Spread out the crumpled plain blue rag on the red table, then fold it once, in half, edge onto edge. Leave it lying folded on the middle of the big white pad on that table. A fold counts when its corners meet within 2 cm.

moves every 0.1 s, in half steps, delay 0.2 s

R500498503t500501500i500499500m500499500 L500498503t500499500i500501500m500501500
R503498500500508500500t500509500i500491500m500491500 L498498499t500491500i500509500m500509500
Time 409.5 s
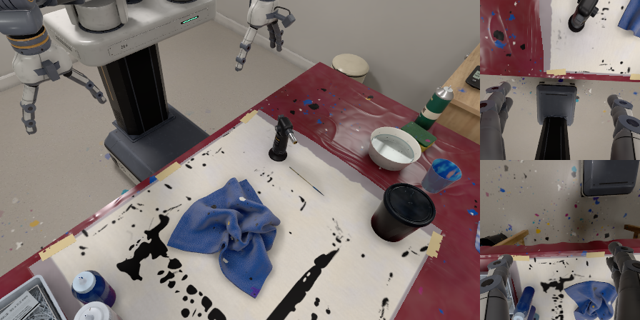C551 R414616374499600500570500572126t500425646i512574647m488574647e411563398 L520613433500600500431500428126t500575645i512426647m488426647e509560454

R508498494498518499500t500512500i500488500m500488500 L496498492498500499500t500488500i500512500m500512500
R517498486496538499500t500511499i500489499m500489499 L493500484494500498500t500489500i500511500m500511500
R528500479496560499500t500508499i500490499m500490499 L489500473491502495500t500492500i500511500m500511500
R536502472495574496500t500506500i500489500m500489500 L487500466491502495500t500494500i500511500m500511500
R537502468494580495500t500506500i500488500m500488500 L486502460488502495500t500494500i500511500m500511500
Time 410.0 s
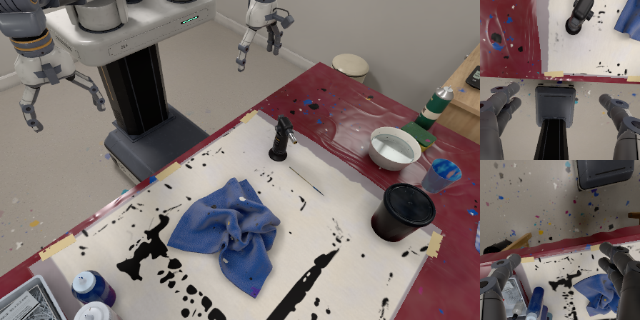C551 R418617371500600498586501550102t500439645i512559647m488559647e414563396 L519613429502600497430499428104t500561646i512441647m488441647e507560452

R538502467494582495500t500506500i500488500m500488500 L486502460488502495500t500494500i500511500m500511500
R540502468494584492500t500507500i500488500m500488500 L485502462488502495500t500493500i500511500m500511500
R538502469495584491500t500508500i500488500m500488500 L485500462488500495500t500492500i500511500m500511500
R538502469495582491500t500509500i500488500m500488500 L487500463488500495500t500492500i500511500m500511500
R537502468495582491500t500509500i500488500m500488500 L487500463488502495500t500491500i500512500m500512500
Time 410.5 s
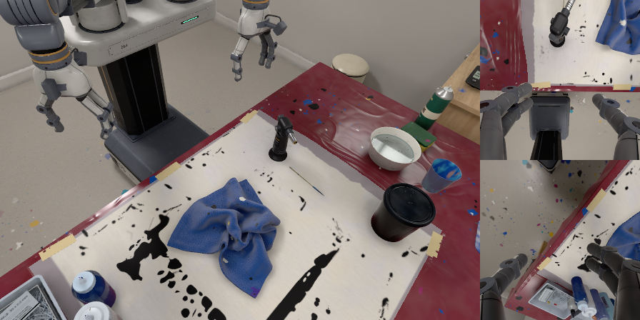C551 R428618361502600492597497477075t500449646i512541647m488541647e422564390 L515614418506599487429495430076t500551646i512458647m488458647e502561448

R537502468496584489500t500509500i500495500m500495500 L487502463487502497500t500491500i500511500m500511500
R538500469496584486500t500509500i500495500m500495500 L487502463488500498500t500491500i500505500m500505500
R538502469496582486500t500512500i500496500m500496500 L487502463488500498500t500489500i500504500m500504500
R537504468497582485500t500501500i500499500m500499500 L485504462488500495500t500489500
R537504468497582485500t500507499i500493499m500493499 L487506463488500495500t500494498i500507498m500507498
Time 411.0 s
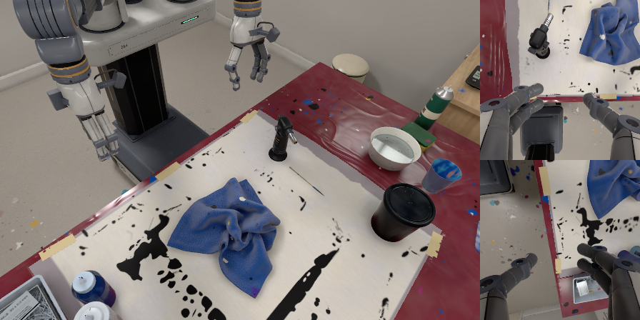C551 R438620352504599486554487417049t500464646i512530647m488530647e429565384 L512615407509597477428490431050t500537646i512470647m488470647e498563443

R537506471498582483500t500505500i500499500m500499500 L489508463487500497500t500496500i500501500m500501500
R537510471498582483500 L491510461488500498500t500498500
R537514471500582482500t500504499i500498499m500498499 L491514461488500498500
R537518468501582480500t500501500i500501500m500501500 L491520461488500498500i500499500m500499500
R537522468499582479500 L492526462487500497500
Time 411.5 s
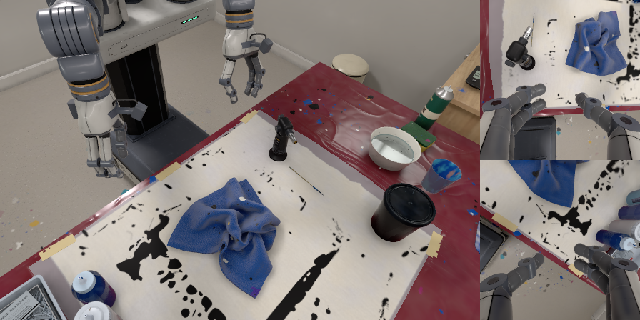C551 R448623343506598481480483403039t500470645i512527646m488527646e437568378 L509618395511594467428485432040t500530646i512472647m488472647e494567439

R537526468499582479500 L495534462487500497500
R537538471501580477500 L499546460488498498500
R537548471501580477500 L502556460488498498500
R534556471502576478500 L503566461488498498500
R532556474502570478500 L507570464488498498500
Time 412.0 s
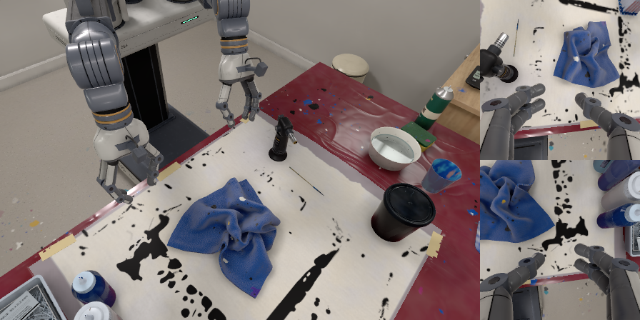C551 R458633334509597476418494443040t500471645i512528646m488528646e444577372 L508630384514589457428479433040t500529646i512472647m488472647e493579434

R529556477502564478500 L508566465490498500500
R526552478503558481500 L509562471490498500500
R524550481501552483500 L509558476491498498500
R520548485501544486500 L509554479493496499500
R512542492502530488500 L511548486
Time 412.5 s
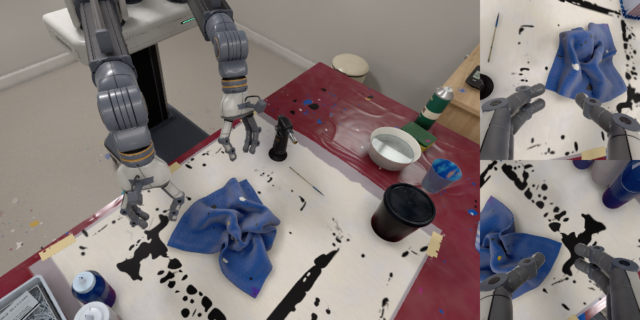C551 R466648326511595472401511497040t500471645i512528646m488528646e450591367 L511648374515585450429474434040t500529646i512472647m488472647e494597429

R505538497 L514542496497498500500
R500528500498504499500 L513530503
R500518503 L509518505
R500506503500500500500 L505506504500498500500
L502500501
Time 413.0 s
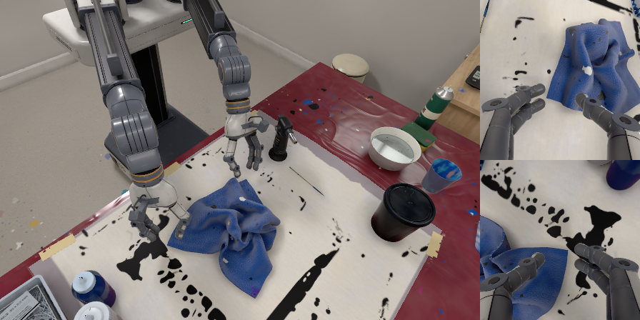C551 R468658325512595471402516511040t500471645i512528646m488528646e451599366 L514658372516584449431473434040t500529646i512472647m488472647e496606428

hold
hold
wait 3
R499494504 L499492504
R499492504
hold
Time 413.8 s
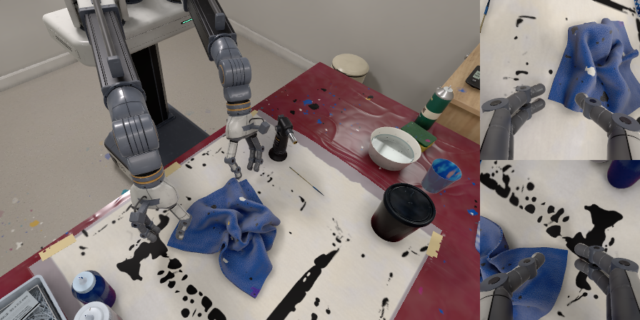C551 R468659325512595471402516511040t500471645i512528646m488528646e451599366 L514659372516584449431473433040t500529646i512472647m488472647e496606428

hold
hold
R507498501498498499500 L498498496498502499500
R517500501494498498500 L495500488496502499500
R530504501490496497500 L489502475491502498500
R540506502488494495500 L486502467490504497500
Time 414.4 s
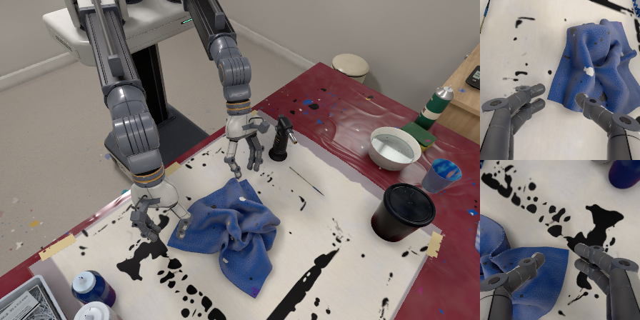C551 R470658325513594470402517510040t500471645i512528646m488528646e452600367 L513659371516584448430472434040t500529646i512472647m488472647e496607427

R543512502489494494500 L484506466490504497500
R538518501489496494500 L487514469490502497500
R523520501493498496500 L493520481
R509520502 L497520495
R502514501 L499514502
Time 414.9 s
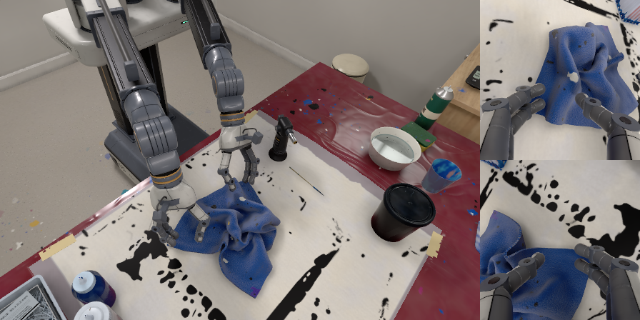C551 R479663324518591462402521504040t500471645i512528646m488528646e457605371 L510662362517579441428469438040t500529646i512472647m488472647e493612423

R499506502 L499506502
L499500502
hold
hold
R495500506 L495500509500498503500
R488502511502500501500 L489502517503496505500
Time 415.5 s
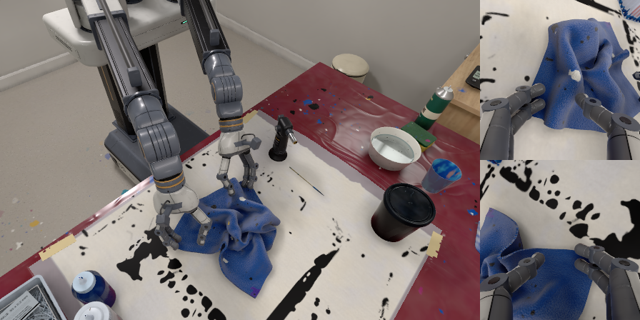C551 R479665324518591462402521504040t500471645i512528646m488528646e457608371 L510664362517579441428469438040t500529646i512472647m488472647e492614423

R476504516505498504500 L480504527510490510500
R467504524506498505500 L473504535514486517500
R460504529508500506500 L468504541516482518500
R457502530508500506500 L466504544517480520500m500497501
R459500528508500506500 L465502546519480518500
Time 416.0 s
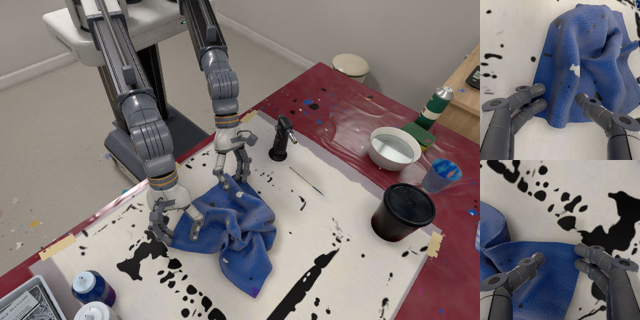C551 R472667329516593466402518504040t500471645i512528646m488528646e453608373 L505666369514585449438467428039t500529646i512472647m488475646e489612425

R459498528509498505500 L465502546520480517500m500494502
R459498528509498505500 L465504546520480517500m500493502
R457498530509500505500 L465504546518480515500m500493502
R460498529508500506500 L465504549520480514500m500492502
R461496528508500506500 L467502546520478514500
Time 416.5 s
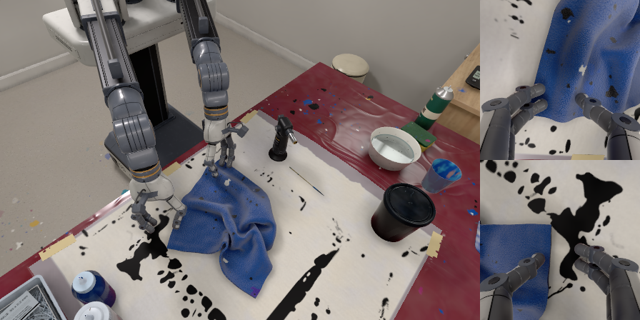C551 R461668337512596473401513505040t500471645i512528646m488528646e445607377 L495667381508594467457473414039t500529646i512472647m488475646e484608426

R469480519512498507500 L481486536519480511500m500491502
R475462511516494508500 L494468526518480510500
R474462510522490511500 L503464528522474511500
R470472511527490512500 L504474532528468510500m500503499
R474482510524492509500 L504484527525474508500m500505499
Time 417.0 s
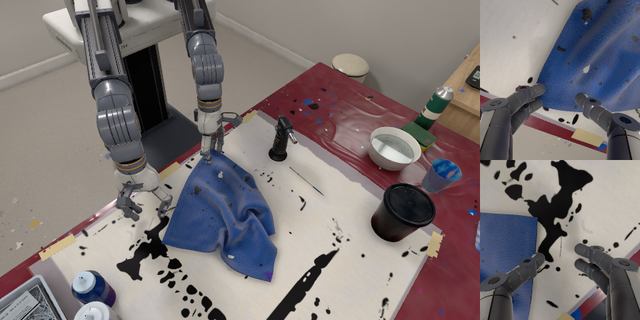C551 R453663341505599486400506502040t500471645i512528646m488528646e441601374 L491663391503599486478487403043t500529646i512472647m488467648e484602424

R482488509518494507500 L502490520516482506500
R491492505510496503500 L503494513509490502500
hold
L500498503
hold
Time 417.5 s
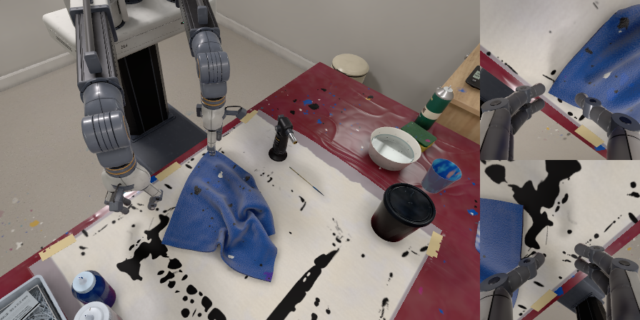C551 R449661343501600500400501497040t500471645i512528646m488528646e440599367 L492661395500600499494499400040t500529646i512472647m488472647e486600420

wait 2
R510498498496502499500
R522498489490504497500
R538500479484504494500
R553500471481506492500
R561500467478508489500
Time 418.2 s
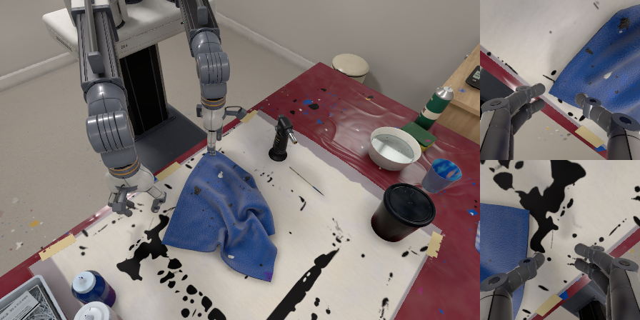C551 R453661340503600494400503499040t500471645i512528646m488528646e443599368 L492661395500600499493499400040t500529646i512472647m488472647e486600420

R562500466476508488500
R559500466477508486500
R558502468477506486500
R553508471479506488500
R546514476483506489500
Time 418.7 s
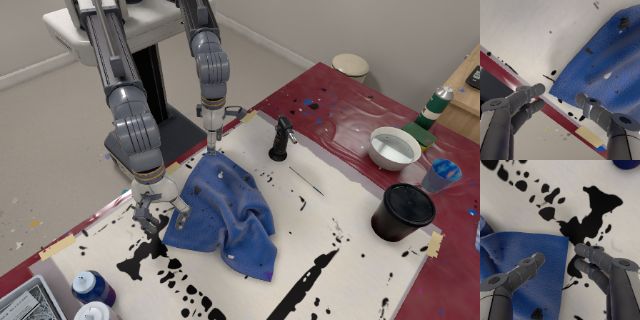C551 R469662330512596474401513504040t500471645i512528646m488528646e453602369 L492661395500600499493499400040t500529646i512472647m488472647e486600420

R527520486489504491500
R508524496
R500518503
R499508502
hold
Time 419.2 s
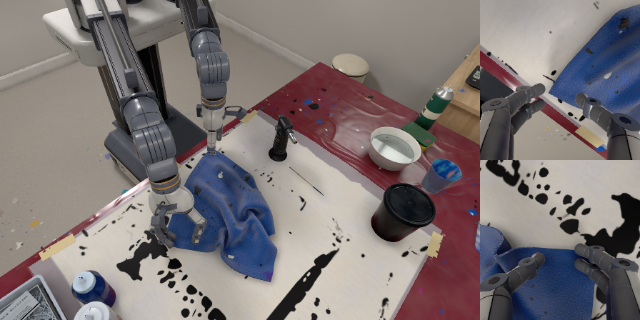C551 R476668326516592465402520506040t500471645i512528646m488528646e456609370 L492661395500600499493499400040t500529646i512472647m488472647e486600420

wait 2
R494502508502500501500
R486502514m500502501
R474502522505498504500
R461502528506498505500
R455504533506498505500m500506502
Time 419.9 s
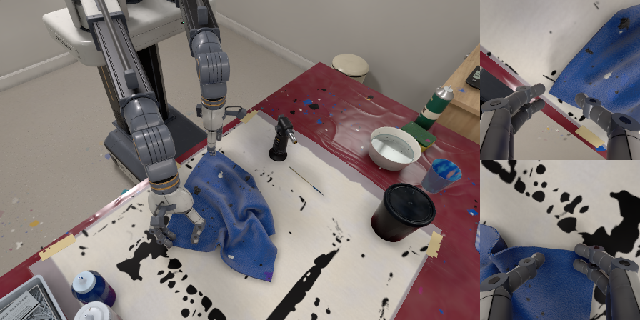C551 R474668327516593466402518506039t500471645i512528646m488525646e454609371 L492661395500600499493499400040t500529646i512472647m488472647e486600420

R452504536508498506500
R452504536509498505500m500508502
R452504536509500505500
R452504536509500505500m500510503
R453502534509498505500
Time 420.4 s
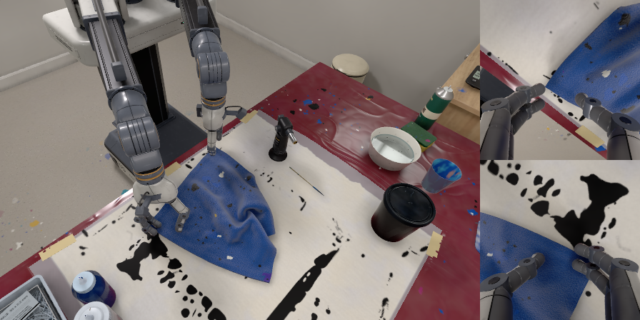C551 R463669335512595472401514505038t500471645i512528646m488524645e446608376 L492661395500600499493499400040t500529646i512472647m488472647e486600420

R464486525512492507500m500511503
R472468515515488510500m500511502
R472464508521482512500
R468470510528476513500m500497499
R474480510525478510500m500494499
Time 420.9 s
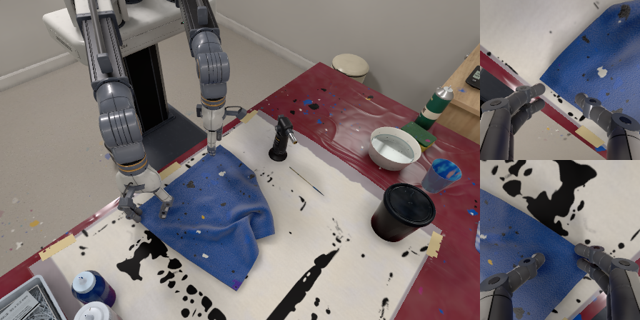C551 R453665342506598483400507500043t500471645i512528646m488534648e441603375 L492661395500600499493499400040t500529646i512472647m488472647e486600420

R481488507518486507500m500494499
R491494505507492504500
hold
R499496504500500500500
hold
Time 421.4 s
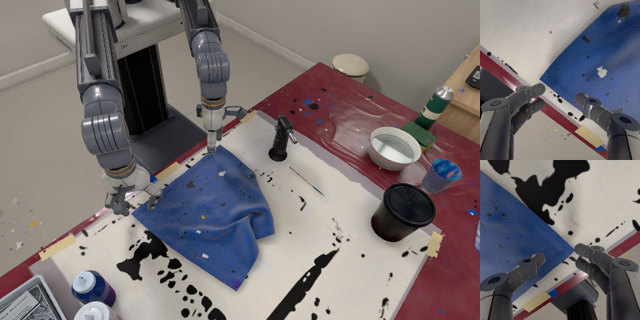C551 R448662343501600500401501486040t500471645i512528646m488529647e440600368 L492661395500600499493499400040t500529646i512472647m488472647e486600420

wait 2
R500502503500502500500 L505502507
R501508506500504500500 L511508512
R501518508500508500500 L519518518500498500500
R500526510500508500500 L522526521
R499528507500506500500 L514528514
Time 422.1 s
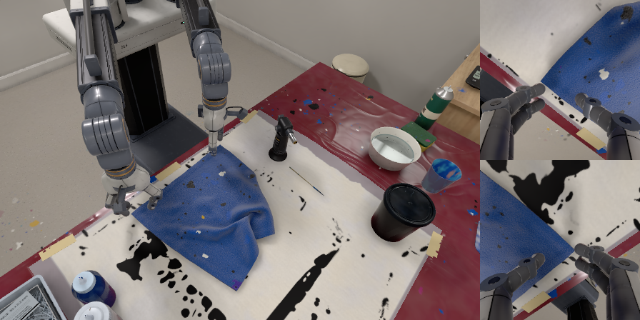C551 R448664344501600500401501489040t500471645i512528646m488529647e440602368 L494662397500600499494499400040t500529646i512472647m488472647e488602422

R499526504 L505526507
R499518504 L500518503
R500508503 L500508503
hold
hold
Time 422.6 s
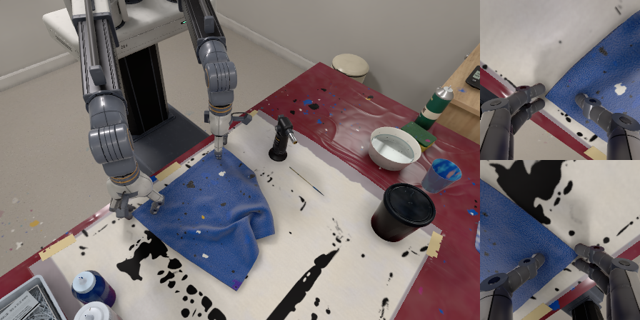C551 R448670345501600500400501493040t500471645i512528646m488528647e440607369 L496669399500600499494499400040t500529645i512472647m488472647e489607424

R500502503t500505500i500495500m500495500 L498502499502500501500t500495500i500505500m500506500
R502502504
R503502505m500495500 L497502497t500495500i500505500m500506500
R502500507499498502500t500504500i500495500m500495500 L496502499t500495500i500505500m500506500
R502500507t500504500m500495500 L496502499t500495500i500505500m500506500
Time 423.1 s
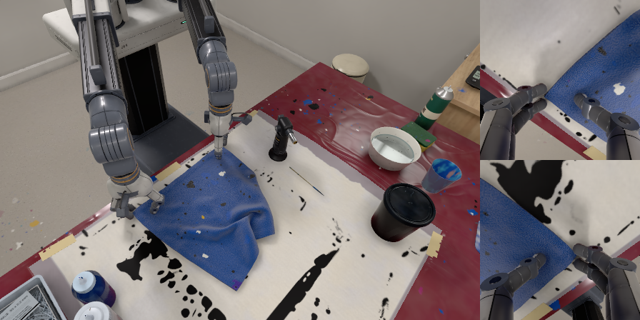C551 R449670345501600500400501492034t500474645i512524646m488525647e440607369 L496669398500600499494499400033t500527645i512476647m488476647e489607423

R502500507t500504500i500496500m500495500 L496502499t500495500i500505500m500506500
Rt500504500i500495500m500495500 L496502499t500496500i500505500m500506500
R502502504t500504500m500495500 L494502501502502501500t500496500i500505500m500506500
R503502505i500495500m500495500 L493502499t500496501i500505500m500506500
R502500507502498501500t500504501i500495500m500495500 L494502498t500496501i500505500m500506500
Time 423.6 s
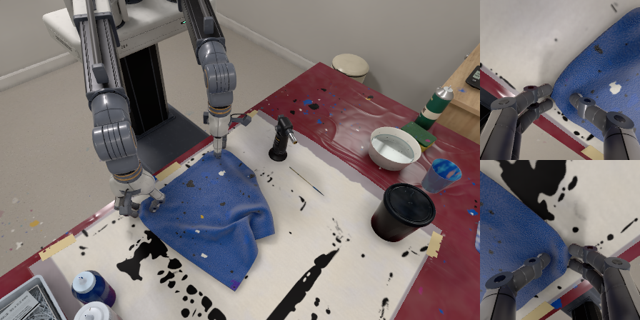C551 R449670346501600500400501492022t500479645i512518646m488518647e441607371 L495669397500600499494499400020t500521645i512483647m488485647e489607422

R502500507t500503501i500495500m500495500 L494502498t500496501i500505500m500506500
Rt500503501i500495500m500495500 Lt500495500i500506500m500506499
R502502507t500504500i500495500m500494500 L496504499501502498500t500495500i500506500m500507499
R502502507t500504500i500495500m500494500 L494504498t500497500i500506500m500506500
Rt500504500i500495500m500494500 Lt500501500i500506499m500505500
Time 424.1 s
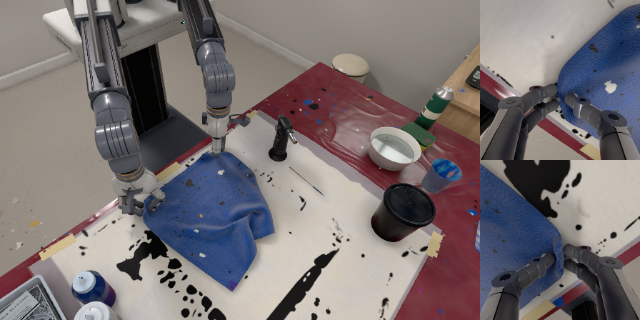C551 R450670347501600500400501491009t500484645i512511647m488511647e442607371 L495669396500600499494499400006t500515646i512490647m488493647e488607421

Rt500504501i500495500m500494500 Li500507499m500505499
Rt500499501i500494500m500494500 Li500507499m500504499
Rt500499500i500494499m500494499 Lt500496499i500504498m500504498
Rt500505498i500495498m500494497 Lt500486494i500510494m500511494
Rt500516493i500489494m500487493 Lt500478489i500516490m500518490
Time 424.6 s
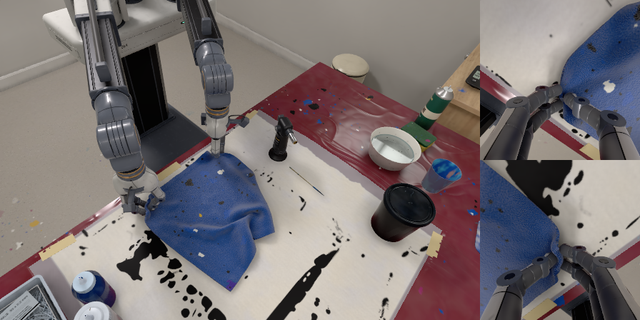C551 R451670348501600500400501491001t500487646i512506648m488505648e442607371 L494669396500600499493499400000t500514645i512496647m488498647e488607421

Rt500524488i500483490m500481489 Lt500477487i500517490m500519489
Rt500527486i500481489m500479488 Lt500480489
Rm500480489 Li500512493
hold
L499498502
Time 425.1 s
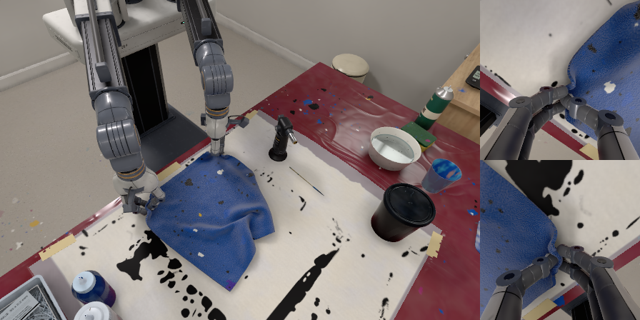C551 R451670348501600500400501491000t500489645i512504646m488503647e442607371 L494669396500600499493499400000t500508643i512502643m488502645e488607421

hold
hold
Lm500516491
L499498502
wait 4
Lt500486492i500507496m500511493
Lt500501498i500491501m500494499
Lt500517502i500477503m500478501
Lt500521503i500472504m500473502
Lt500523504i500475503m500476502
Lt500517502i500487501
Lt500513501i500495500m500494500
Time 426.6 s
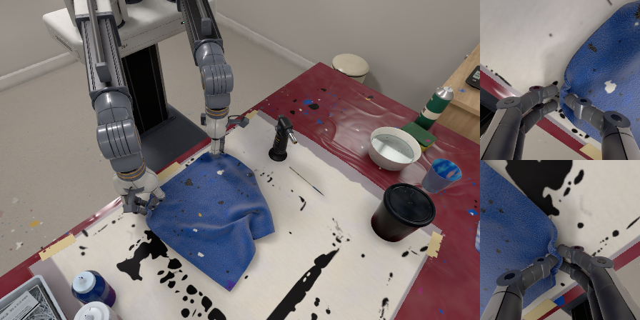C551 R451670348501600500400501491000t500489645i512504646m488503647e442607371 L494669396500600499493499400025t500522644i512480646m488481646e488607421

Lm500498500
hold
Lt500502501
Lt500499501
L500498503t500498500
L500492503t500497500
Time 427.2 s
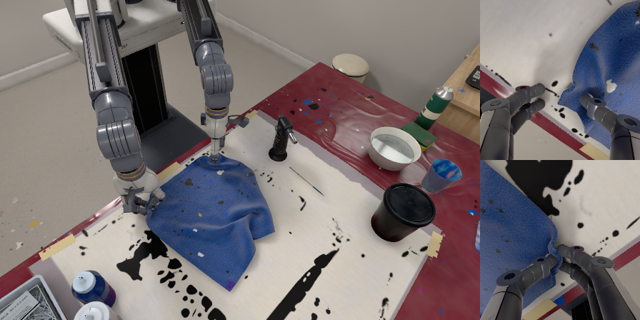C551 R451670348501600500400501491000t500489645i512504646m488503647e442607371 L494669396500600499493499400046t500535646i512472647m488472647e488607421

L502484504t500496500
L503478505t500496500
L503476505t500496500
L503478505500498500500
L503478505
L502480504
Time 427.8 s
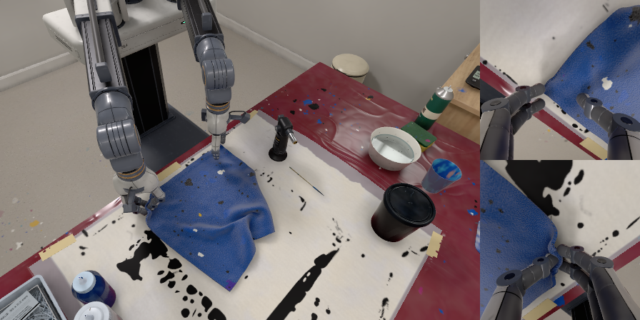C551 R451670348501600500400501491000t500489645i512504646m488503647e442607371 L495665397500600499493499400041t500530646i512472647m488472647e488603422

L502486504
L500492503
hold
hold
hold
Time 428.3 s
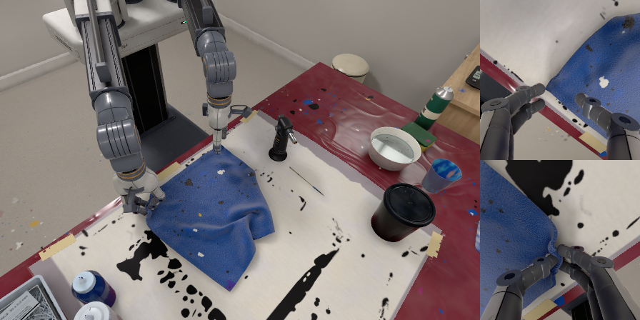C551 R451670348501600500400501491000t500489645i512504646m488503647e442607371 L495661398500600499494499400040t500529646i512472647m488472647e489601422

hold
hold
hold
L500500500
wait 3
L500502503500498500500
L500510503500494500500
L499520504502490501500
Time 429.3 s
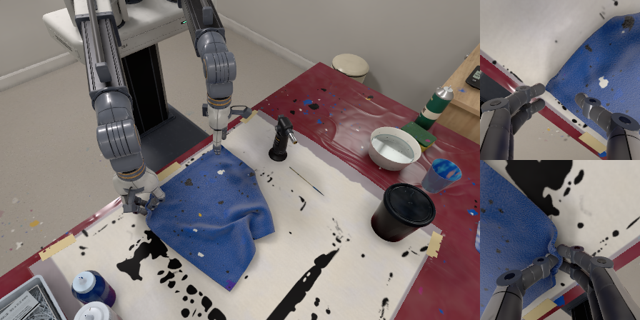C551 R451670348501600500400501491000t500489645i512504646m488503647e442607371 L495662397500600499494499400040t500529646i512472647m488472647e489601422

L499526504502488501500
L499526504500488500500
L499520504501490498500
L499512502
L499506502500498500500
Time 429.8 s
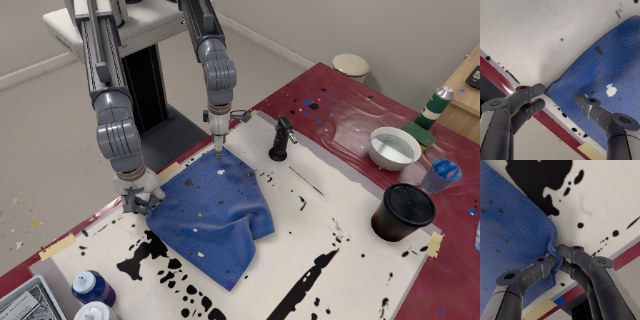C551 R451670348501600500400501491000t500489645i512504646m488503647e442607371 L495668398500600500503500400040t500529646i512472647m488472647e489607422

L500506503
Lt500501500
hold
hold
L500504503500500500500
L500504503497500500500
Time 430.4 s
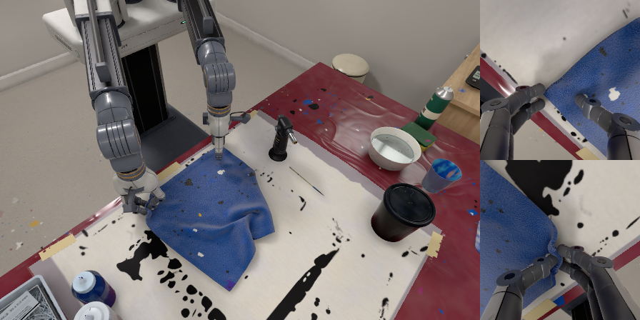C551 R451670348501600500400501491000t500489645i512504646m488503647e442607371 L495669398500600500505500400040t500529645i512472647m488472647e489607423

L500504503497500500500
hold
hold
L500504500t500496500i500505500m500505500
L498502499
L497502497t500496500
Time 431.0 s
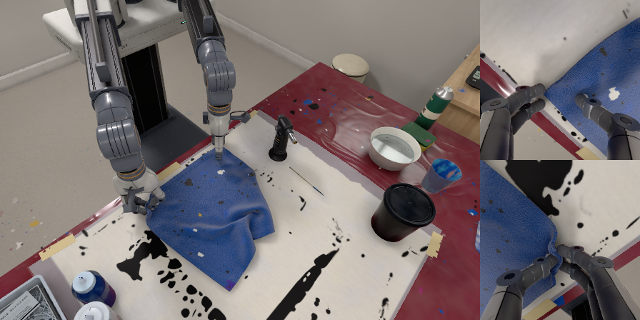C551 R451670348501600500400501491000t500489645i512504646m488503647e442607371 L495669398500600498505498400040t500529645i512472646m488472646e489607424

L496502499t500496500i500505500m500505500
L496502499t500496500i500504500m500505500
L496502499t500496500i500504500m500505500
L496502499t500496500i500504500m500505500
L494502498t500496500i500504500m500505500
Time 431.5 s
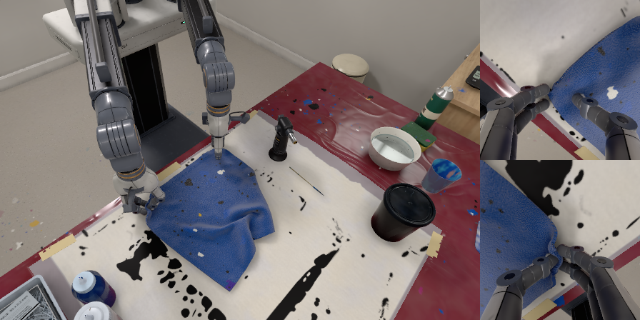C551 R451670348501600500400501491000t500489645i512504646m488503647e442607371 L495669397500600497505497400027t500524645i512479646m488480646e488607423

L494502498500502500500i500504500m500505500
Lt500497501i500504500m500505500
L496502499t500497501i500504500m500505500
L494502498t500496500i500504500m500505500
L494502498503502500500t500496500i500505500m500505500
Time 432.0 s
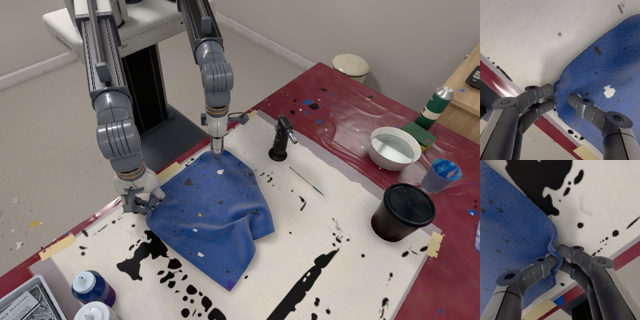C551 R451670348501600500400501491000t500489645i512504646m488503647e442607371 L494669397500600497505497400016t500519645i512485646m488487647e487607423

L494502501t500496500i500505500m500505500
Lt500496501i500505500m500505500
Lt500496501i500505500m500505500
L499504502t500501500i500505500m500506500
Li500506500m500506500
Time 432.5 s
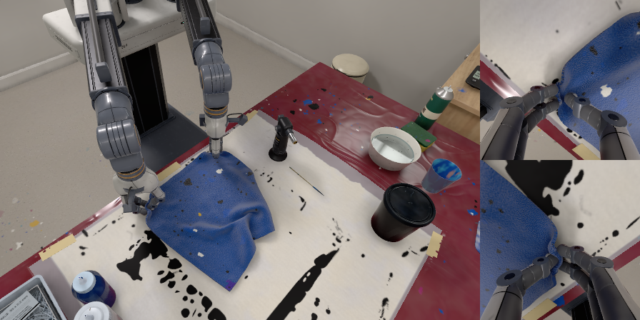C551 R451670348501600500400501491000t500489645i512504646m488503647e442607371 L493669396501600498504498400005t500514646i512491647m488493647e487607422

Li500506499
Li500506499m500504499
Lt500491497i500507496m500508496
Lt500482492i500513493m500515492
Lt500475487i500518489m500519488
L499502502t500477488i500516491m500518489
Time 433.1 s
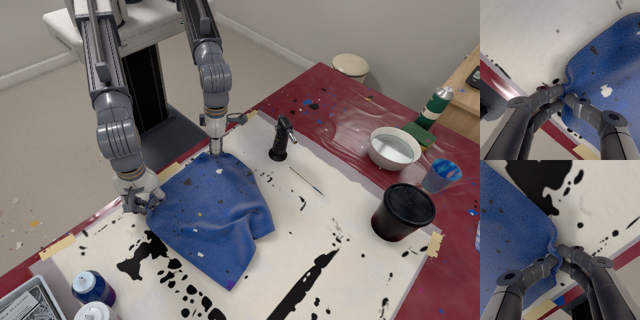C551 R451670348501600500400501491000t500489645i512504646m488503647e442607371 L493669396500600498504498400000t500514645i512498646m488499646e487607422

hold
R499500502 Lm500517490
R499494502 L499494502
R502486501 L500486500
R503470500500498500500 L501470498
R504454501 L503456500
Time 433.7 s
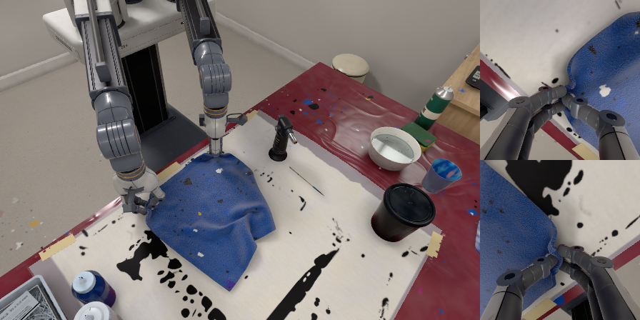C551 R451669348501600500400501491000t500489645i512504646m488503647e442606371 L493668396500600498504498400000t500511644i512501644m488501646e487606421

R506448502 L503450500
R506450502 L504452498
R503462503 L503462500
R503474503 L502474501
hold
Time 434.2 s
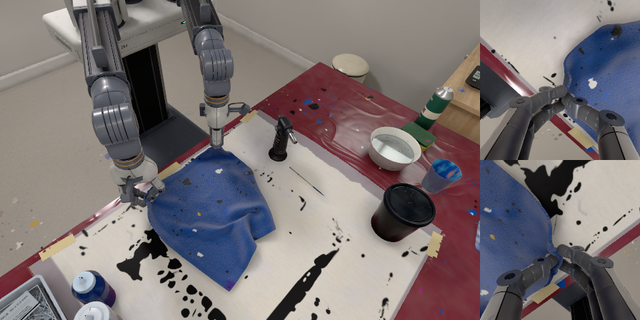C551 R452658347501600500400501490000t500489645i512504646m488503647e443597371 L494657395500600498504498400000t500511644i512501644m488501646e488597420

hold
L499498502
R499496502
hold
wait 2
L499504504
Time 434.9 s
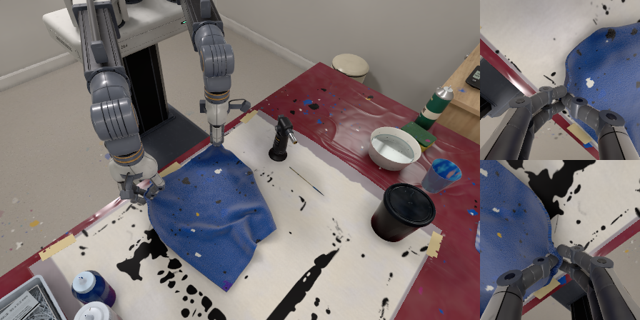C551 R452657347501600501400501490000t500489645i512504646m488503647e443596371 L494656395500600498504498400000t500511644i512501644m488501646e488596420

L499510507
L500522513
L499530517
L497536519
L499534517
L500526513499498502500
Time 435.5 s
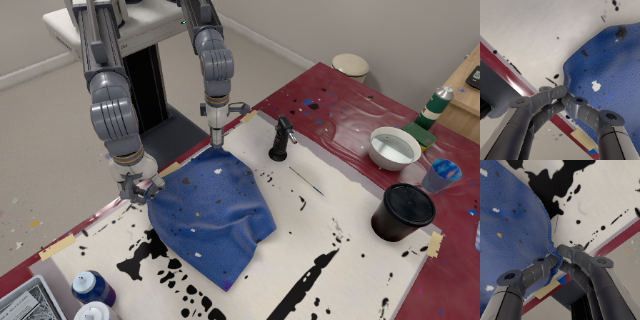C551 R452657347501600501400501490000t500489645i512504646m488503647e443596371 L494662397500600498504498400000t500511644i512501644m488501646e487602423

L498516509
L498506506500500500500
hold
L500496503
hold
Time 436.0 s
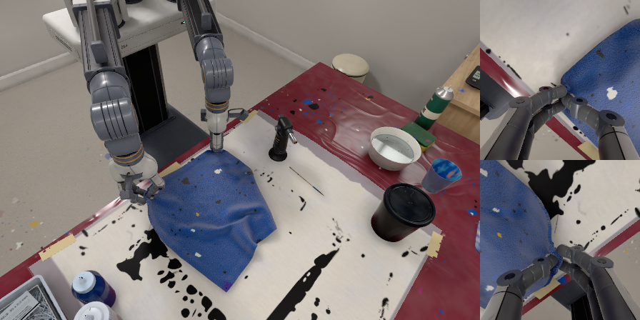C551 R452657347501600501400501490000t500489645i512504646m488503647e443596371 L494667399500600498504498400000t500511644i512501644m488501646e487606425

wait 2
Lt500482490i500510494m500513492
Lt500496497i500495500m500497498
Lt500512501i500480502m500478501
Lt500519502i500473502m500473501
Lt500519503i500476502m500476502
Lt500510501i500486501m500487501
Lt500503500i500495500m500495500
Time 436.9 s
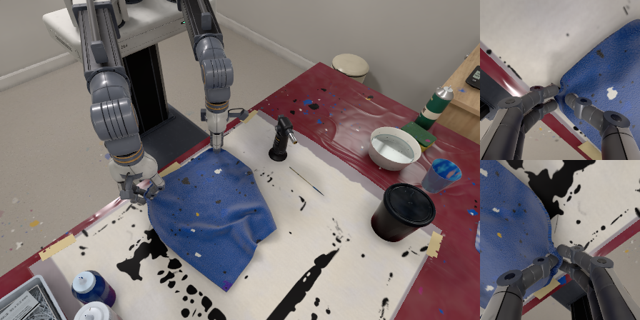C551 R452657347501600501400501490000t500489645i512504646m488503647e443596371 L494667399500600498504498400026t500523645i512481646m488480646e487606425

hold
hold
hold
L499496502500506500500
L499492502498520499500
L497484500498542499500
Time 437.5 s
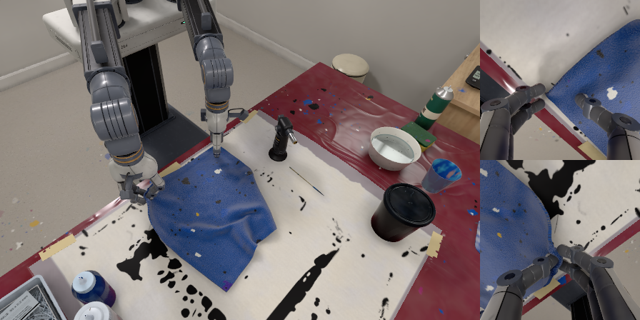C551 R452657347501600501400501490000t500489645i512504646m488503647e443596371 L494667399500600498503498400040t500529645i512472646m488472647e487606425

L497474500500568497500
L498472499500586497500
L497476497500594497500
L497482497500598497500
L496486499501600496500
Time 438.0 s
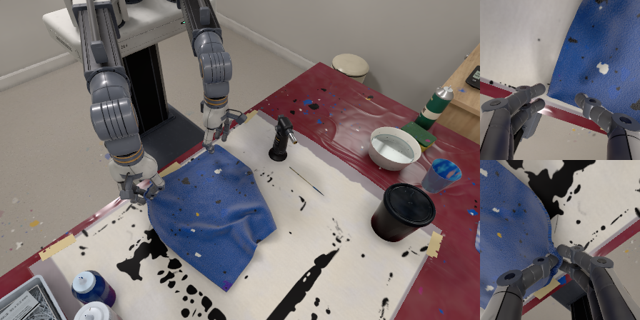C551 R452657347501600501400501490000t500489645i512504646m488503647e443596371 L493662398501600498443499418040t500529645i512472646m488472647e487601424

L497490500501600496500
L498494499501598496500
L498496499500598497500
L497496497500600497500
L497494497501598496500
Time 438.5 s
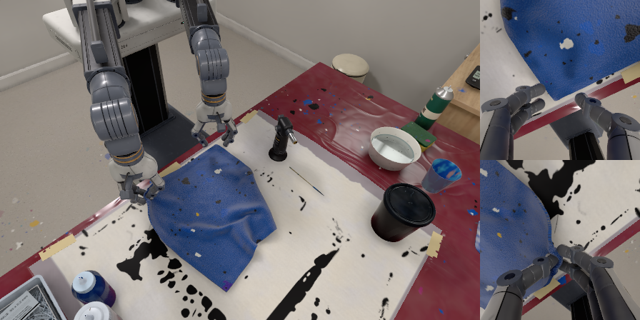C551 R452657347501600501400501490000t500489645i512504646m488503647e443596371 L493661397502600497400502494040t500529645i512472646m488472647e485600424

L497494497501594496500
L497496500501578496500
L499496502501554498500
L499496502501532498500
hold
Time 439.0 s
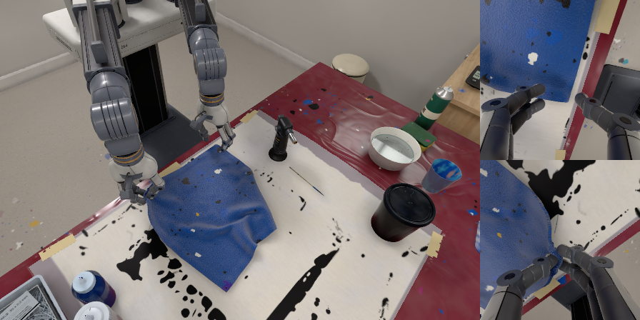C551 R452657347501600501400501490000t500489645i512504646m488503647e443596371 L492660396503600497423505564040t500529645i512472646m488472647e484600423

hold
hold
L499502504500500500500
L499508507
L498518509
L498522512500502500500
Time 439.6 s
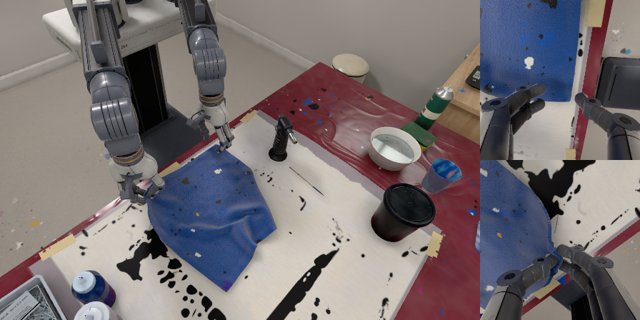C551 R452657347501600501400501490000t500489645i512504646m488503647e443596371 L492661397504600497427505568040t500529645i512472646m488472647e484600423

L497522513
L498520512
L498518509
L499514507
L499508507
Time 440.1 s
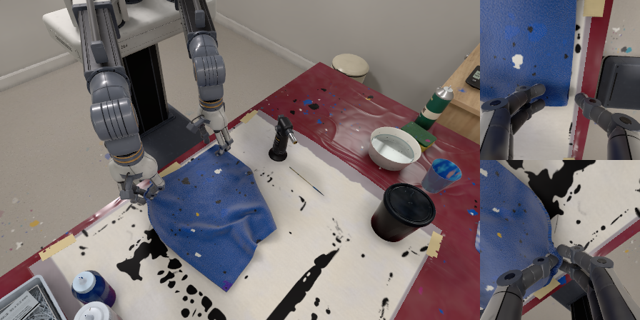C551 R452657347501600501400501490000t500489645i512504646m488503647e443596371 L491667399504600497428505569040t500529645i512472646m488472647e483606425

L501502506500502500500
L499500504
hold
hold
Lt500495500i500504500m500505500
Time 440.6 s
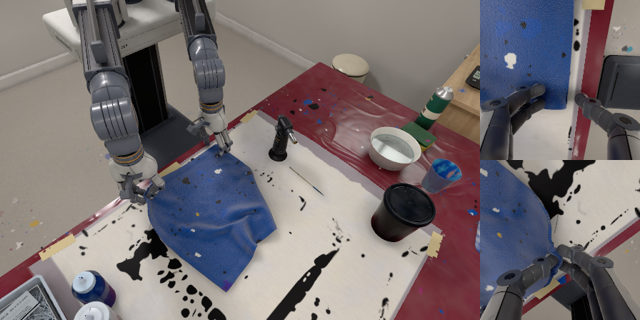C551 R452657347501600500400501490000t500489645i512504646m488503647e443596371 L491669400504600497428505570040t500529645i512472646m488471646e483607426

L500502503
Li500504500
Lt500495500i500504500m500505500
Li500504500
Lt500496500i500504500m500504500
Lt500496500i500504500m500504500
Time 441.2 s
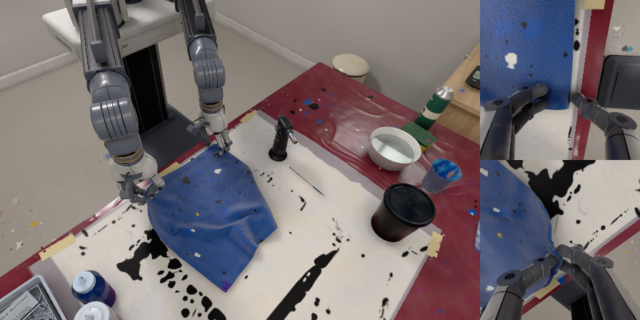C551 R452657348501600500400501490000t500489645i512504646m488503647e443596371 L491669400504600497428505570030t500523645i512476646m488476646e483607426

Lt500496500i500504500m500504500
Lt500496500i500504500m500504500
Lt500496500i500504500m500504500
Lt500496500i500504500m500504500
Lt500496500i500504500m500504500
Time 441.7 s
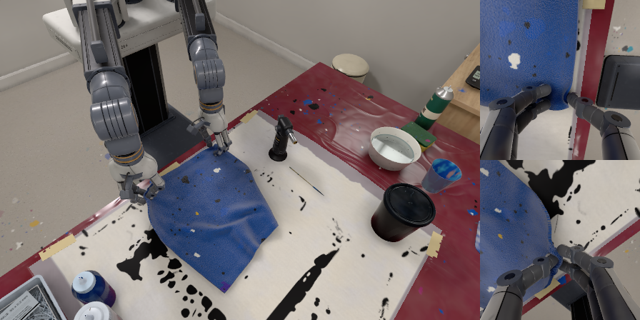C551 R452657348501600500400501490000t500489645i512504646m488503647e443596371 L492669400504600497428505570019t500517645i512481646m488481646e483607426

Lt500496500i500504500m500504500
Lt500496500
Lt500496500i500504500m500504500
Lt500496500
Lt500495500i500504500m500504500
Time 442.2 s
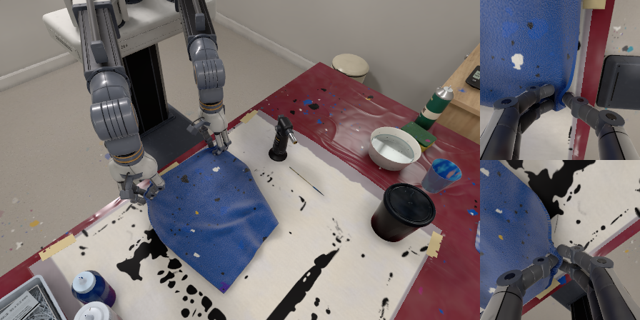C551 R452657348501600500400501490000t500489645i512504646m488503647e443596371 L492669400504600497428505570009t500511645i512485646m488485646e483607426

Lt500495500
Lt500495500i500504500m500504500
Lt500494500i500505500m500505500
Lt500494499m500505500
Lt500493497i500505499m500505499
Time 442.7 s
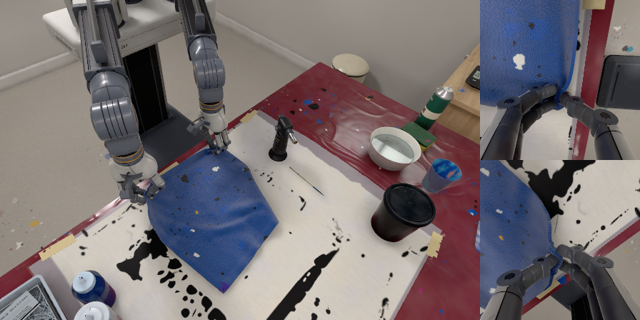C551 R452657348501600500400501490000t500489645i512504646m488503647e443596371 L492669400504600497428505570003t500507646i512487647m488486647e483607426

Lt500483491i500513495m500513495
Lt500475485i500520491m500520491
Lt500474483i500522490m500521490
hold
hold
Lt500475484
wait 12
R502492501499498502500 L499494502
R503486500 L500482500
R504474498 L504462495499502502500
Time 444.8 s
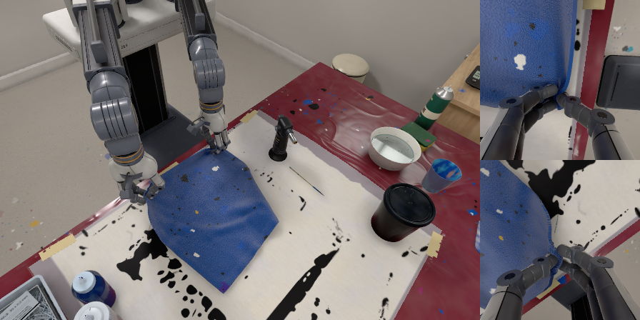C551 R452657347501600500401501490000t500489645i512504646m488503647e444595371 L492668400504600497428505570000t500504646i512489647m488488646e483607426

R507462498 L506442492
R509454495 L509426492499502502500
R511448493498500499500 L512416489
R516440490494498498500 L516410484496504499500
R521434487493498496500 L521408478491506498500
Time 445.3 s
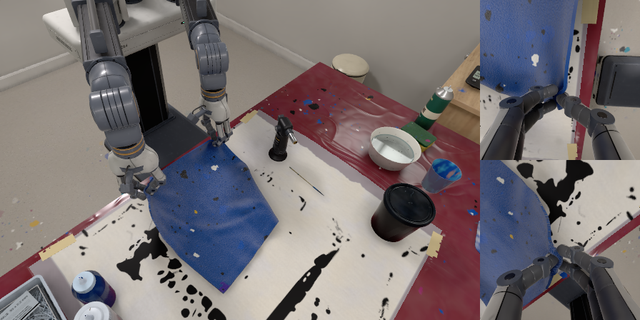C551 R455647346501600500401501489000t500489645i512504646m488503647e446587370 L493653397503600496429505571000t500504646i512489647m488488646e486594424

R528428479487498494500 L529406472484508497500
R532422474481498492500 L535406467478508495500
R536418472476498491500 L539410465474508491500
R538420469473500488500 L542414462471508489500
R541424466472500487500 L543420460469510487500
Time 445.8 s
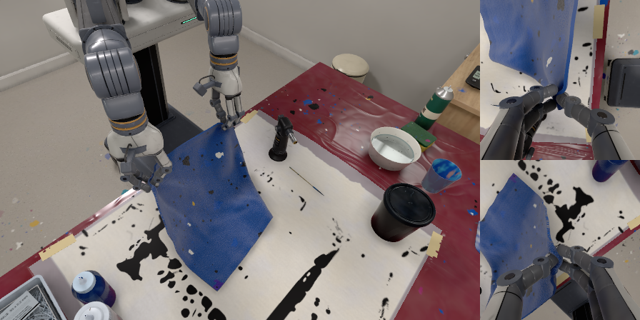C551 R462629339506599486401504487000t500489645i512504646m488503647e449572371 L502629388506598480435519573000t500504645i512489647m488488646e491574424

R541426466472498487500 L544426459467510486500
R544432466470498486500 L547432459466510482500
R545438465469498484500 L549440457464510481500
R543444463469498484500 L547446456463508479500
R542450462469498484500 L550454456461508478500
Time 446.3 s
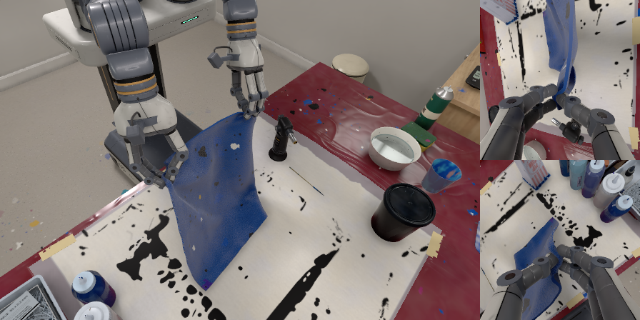C551 R474611328518590461402512483000t500489645i512504646m488503647e453561374 L514611376516586452446548569000t500503645i512489647m488488647e497564428

R542460462468498482500 L549462457461508475500
R542468465470500483500 L547470459464506475500
R540476468472500484500 L543476460465506473500
R537480468473498485500 L543482463466506475500
R534484468473498485500 L541488466468504476500
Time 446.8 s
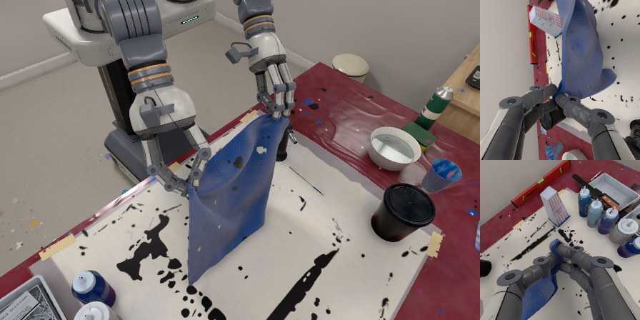C551 R486601317530573439405521478000t500489645i512504646m488503647e457561376 L527601363528561426464579551000t500503645i512488647m488488647e501569431

R533486470476500485500 L537488468469502477500
R530488476477500486500 L533488470474502478500
R528486476481498489500 L530488473475502480500
R525486479482498490500 L528490476478500482500
R522490482485500490500 L525490479480500483500
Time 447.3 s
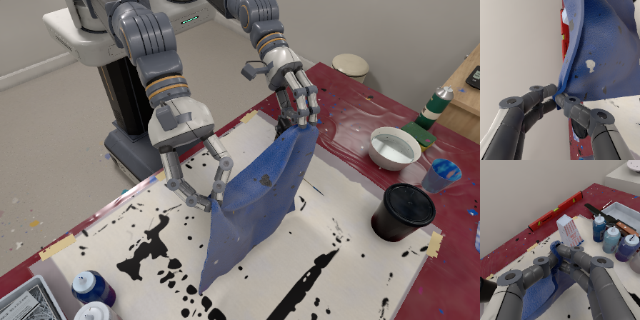C551 R495597308539555426408526472000t500489645i512504646m488503646e460568376 L537598353535533412483594529000t500502644i512488647m488488647e506581430

R515492489488500493500 L520492485486500489500
R508492494491500495500 L512494492491500492500
R504494498
Lt500477486
hold
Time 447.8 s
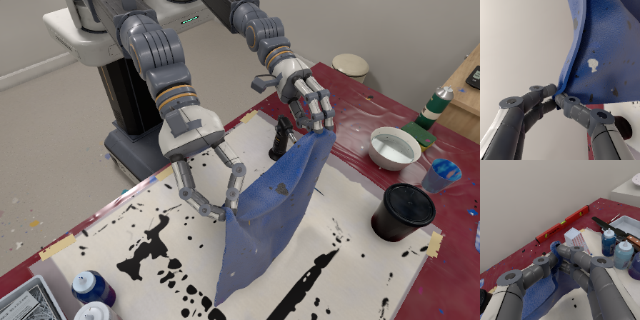C551 R498596305541546421409528469000t500489645i512504646m488503646e462571375 L542596349538520410492598518000t500502644i512488648m488488647e509587427

R497496503
hold
L500496503
hold
hold
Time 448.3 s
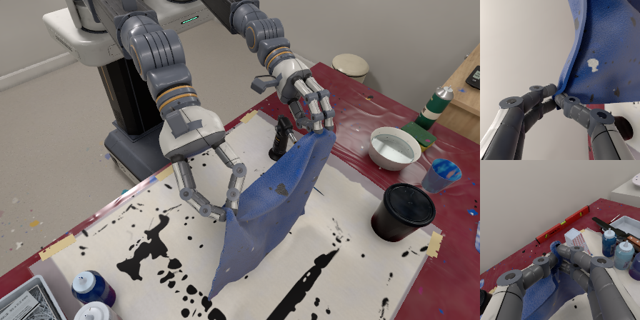C551 R498596305541546421409528469000t500489645i512504646m488503646e462572375 L541596349538520410492598519000t500502644i512488648m488488647e509587427

hold
hold
hold
hold
hold
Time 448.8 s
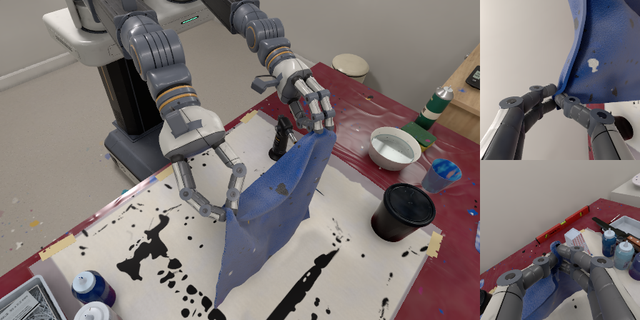C551 R498596305541546421409528469000t500489645i512504646m488503646e462571375 L542596349538520410492598519000t500502644i512488648m488488647e509587427

hold
hold
hold
hold
hold
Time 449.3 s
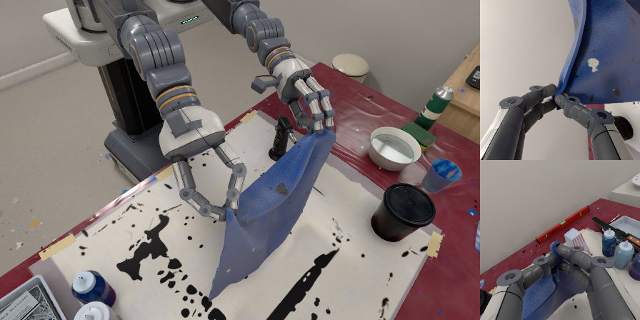C551 R498596305541546421409528469000t500489645i512504646m488503646e462571375 L542596349538520410492598519000t500502644i512488648m488488647e509587427

hold
hold
hold
hold
hold
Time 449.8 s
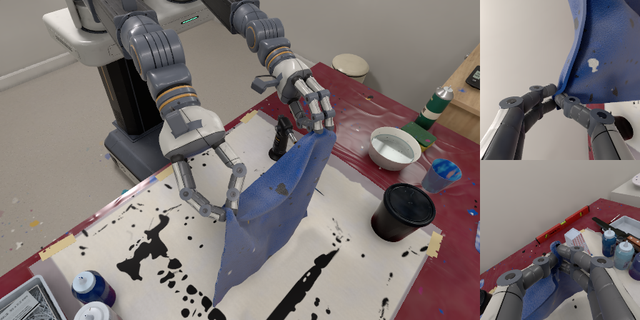C551 R498596305541546421409528469000t500489645i512504646m488503646e462571375 L542596349538520410492598519000t500502644i512488648m488488647e509587427

hold
hold
hold
hold
hold
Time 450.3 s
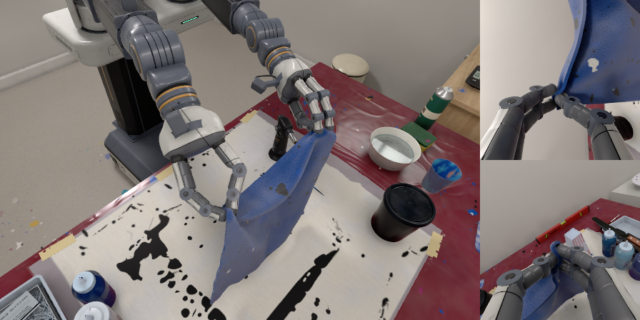C551 R498596305541546421409528469000t500489645i512504646m488503646e462571375 L542596349538520410492598519000t500502644i512488648m488488647e509587427

hold
hold
hold
R497504503503500500500 L496504505503500503500
R495516506506500502500 L494512508507500504500
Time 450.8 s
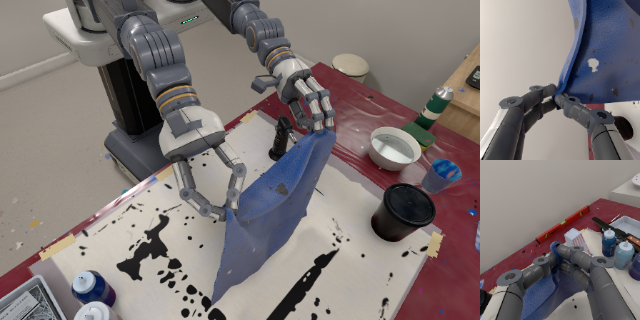C551 R498596305541546421409528469000t500489645i512504646m488503646e462571375 L542596349538520410492598519000t500502644i512488648m488488647e509587427

R490534510511500506500 L491528511514500509500
R484548516516500508500 L486540517523500514500
R474552525524502512500 L475546526529500521500
R463550535528502516500 L464544537534498525500
R456542544534502518500 L455540545537496528500
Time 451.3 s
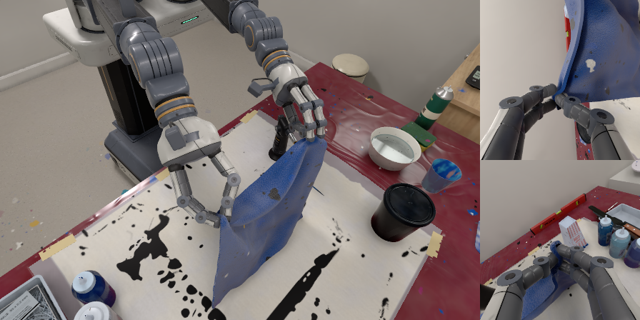C551 R495607308538558428408527473000t500489645i512504646m488503646e461574374 L538606352535538414482592534000t500502645i512488648m488488647e507585428

R449540549536504519500 L449538549538494529500
R445538551537504521500 L445538551539492532500
R444540552539504519500 L444538552541492532500
R445542553539504519500 L444540552541492529500
R445548553537504518500 L443546554540490528500
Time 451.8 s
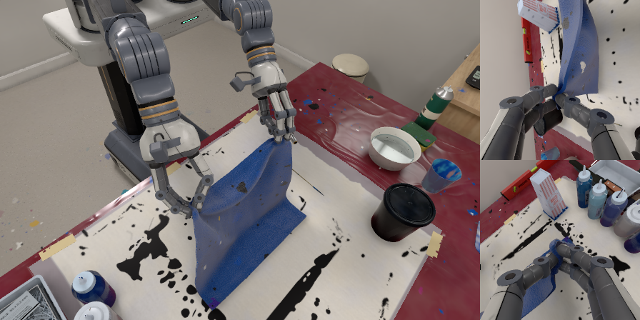C551 R481619321524583450403518483000t500489645i512504646m488503647e456572374 L525618366524573436457567560000t500503645i512489647m488488647e502578428

R447552552531504516500 L444552552538488523500
R445556551528504513500 L447556552536488522500t500476485
R446558549527506512500 L449558549533490520500
R450558547524506512500 L450558547531490516500
R453560547521504509500 L452560546530490514500
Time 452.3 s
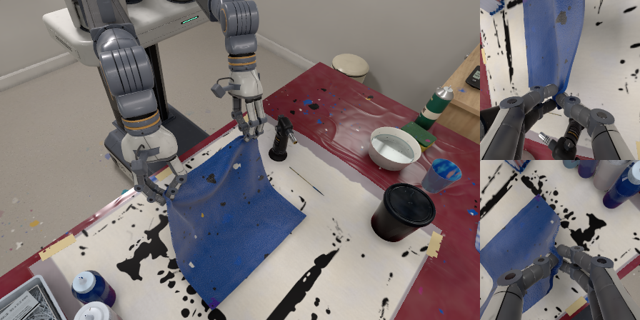C551 R466635335511596476401509492000t500490645i512504646m488503647e450578373 L510633380511593465439534572000t500503645i512489647m488488647e496580425

R454562543518504507500 L456562544527490512500
R461564538513504506500 L461562538521492509500
R468564533509504505500 L465564533515492507500
R471562528506502502500 L473560527509494505500
R477558522502502501500 L478558523506496502500
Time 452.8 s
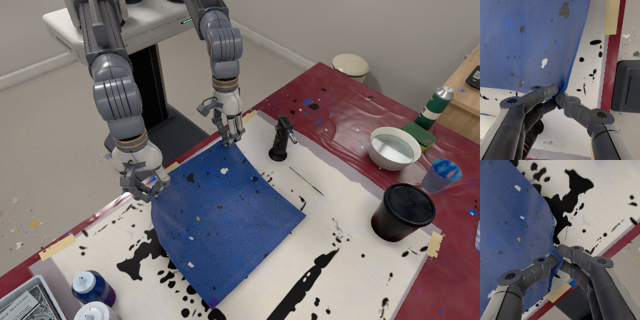C551 R455652346504599489400504496000t500490645i512504646m488503647e444592376 L499651390504599486431512571000t500503645i512489647m488488647e490592423

R482550519500502500500 L482550519504496501500
R484542516500502500500 L484542516503496503500
R490528512 L490530512
R494516508 L494516508
L496504505
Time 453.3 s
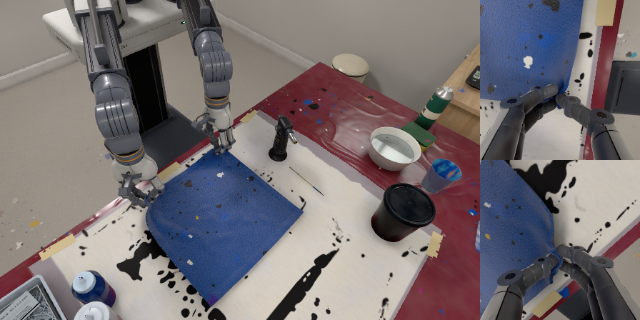C551 R451666350504599491400503498000t500490645i512504646m488503647e440603380 L494664395502600490429508569000t500503645i512489647m488488647e487603425

hold
R500496503
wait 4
L500496503
hold
hold
Rt500521489i500485492m500484491 Lt500480487i500517491m500518492
Rt500506495i500501497m500500496 Lt500498495i500504496m500505496
Rt500488500i500518500m500518499 Lt500518500i500488500m500490500
Rt500481501i500523501m500522500 Lt500525501i500483501m500484501
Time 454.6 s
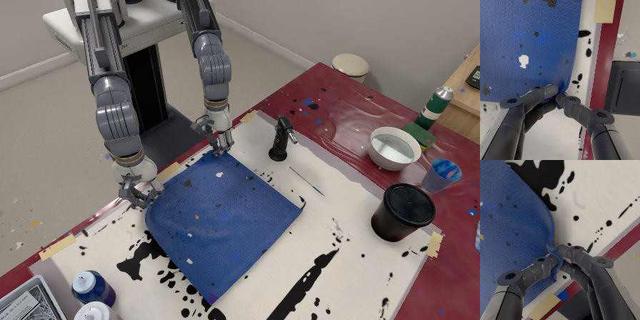C551 R450667350504599490400503498000t500490645i512504646m488503647e440604380 L494665395502600490429508569000t500503645i512489647m488488647e486604426

Rt500479502i500523501m500524501 Lt500526501i500481501m500482501
Rt500489501i500512501m500513501 Lt500513500i500490500m500490500
Rt500497500i500504500m500505500 Lt500504500i500497500m500497500
Lt500499500
hold
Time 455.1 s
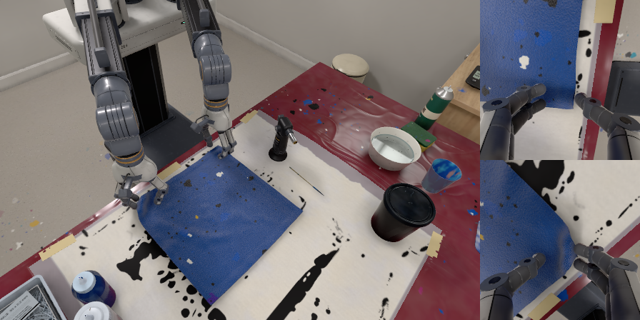C551 R450667350504599491400503498041t500470645i512528647m488528646e440604380 L494665395502600490429508569041t500530645i512472647m488472647e486604426

hold
R499494502500494500500 L500494503
R497488503499484502500 L499488504
R496478502499464504500 L499478504501500498500
R493468502499442504500 L496468505
R490462500498426506500 L495464506503500500500
R489464501499418507500 L496466507
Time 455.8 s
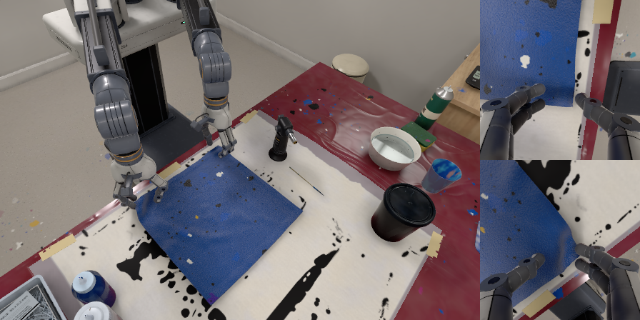C551 R450664350503600491402501479041t500471645i512528647m488528646e439601379 L494662396503600491429508569040t500529645i512472647m488472647e486601426

R489474501499416507500 L496474507
R489482501498416506500 L496482507503500500500
R489490501498416506500 L496488507
R489496501498416506500 L496494507
R490498502498416506500 L496500507503500500500
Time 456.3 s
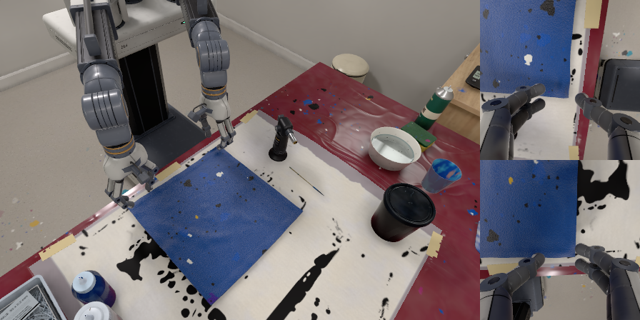C551 R447658350504600493443496418041t500471645i512528647m488528646e437596378 L493656397503600493429507570040t500529645i512472647m488472647e485596426

R490500502498416506500 L496502507
R490502502499414504500 L496502507
R489502501499414504500 L496502507501500498500
R489500501499416504500 L496502505
R490500502499420504500 L496500505503502500500
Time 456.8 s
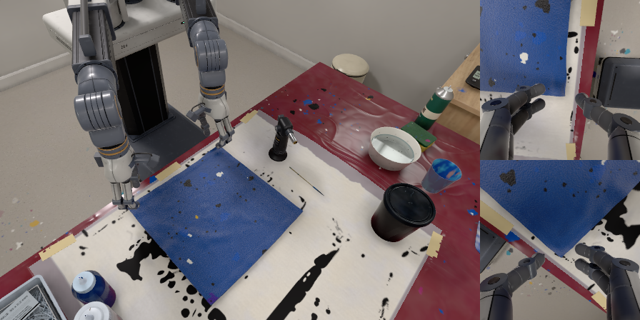C551 R444658350504600495518494402041t500471645i512528647m488528646e435597377 L492657398503600495429506570040t500529645i512472647m488472647e484597426

R493500502497434503500 L498500506
R493500502499452502500 L498500506
R496498502500472500500
hold
hold
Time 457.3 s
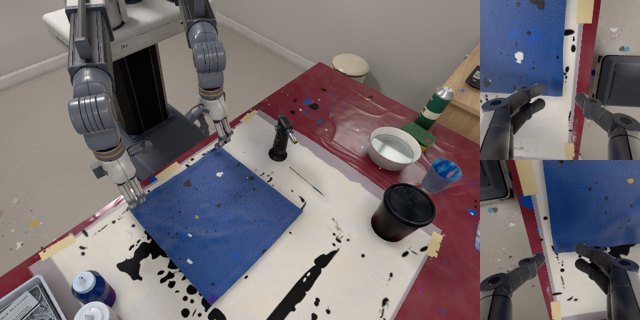C551 R442659350504600497570495428041t500471645i512528647m488528646e433598376 L491658399503600496429505570040t500529645i512472647m488472647e483598426

hold
R500502503 L500502503
R501510506 L503510503
R502520507 L507522501
R504528508 L508528499
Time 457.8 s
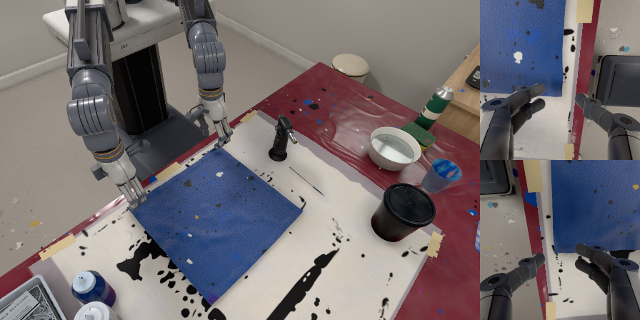C551 R442661350504600497571495430041t500471645i512528647m488528646e433599376 L491659399503600496429505570040t500529645i512472647m488472647e484599426

R504530511 L507530501
R502526510 L506526502
R502520507 L506522502
R502518507 L504518501
R502512504 L504512501
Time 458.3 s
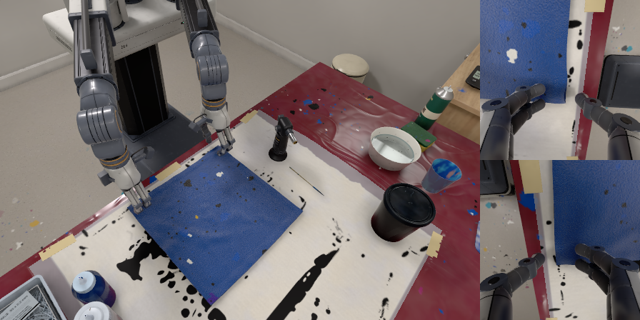C551 R443668352504600497571495430041t500471645i512528647m488528646e434605378 L493667399503600496429505570040t500529645i512472647m488472647e485605426

R500504503 L502504501
R500500503
hold
Rm500499500
Ri500499500 Lm500499500
Rt500503500i500496500m500496500 Lt500497500i500504500m500504500
Rt500504500i500495500m500495500 L500502503t500496500i500505500m500505500
R500502503i500495500 Lt500496500i500505500
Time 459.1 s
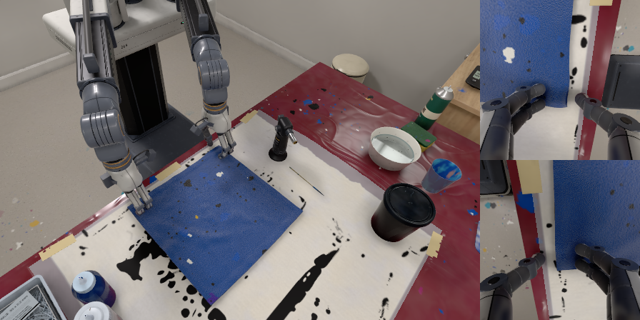C551 R443670352504600497571495430039t500471645i512528646m488527646e434607378 L494669399503600496429505570039t500529645i512473647m488473646e486607425

Rt500504500i500495500m500496500 L499502502t500496500i500505500m500505500
Rt500504500i500495500m500496500 Lt500496500i500505500m500505500
Rt500504500i500495500m500496500 Lt500496500i500505500
Rt500504500i500495500m500496500 Lt500496500i500505500m500505500
Rt500504500i500495500m500496500 Lt500496500i500505500
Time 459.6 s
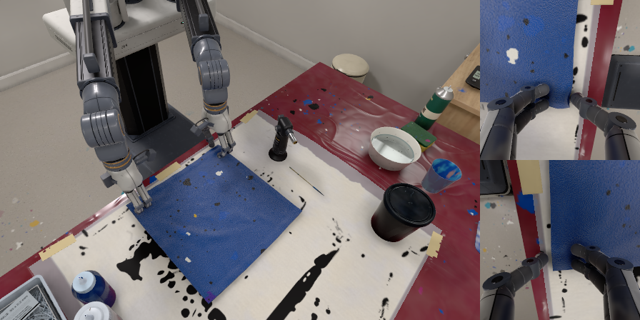C551 R444670352504600497571495430028t500476645i512521647m488522646e434607378 L494669399504600496429505570026t500522645i512479647m488479646e486607425

Rt500504500i500495500m500496500 Lt500496500i500505500m500504500
Rt500504500i500495500m500496500 Lt500496500i500505500m500504500
Rt500504500i500495500m500496500 Lt500496500i500505500m500504500
Rt500504500i500495500m500496500 Lt500496500i500505500m500504500
Rt500504500i500495500m500496500 Lt500496501i500505500m500504501
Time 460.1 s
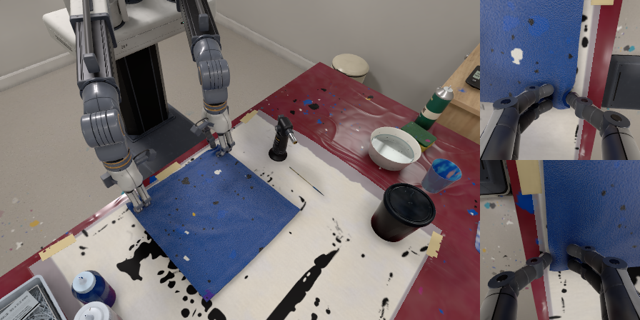C551 R444670352504600496571495430017t500482645i512516647m488516646e434607378 L494669399504600496429506570015t500516645i512484647m488484646e486607425

Rt500504500i500495500m500496500 Lt500496501i500505500m500504501
Rt500504500i500495500 Lt500495500i500505500m500504500
Rt500504500i500495500m500496500 Lt500494500i500505500m500505500
Rt500504501i500495500m500496501 Lt500494500i500506500m500505500
Rt500504500i500495500 Lt500494500i500506500m500505500
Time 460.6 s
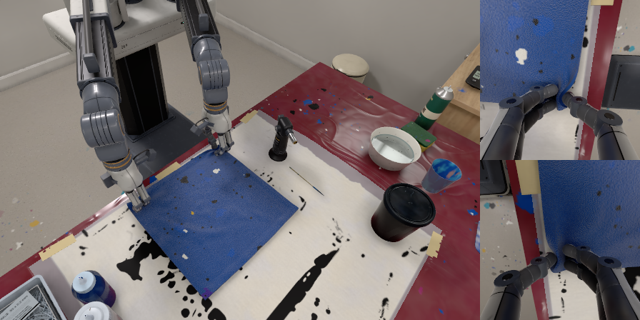C551 R444670352504600496571494430007t500487645i512511647m488512646e434607379 L494669399504600496429505570004t500510646i512489647m488489647e486607425

Rt500505500i500494500m500495500 Lt500493499i500501499m500506500
Rt500506500i500494500m500494500 Lt500498499m500507500
Ri500498499m500494499 Lt500487494i500511496m500509496
Rt500502499m500493499 Lt500478488i500519493m500516492
Rt500509496i500491497m500492497 Lt500472483i500524489m500521489
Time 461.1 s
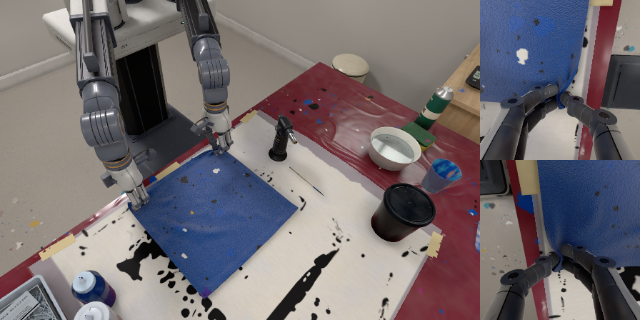C551 R444670352504600496571494430001t500491647i512508648m488509648e434607379 L494668399504600496429506570001t500508647i512490647m488491648e486607425

R499504502t500518490i500483493m500485493
Rt500527484i500477489m500479489
Rt500528484i500477489m500479489
Rt500527484
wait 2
R500498500 L500498500
R503490497502502501500 L503492497
R509476492502502504500 L509476492500502500500i500521489
R515460489502500504500 L513460487
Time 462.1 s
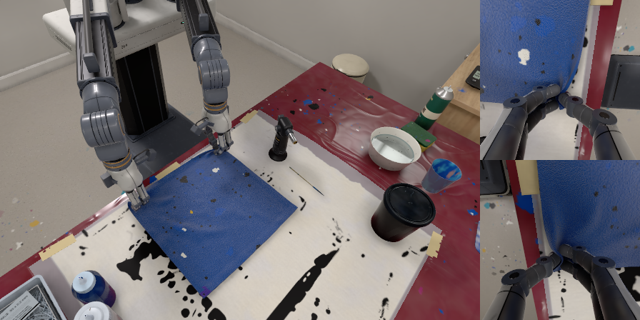C551 R444670352504600497571495430000t500492646i512506647m488507647e434606378 L494668398503600496429505570000t500507646i512492647m488491647e486606425

R520448485503500503500 L518450484497502497500
R523444478 L522446479495500496500
R531444471497500500500 L530444473489500494500
R538444467493500499500 L537446465485502490500
R543448460487500497500 L542448462479502485500
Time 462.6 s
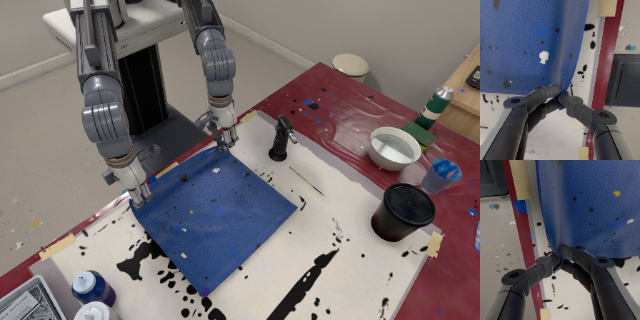C551 R449659347502600498570497429000t500492646i512506647m488507647e441596372 L499657393505600494430508571000t500507646i512492647m488491647e490596422

R547452456484502494500 L544454459474500484500
R550462456481502492500 L547462456471500481500
R552472452478502489500 L550474453471502479500
R552488452475502487500 L550490453471502479500
R552502452473502485500 L550506456471502479500
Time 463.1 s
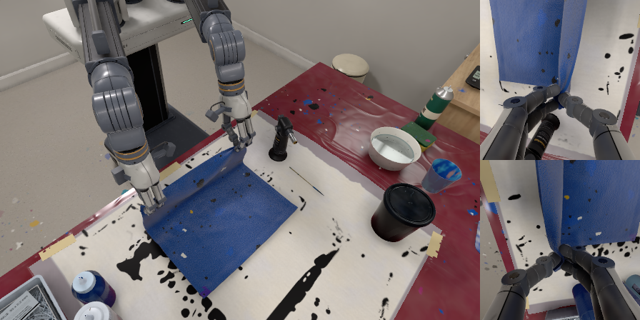C551 R461647335506599485569485429000t500492646i512506647m488507647e449588367 L511646381519594473434533567000t500506646i512492647m488491647e493590422

R550514456472502484500i500478488 L549516457471502476500
R549520457472504484500 L546522457471502476500
R543528463472504484500 L540528461471504476500
R538530467473504485500 L537532468471504476500m500521489
R531534471477502486500 L532534474471504479500
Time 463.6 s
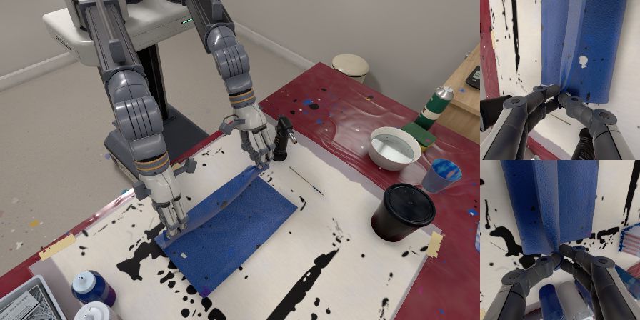C551 R475650321518591462564460434000t500493646i512506647m488507647e455596368 L524649368536579450445561556000t500506646i512492647m488491647e495603423

R528534476480502486500 L528536476471504479500
R522536479482504488500 L524536481472504477500
R521534481482504488500 L520536483474504478500
R518532484483502489500 L517532486477504481500
R516528487486500491500 L516526487480504483500
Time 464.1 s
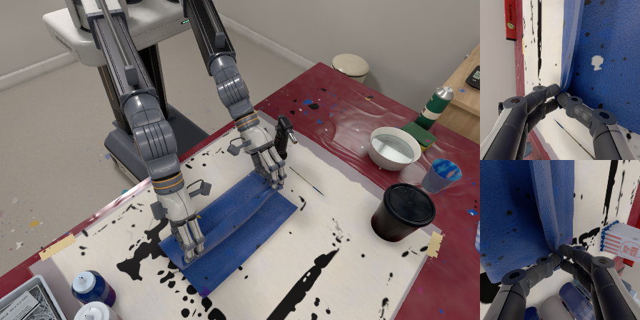C551 R483660313526579445556441442000t500493646i512507647m488507647e457610370 L532658360547555431462583540000t500505645i512492647m488491647e496624426

R512516492491500495500 L510518490485502487500
R508508496495502496500 L507510495491500492500
R503502500497502497500 L503502500495500496500
R500498500498500499500
L500498503
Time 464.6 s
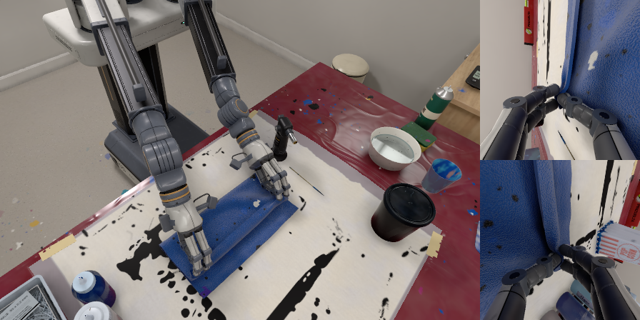C551 R487666310530572438552433447000t500493646i512507647m488507647e458618371 L536664357551539423472592528000t500505645i512492647m488491647e497634427

hold
hold
Rt500525485i500478489 L500494503
Rt500516490i500486492m500488493 Lt500485491i500514493m500514493
Rt500499497i500502497m500502498 L500492503t500502498i500500497m500500497
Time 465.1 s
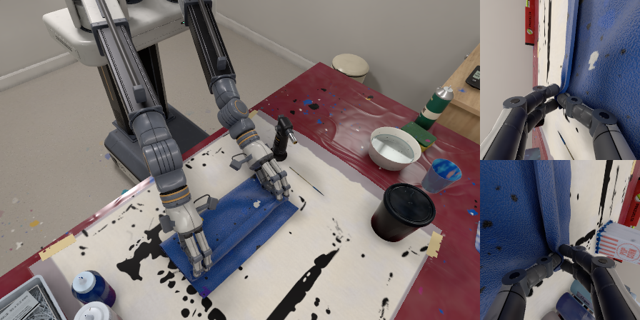C551 R487666310530572437552432447000t500493646i512507647m488507647e458618371 L536664357551539423472592528000t500505645i512492648m488491647e497634427

Rt500487500i500513499m500513500 L499490502t500515500i500489499m500490499
Rt500485501i500514500m500514501 L499490502t500517501i500488500m500489500
R500496503t500486502i500513501m500513501 L499490502t500517501i500488500m500489500
R500494503t500495500i500505500m500505500 L500488503500500500500t500512501i500495500m500495500
R500490503t500499500i500501500 L500484503502500501500t500509500i500499500m500499500
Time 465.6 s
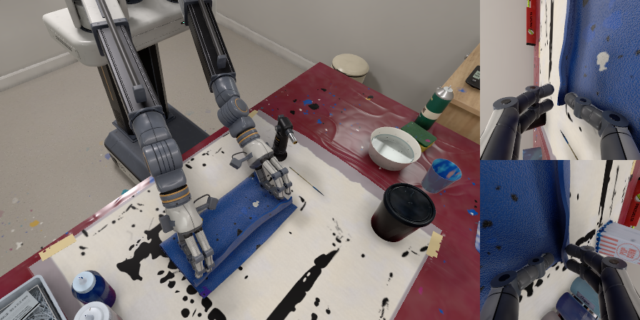C551 R487666310530572437552432447023t500479645i512520646m488519647e458618371 L536662357551539423472592528022t500520645i512480647m488480646e497633427

R500482503 L500468503504500501500
R500474503 L500452503507498504500t500502500
R502468504500502497500 L497438503511498506500t500496500
R505468507502506494500 L496430505513500506500t500494500
R511472512509514486500 L494422513516498506500
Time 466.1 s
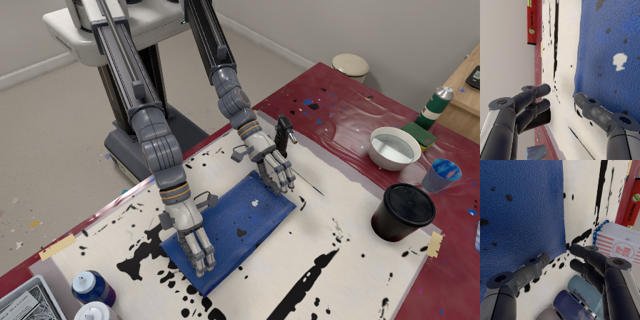C551 R487661310530572437551432447025t500478645i512521646m488521646e458614371 L536653357551545426469589533031t500527645i512479647m488479646e497622426

R517474517514522480500 L492418522519498508500t500497500
R525476520516528474500 L487416528522498511500
R529480524520534470500 L488414534525498513500
R534484528522538467500 L483414543527496515500
R534486531524540465500 L478418555528496516500
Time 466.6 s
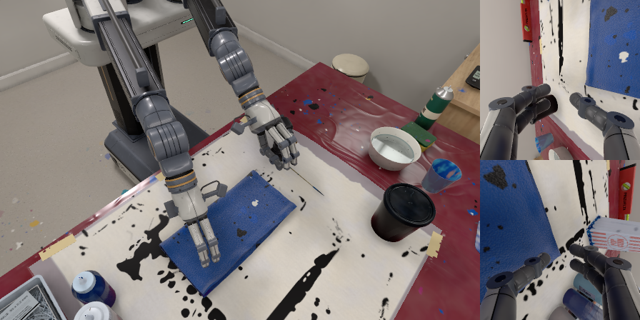C551 R492656314531573440524432430025t500478645i512521646m488521646e462608374 L533633363547562437462579548025t500522645i512479647m488479646e496596426

R534492531525542464500 L472432568529498519500
R535498529525542464500 L469444578529500521500
R534504528524538468500 L468458585528500523500
R530506527521536471500 L469468588526500525500
R529506524520536473500 L470474587525500523500
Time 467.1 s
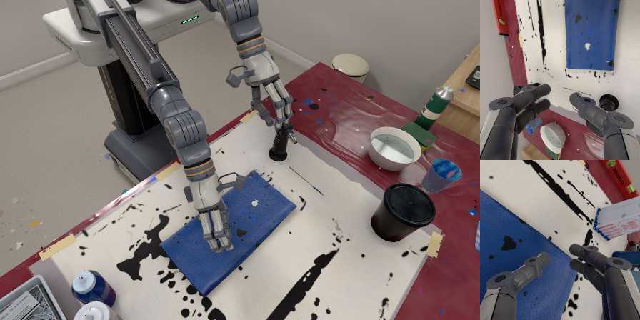C551 R502655321534576444476449417025t500478645i512521646m488521646e469607378 L525617381535583456449556566025t500522645i512479647m488479646e496572432

R529506524520534473500 L470478584523500522500
R526508522520532475500 L469480581523500522500
R525508523519532477500 L471482579523500522500
R523506522518530478500 L473482576522500521500
R522506521517528480500 L475484570519500518500
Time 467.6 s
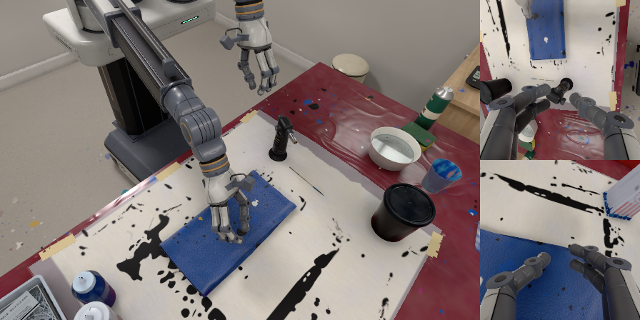C551 R509658327535577447441474424025t500478645i512521646m488521646e475608381 L516611404516595475441530575025t500522645i512479647m488479646e498561441

R516504516513520485500 L482486553514500514500
R510502510508512491500 L489492532511500509500
R503498505504506495500 L496496515
hold
hold
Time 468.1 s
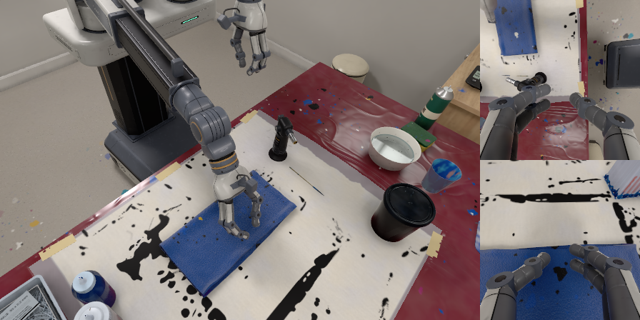C551 R513660330536578449427490433025t500478645i512521646m488521646e477609383 L512609415506599486439514578025t500522645i512479647m488479646e499557446

L500498503
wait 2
R500502503499498502500
R499508504
R498518506499496504500
R496524505501494506500
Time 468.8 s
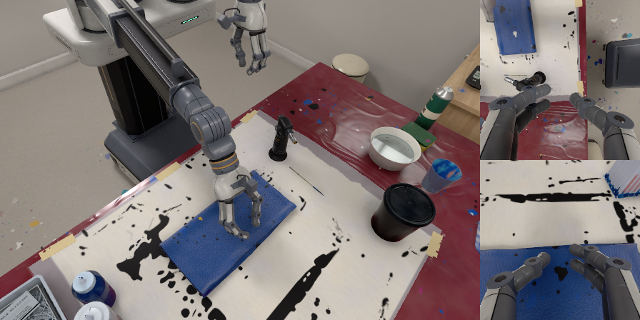C551 R513661331536578449427489432025t500478645i512521646m488521646e477610383 L512609415506599486439514578025t500522645i512479647m488479646e500557446

R496524505499494504500
R496520505499494504500
R495518506499494504500
R496516505499496504500
R497510503
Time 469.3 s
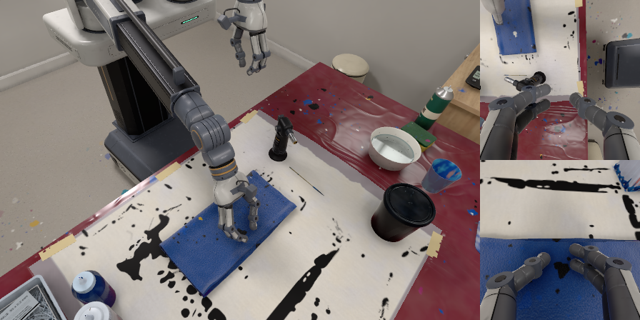C551 R512667332535580451432486428025t500478645i512521646m488521646e477615383 L512609415506599486439514578025t500522645i512479647m488479646e500557446

R500504503499498502500
hold
hold
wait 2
R503500500498500499500
R507500495494500495500m500499500
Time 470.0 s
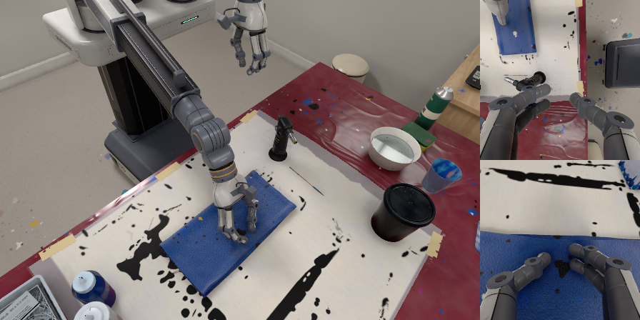C551 R512669332534580451433484428025t500479645i512521646m488521646e477616383 L512609415506599486439514578025t500522645i512479647m488479646e500557446

R516500487486500491500m500499501
R524502481480498486500
R528502479477498484500
R527502480476500482500
R523502485480500486500t500499501
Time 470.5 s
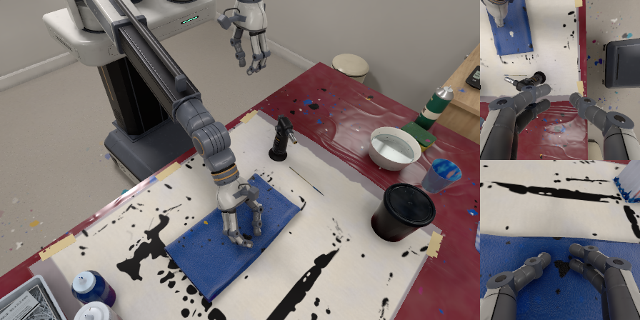C551 R517669328541570441432481429024t500479645i512521646m488520647e477622384 L512609416506599486439514578025t500522645i512479647m488479646e500557446

R515502489488500490500
Rt500498501
R501500498497500497500
hold
hold
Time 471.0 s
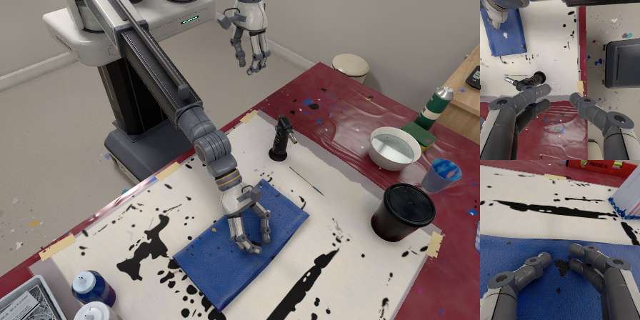C551 R520669325546560435431479431024t500479646i512521646m488520647e478627385 L512609416506599486439514578025t500522645i512479647m488479646e500557446

R500494500
R500484500502500501500
R500464500503500503500t500498500m500501499
R499444502505500504500
R499430502507500504500t500500499
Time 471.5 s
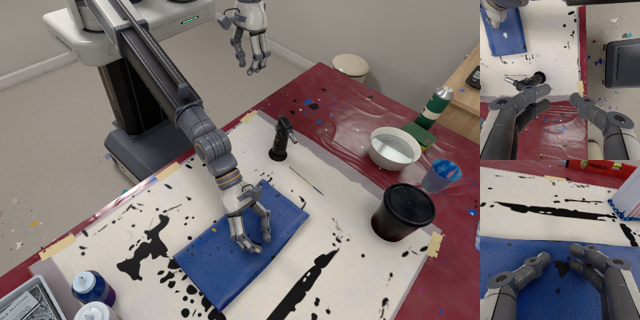C551 R520666325546561435431479431026t500478646i512521646m488520647e478624385 L512609415506599486439514578025t500522645i512479647m488479646e500557446

R499422504507500504500
R496416507508500506500t500501500
R491410514511500509500
R485406521515500510500
R480406527515500510500
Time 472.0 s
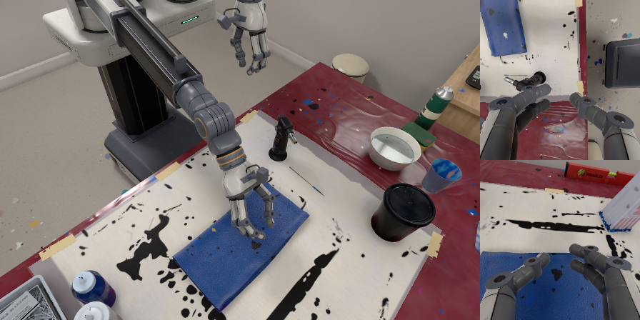C551 R519646326543568440432480429026t500478645i512521646m488521646e479603384 L512609415506599486439514578025t500522645i512479647m488479646e500557446

R475408534515500513500
R472410540517500514500
R465420552521500515500
R456434562523498516500
R450450570523498516500
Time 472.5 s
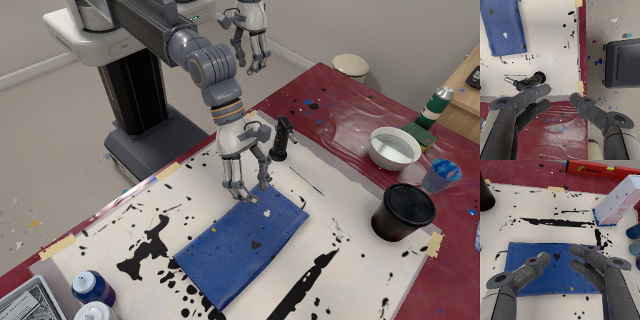C551 R512623336534581452434484427025t500478646i512521646m488521646e477577386 L512609415506599486439514578025t500522645i512479647m488479646e500557446

R447462573523500516500
R447470573523500516500
R448474572523500516500
R450480570523500516500
R450480567520500517500
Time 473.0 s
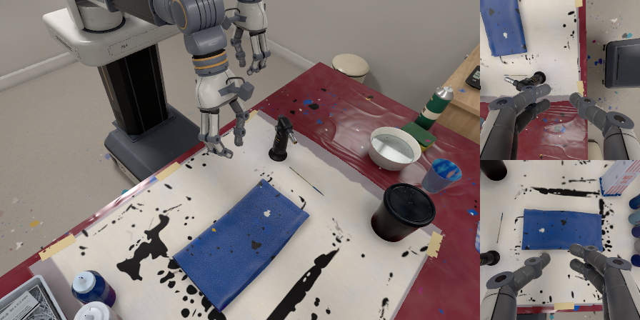C551 R499614355522593470436491424025t500478646i512521646m488521646e472563394 L512609415506599486439514578025t500522645i512479647m488479646e500557446

R452482564518500515500
R459482559518500512500
R469488544515500510500
R480490527509500508500
R490494512
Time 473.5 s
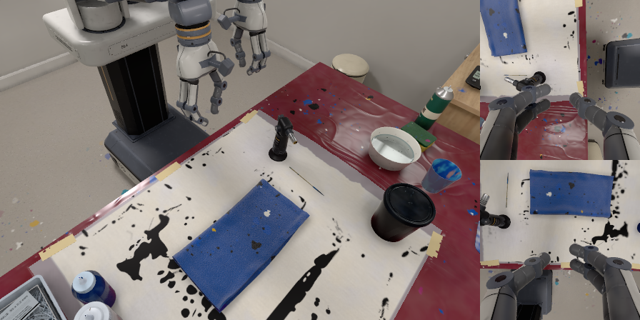C551 R487610371510598486437496423025t500478646i512521646m488521646e467557400 L512609415506599486439514578025t500522645i512479647m488479646e500557446

R498496506
hold
hold
hold
hold
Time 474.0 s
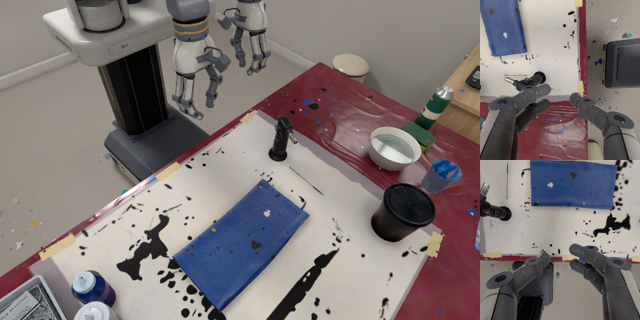C551 R486609373509599488437496423025t500478646i512521646m488521646e467556400 L512609415506599486439514578025t500522645i512479647m488479646e500557446

hold
hold
hold
hold
hold
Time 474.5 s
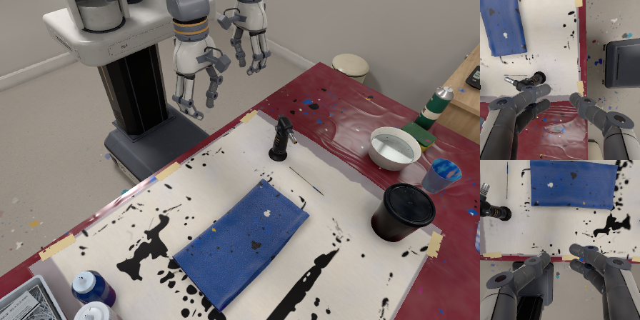C551 R486609373509599488437496423025t500478646i512521646m488521646e467556400 L512609415506599486439514578025t500522645i512479647m488479646e500557446

done
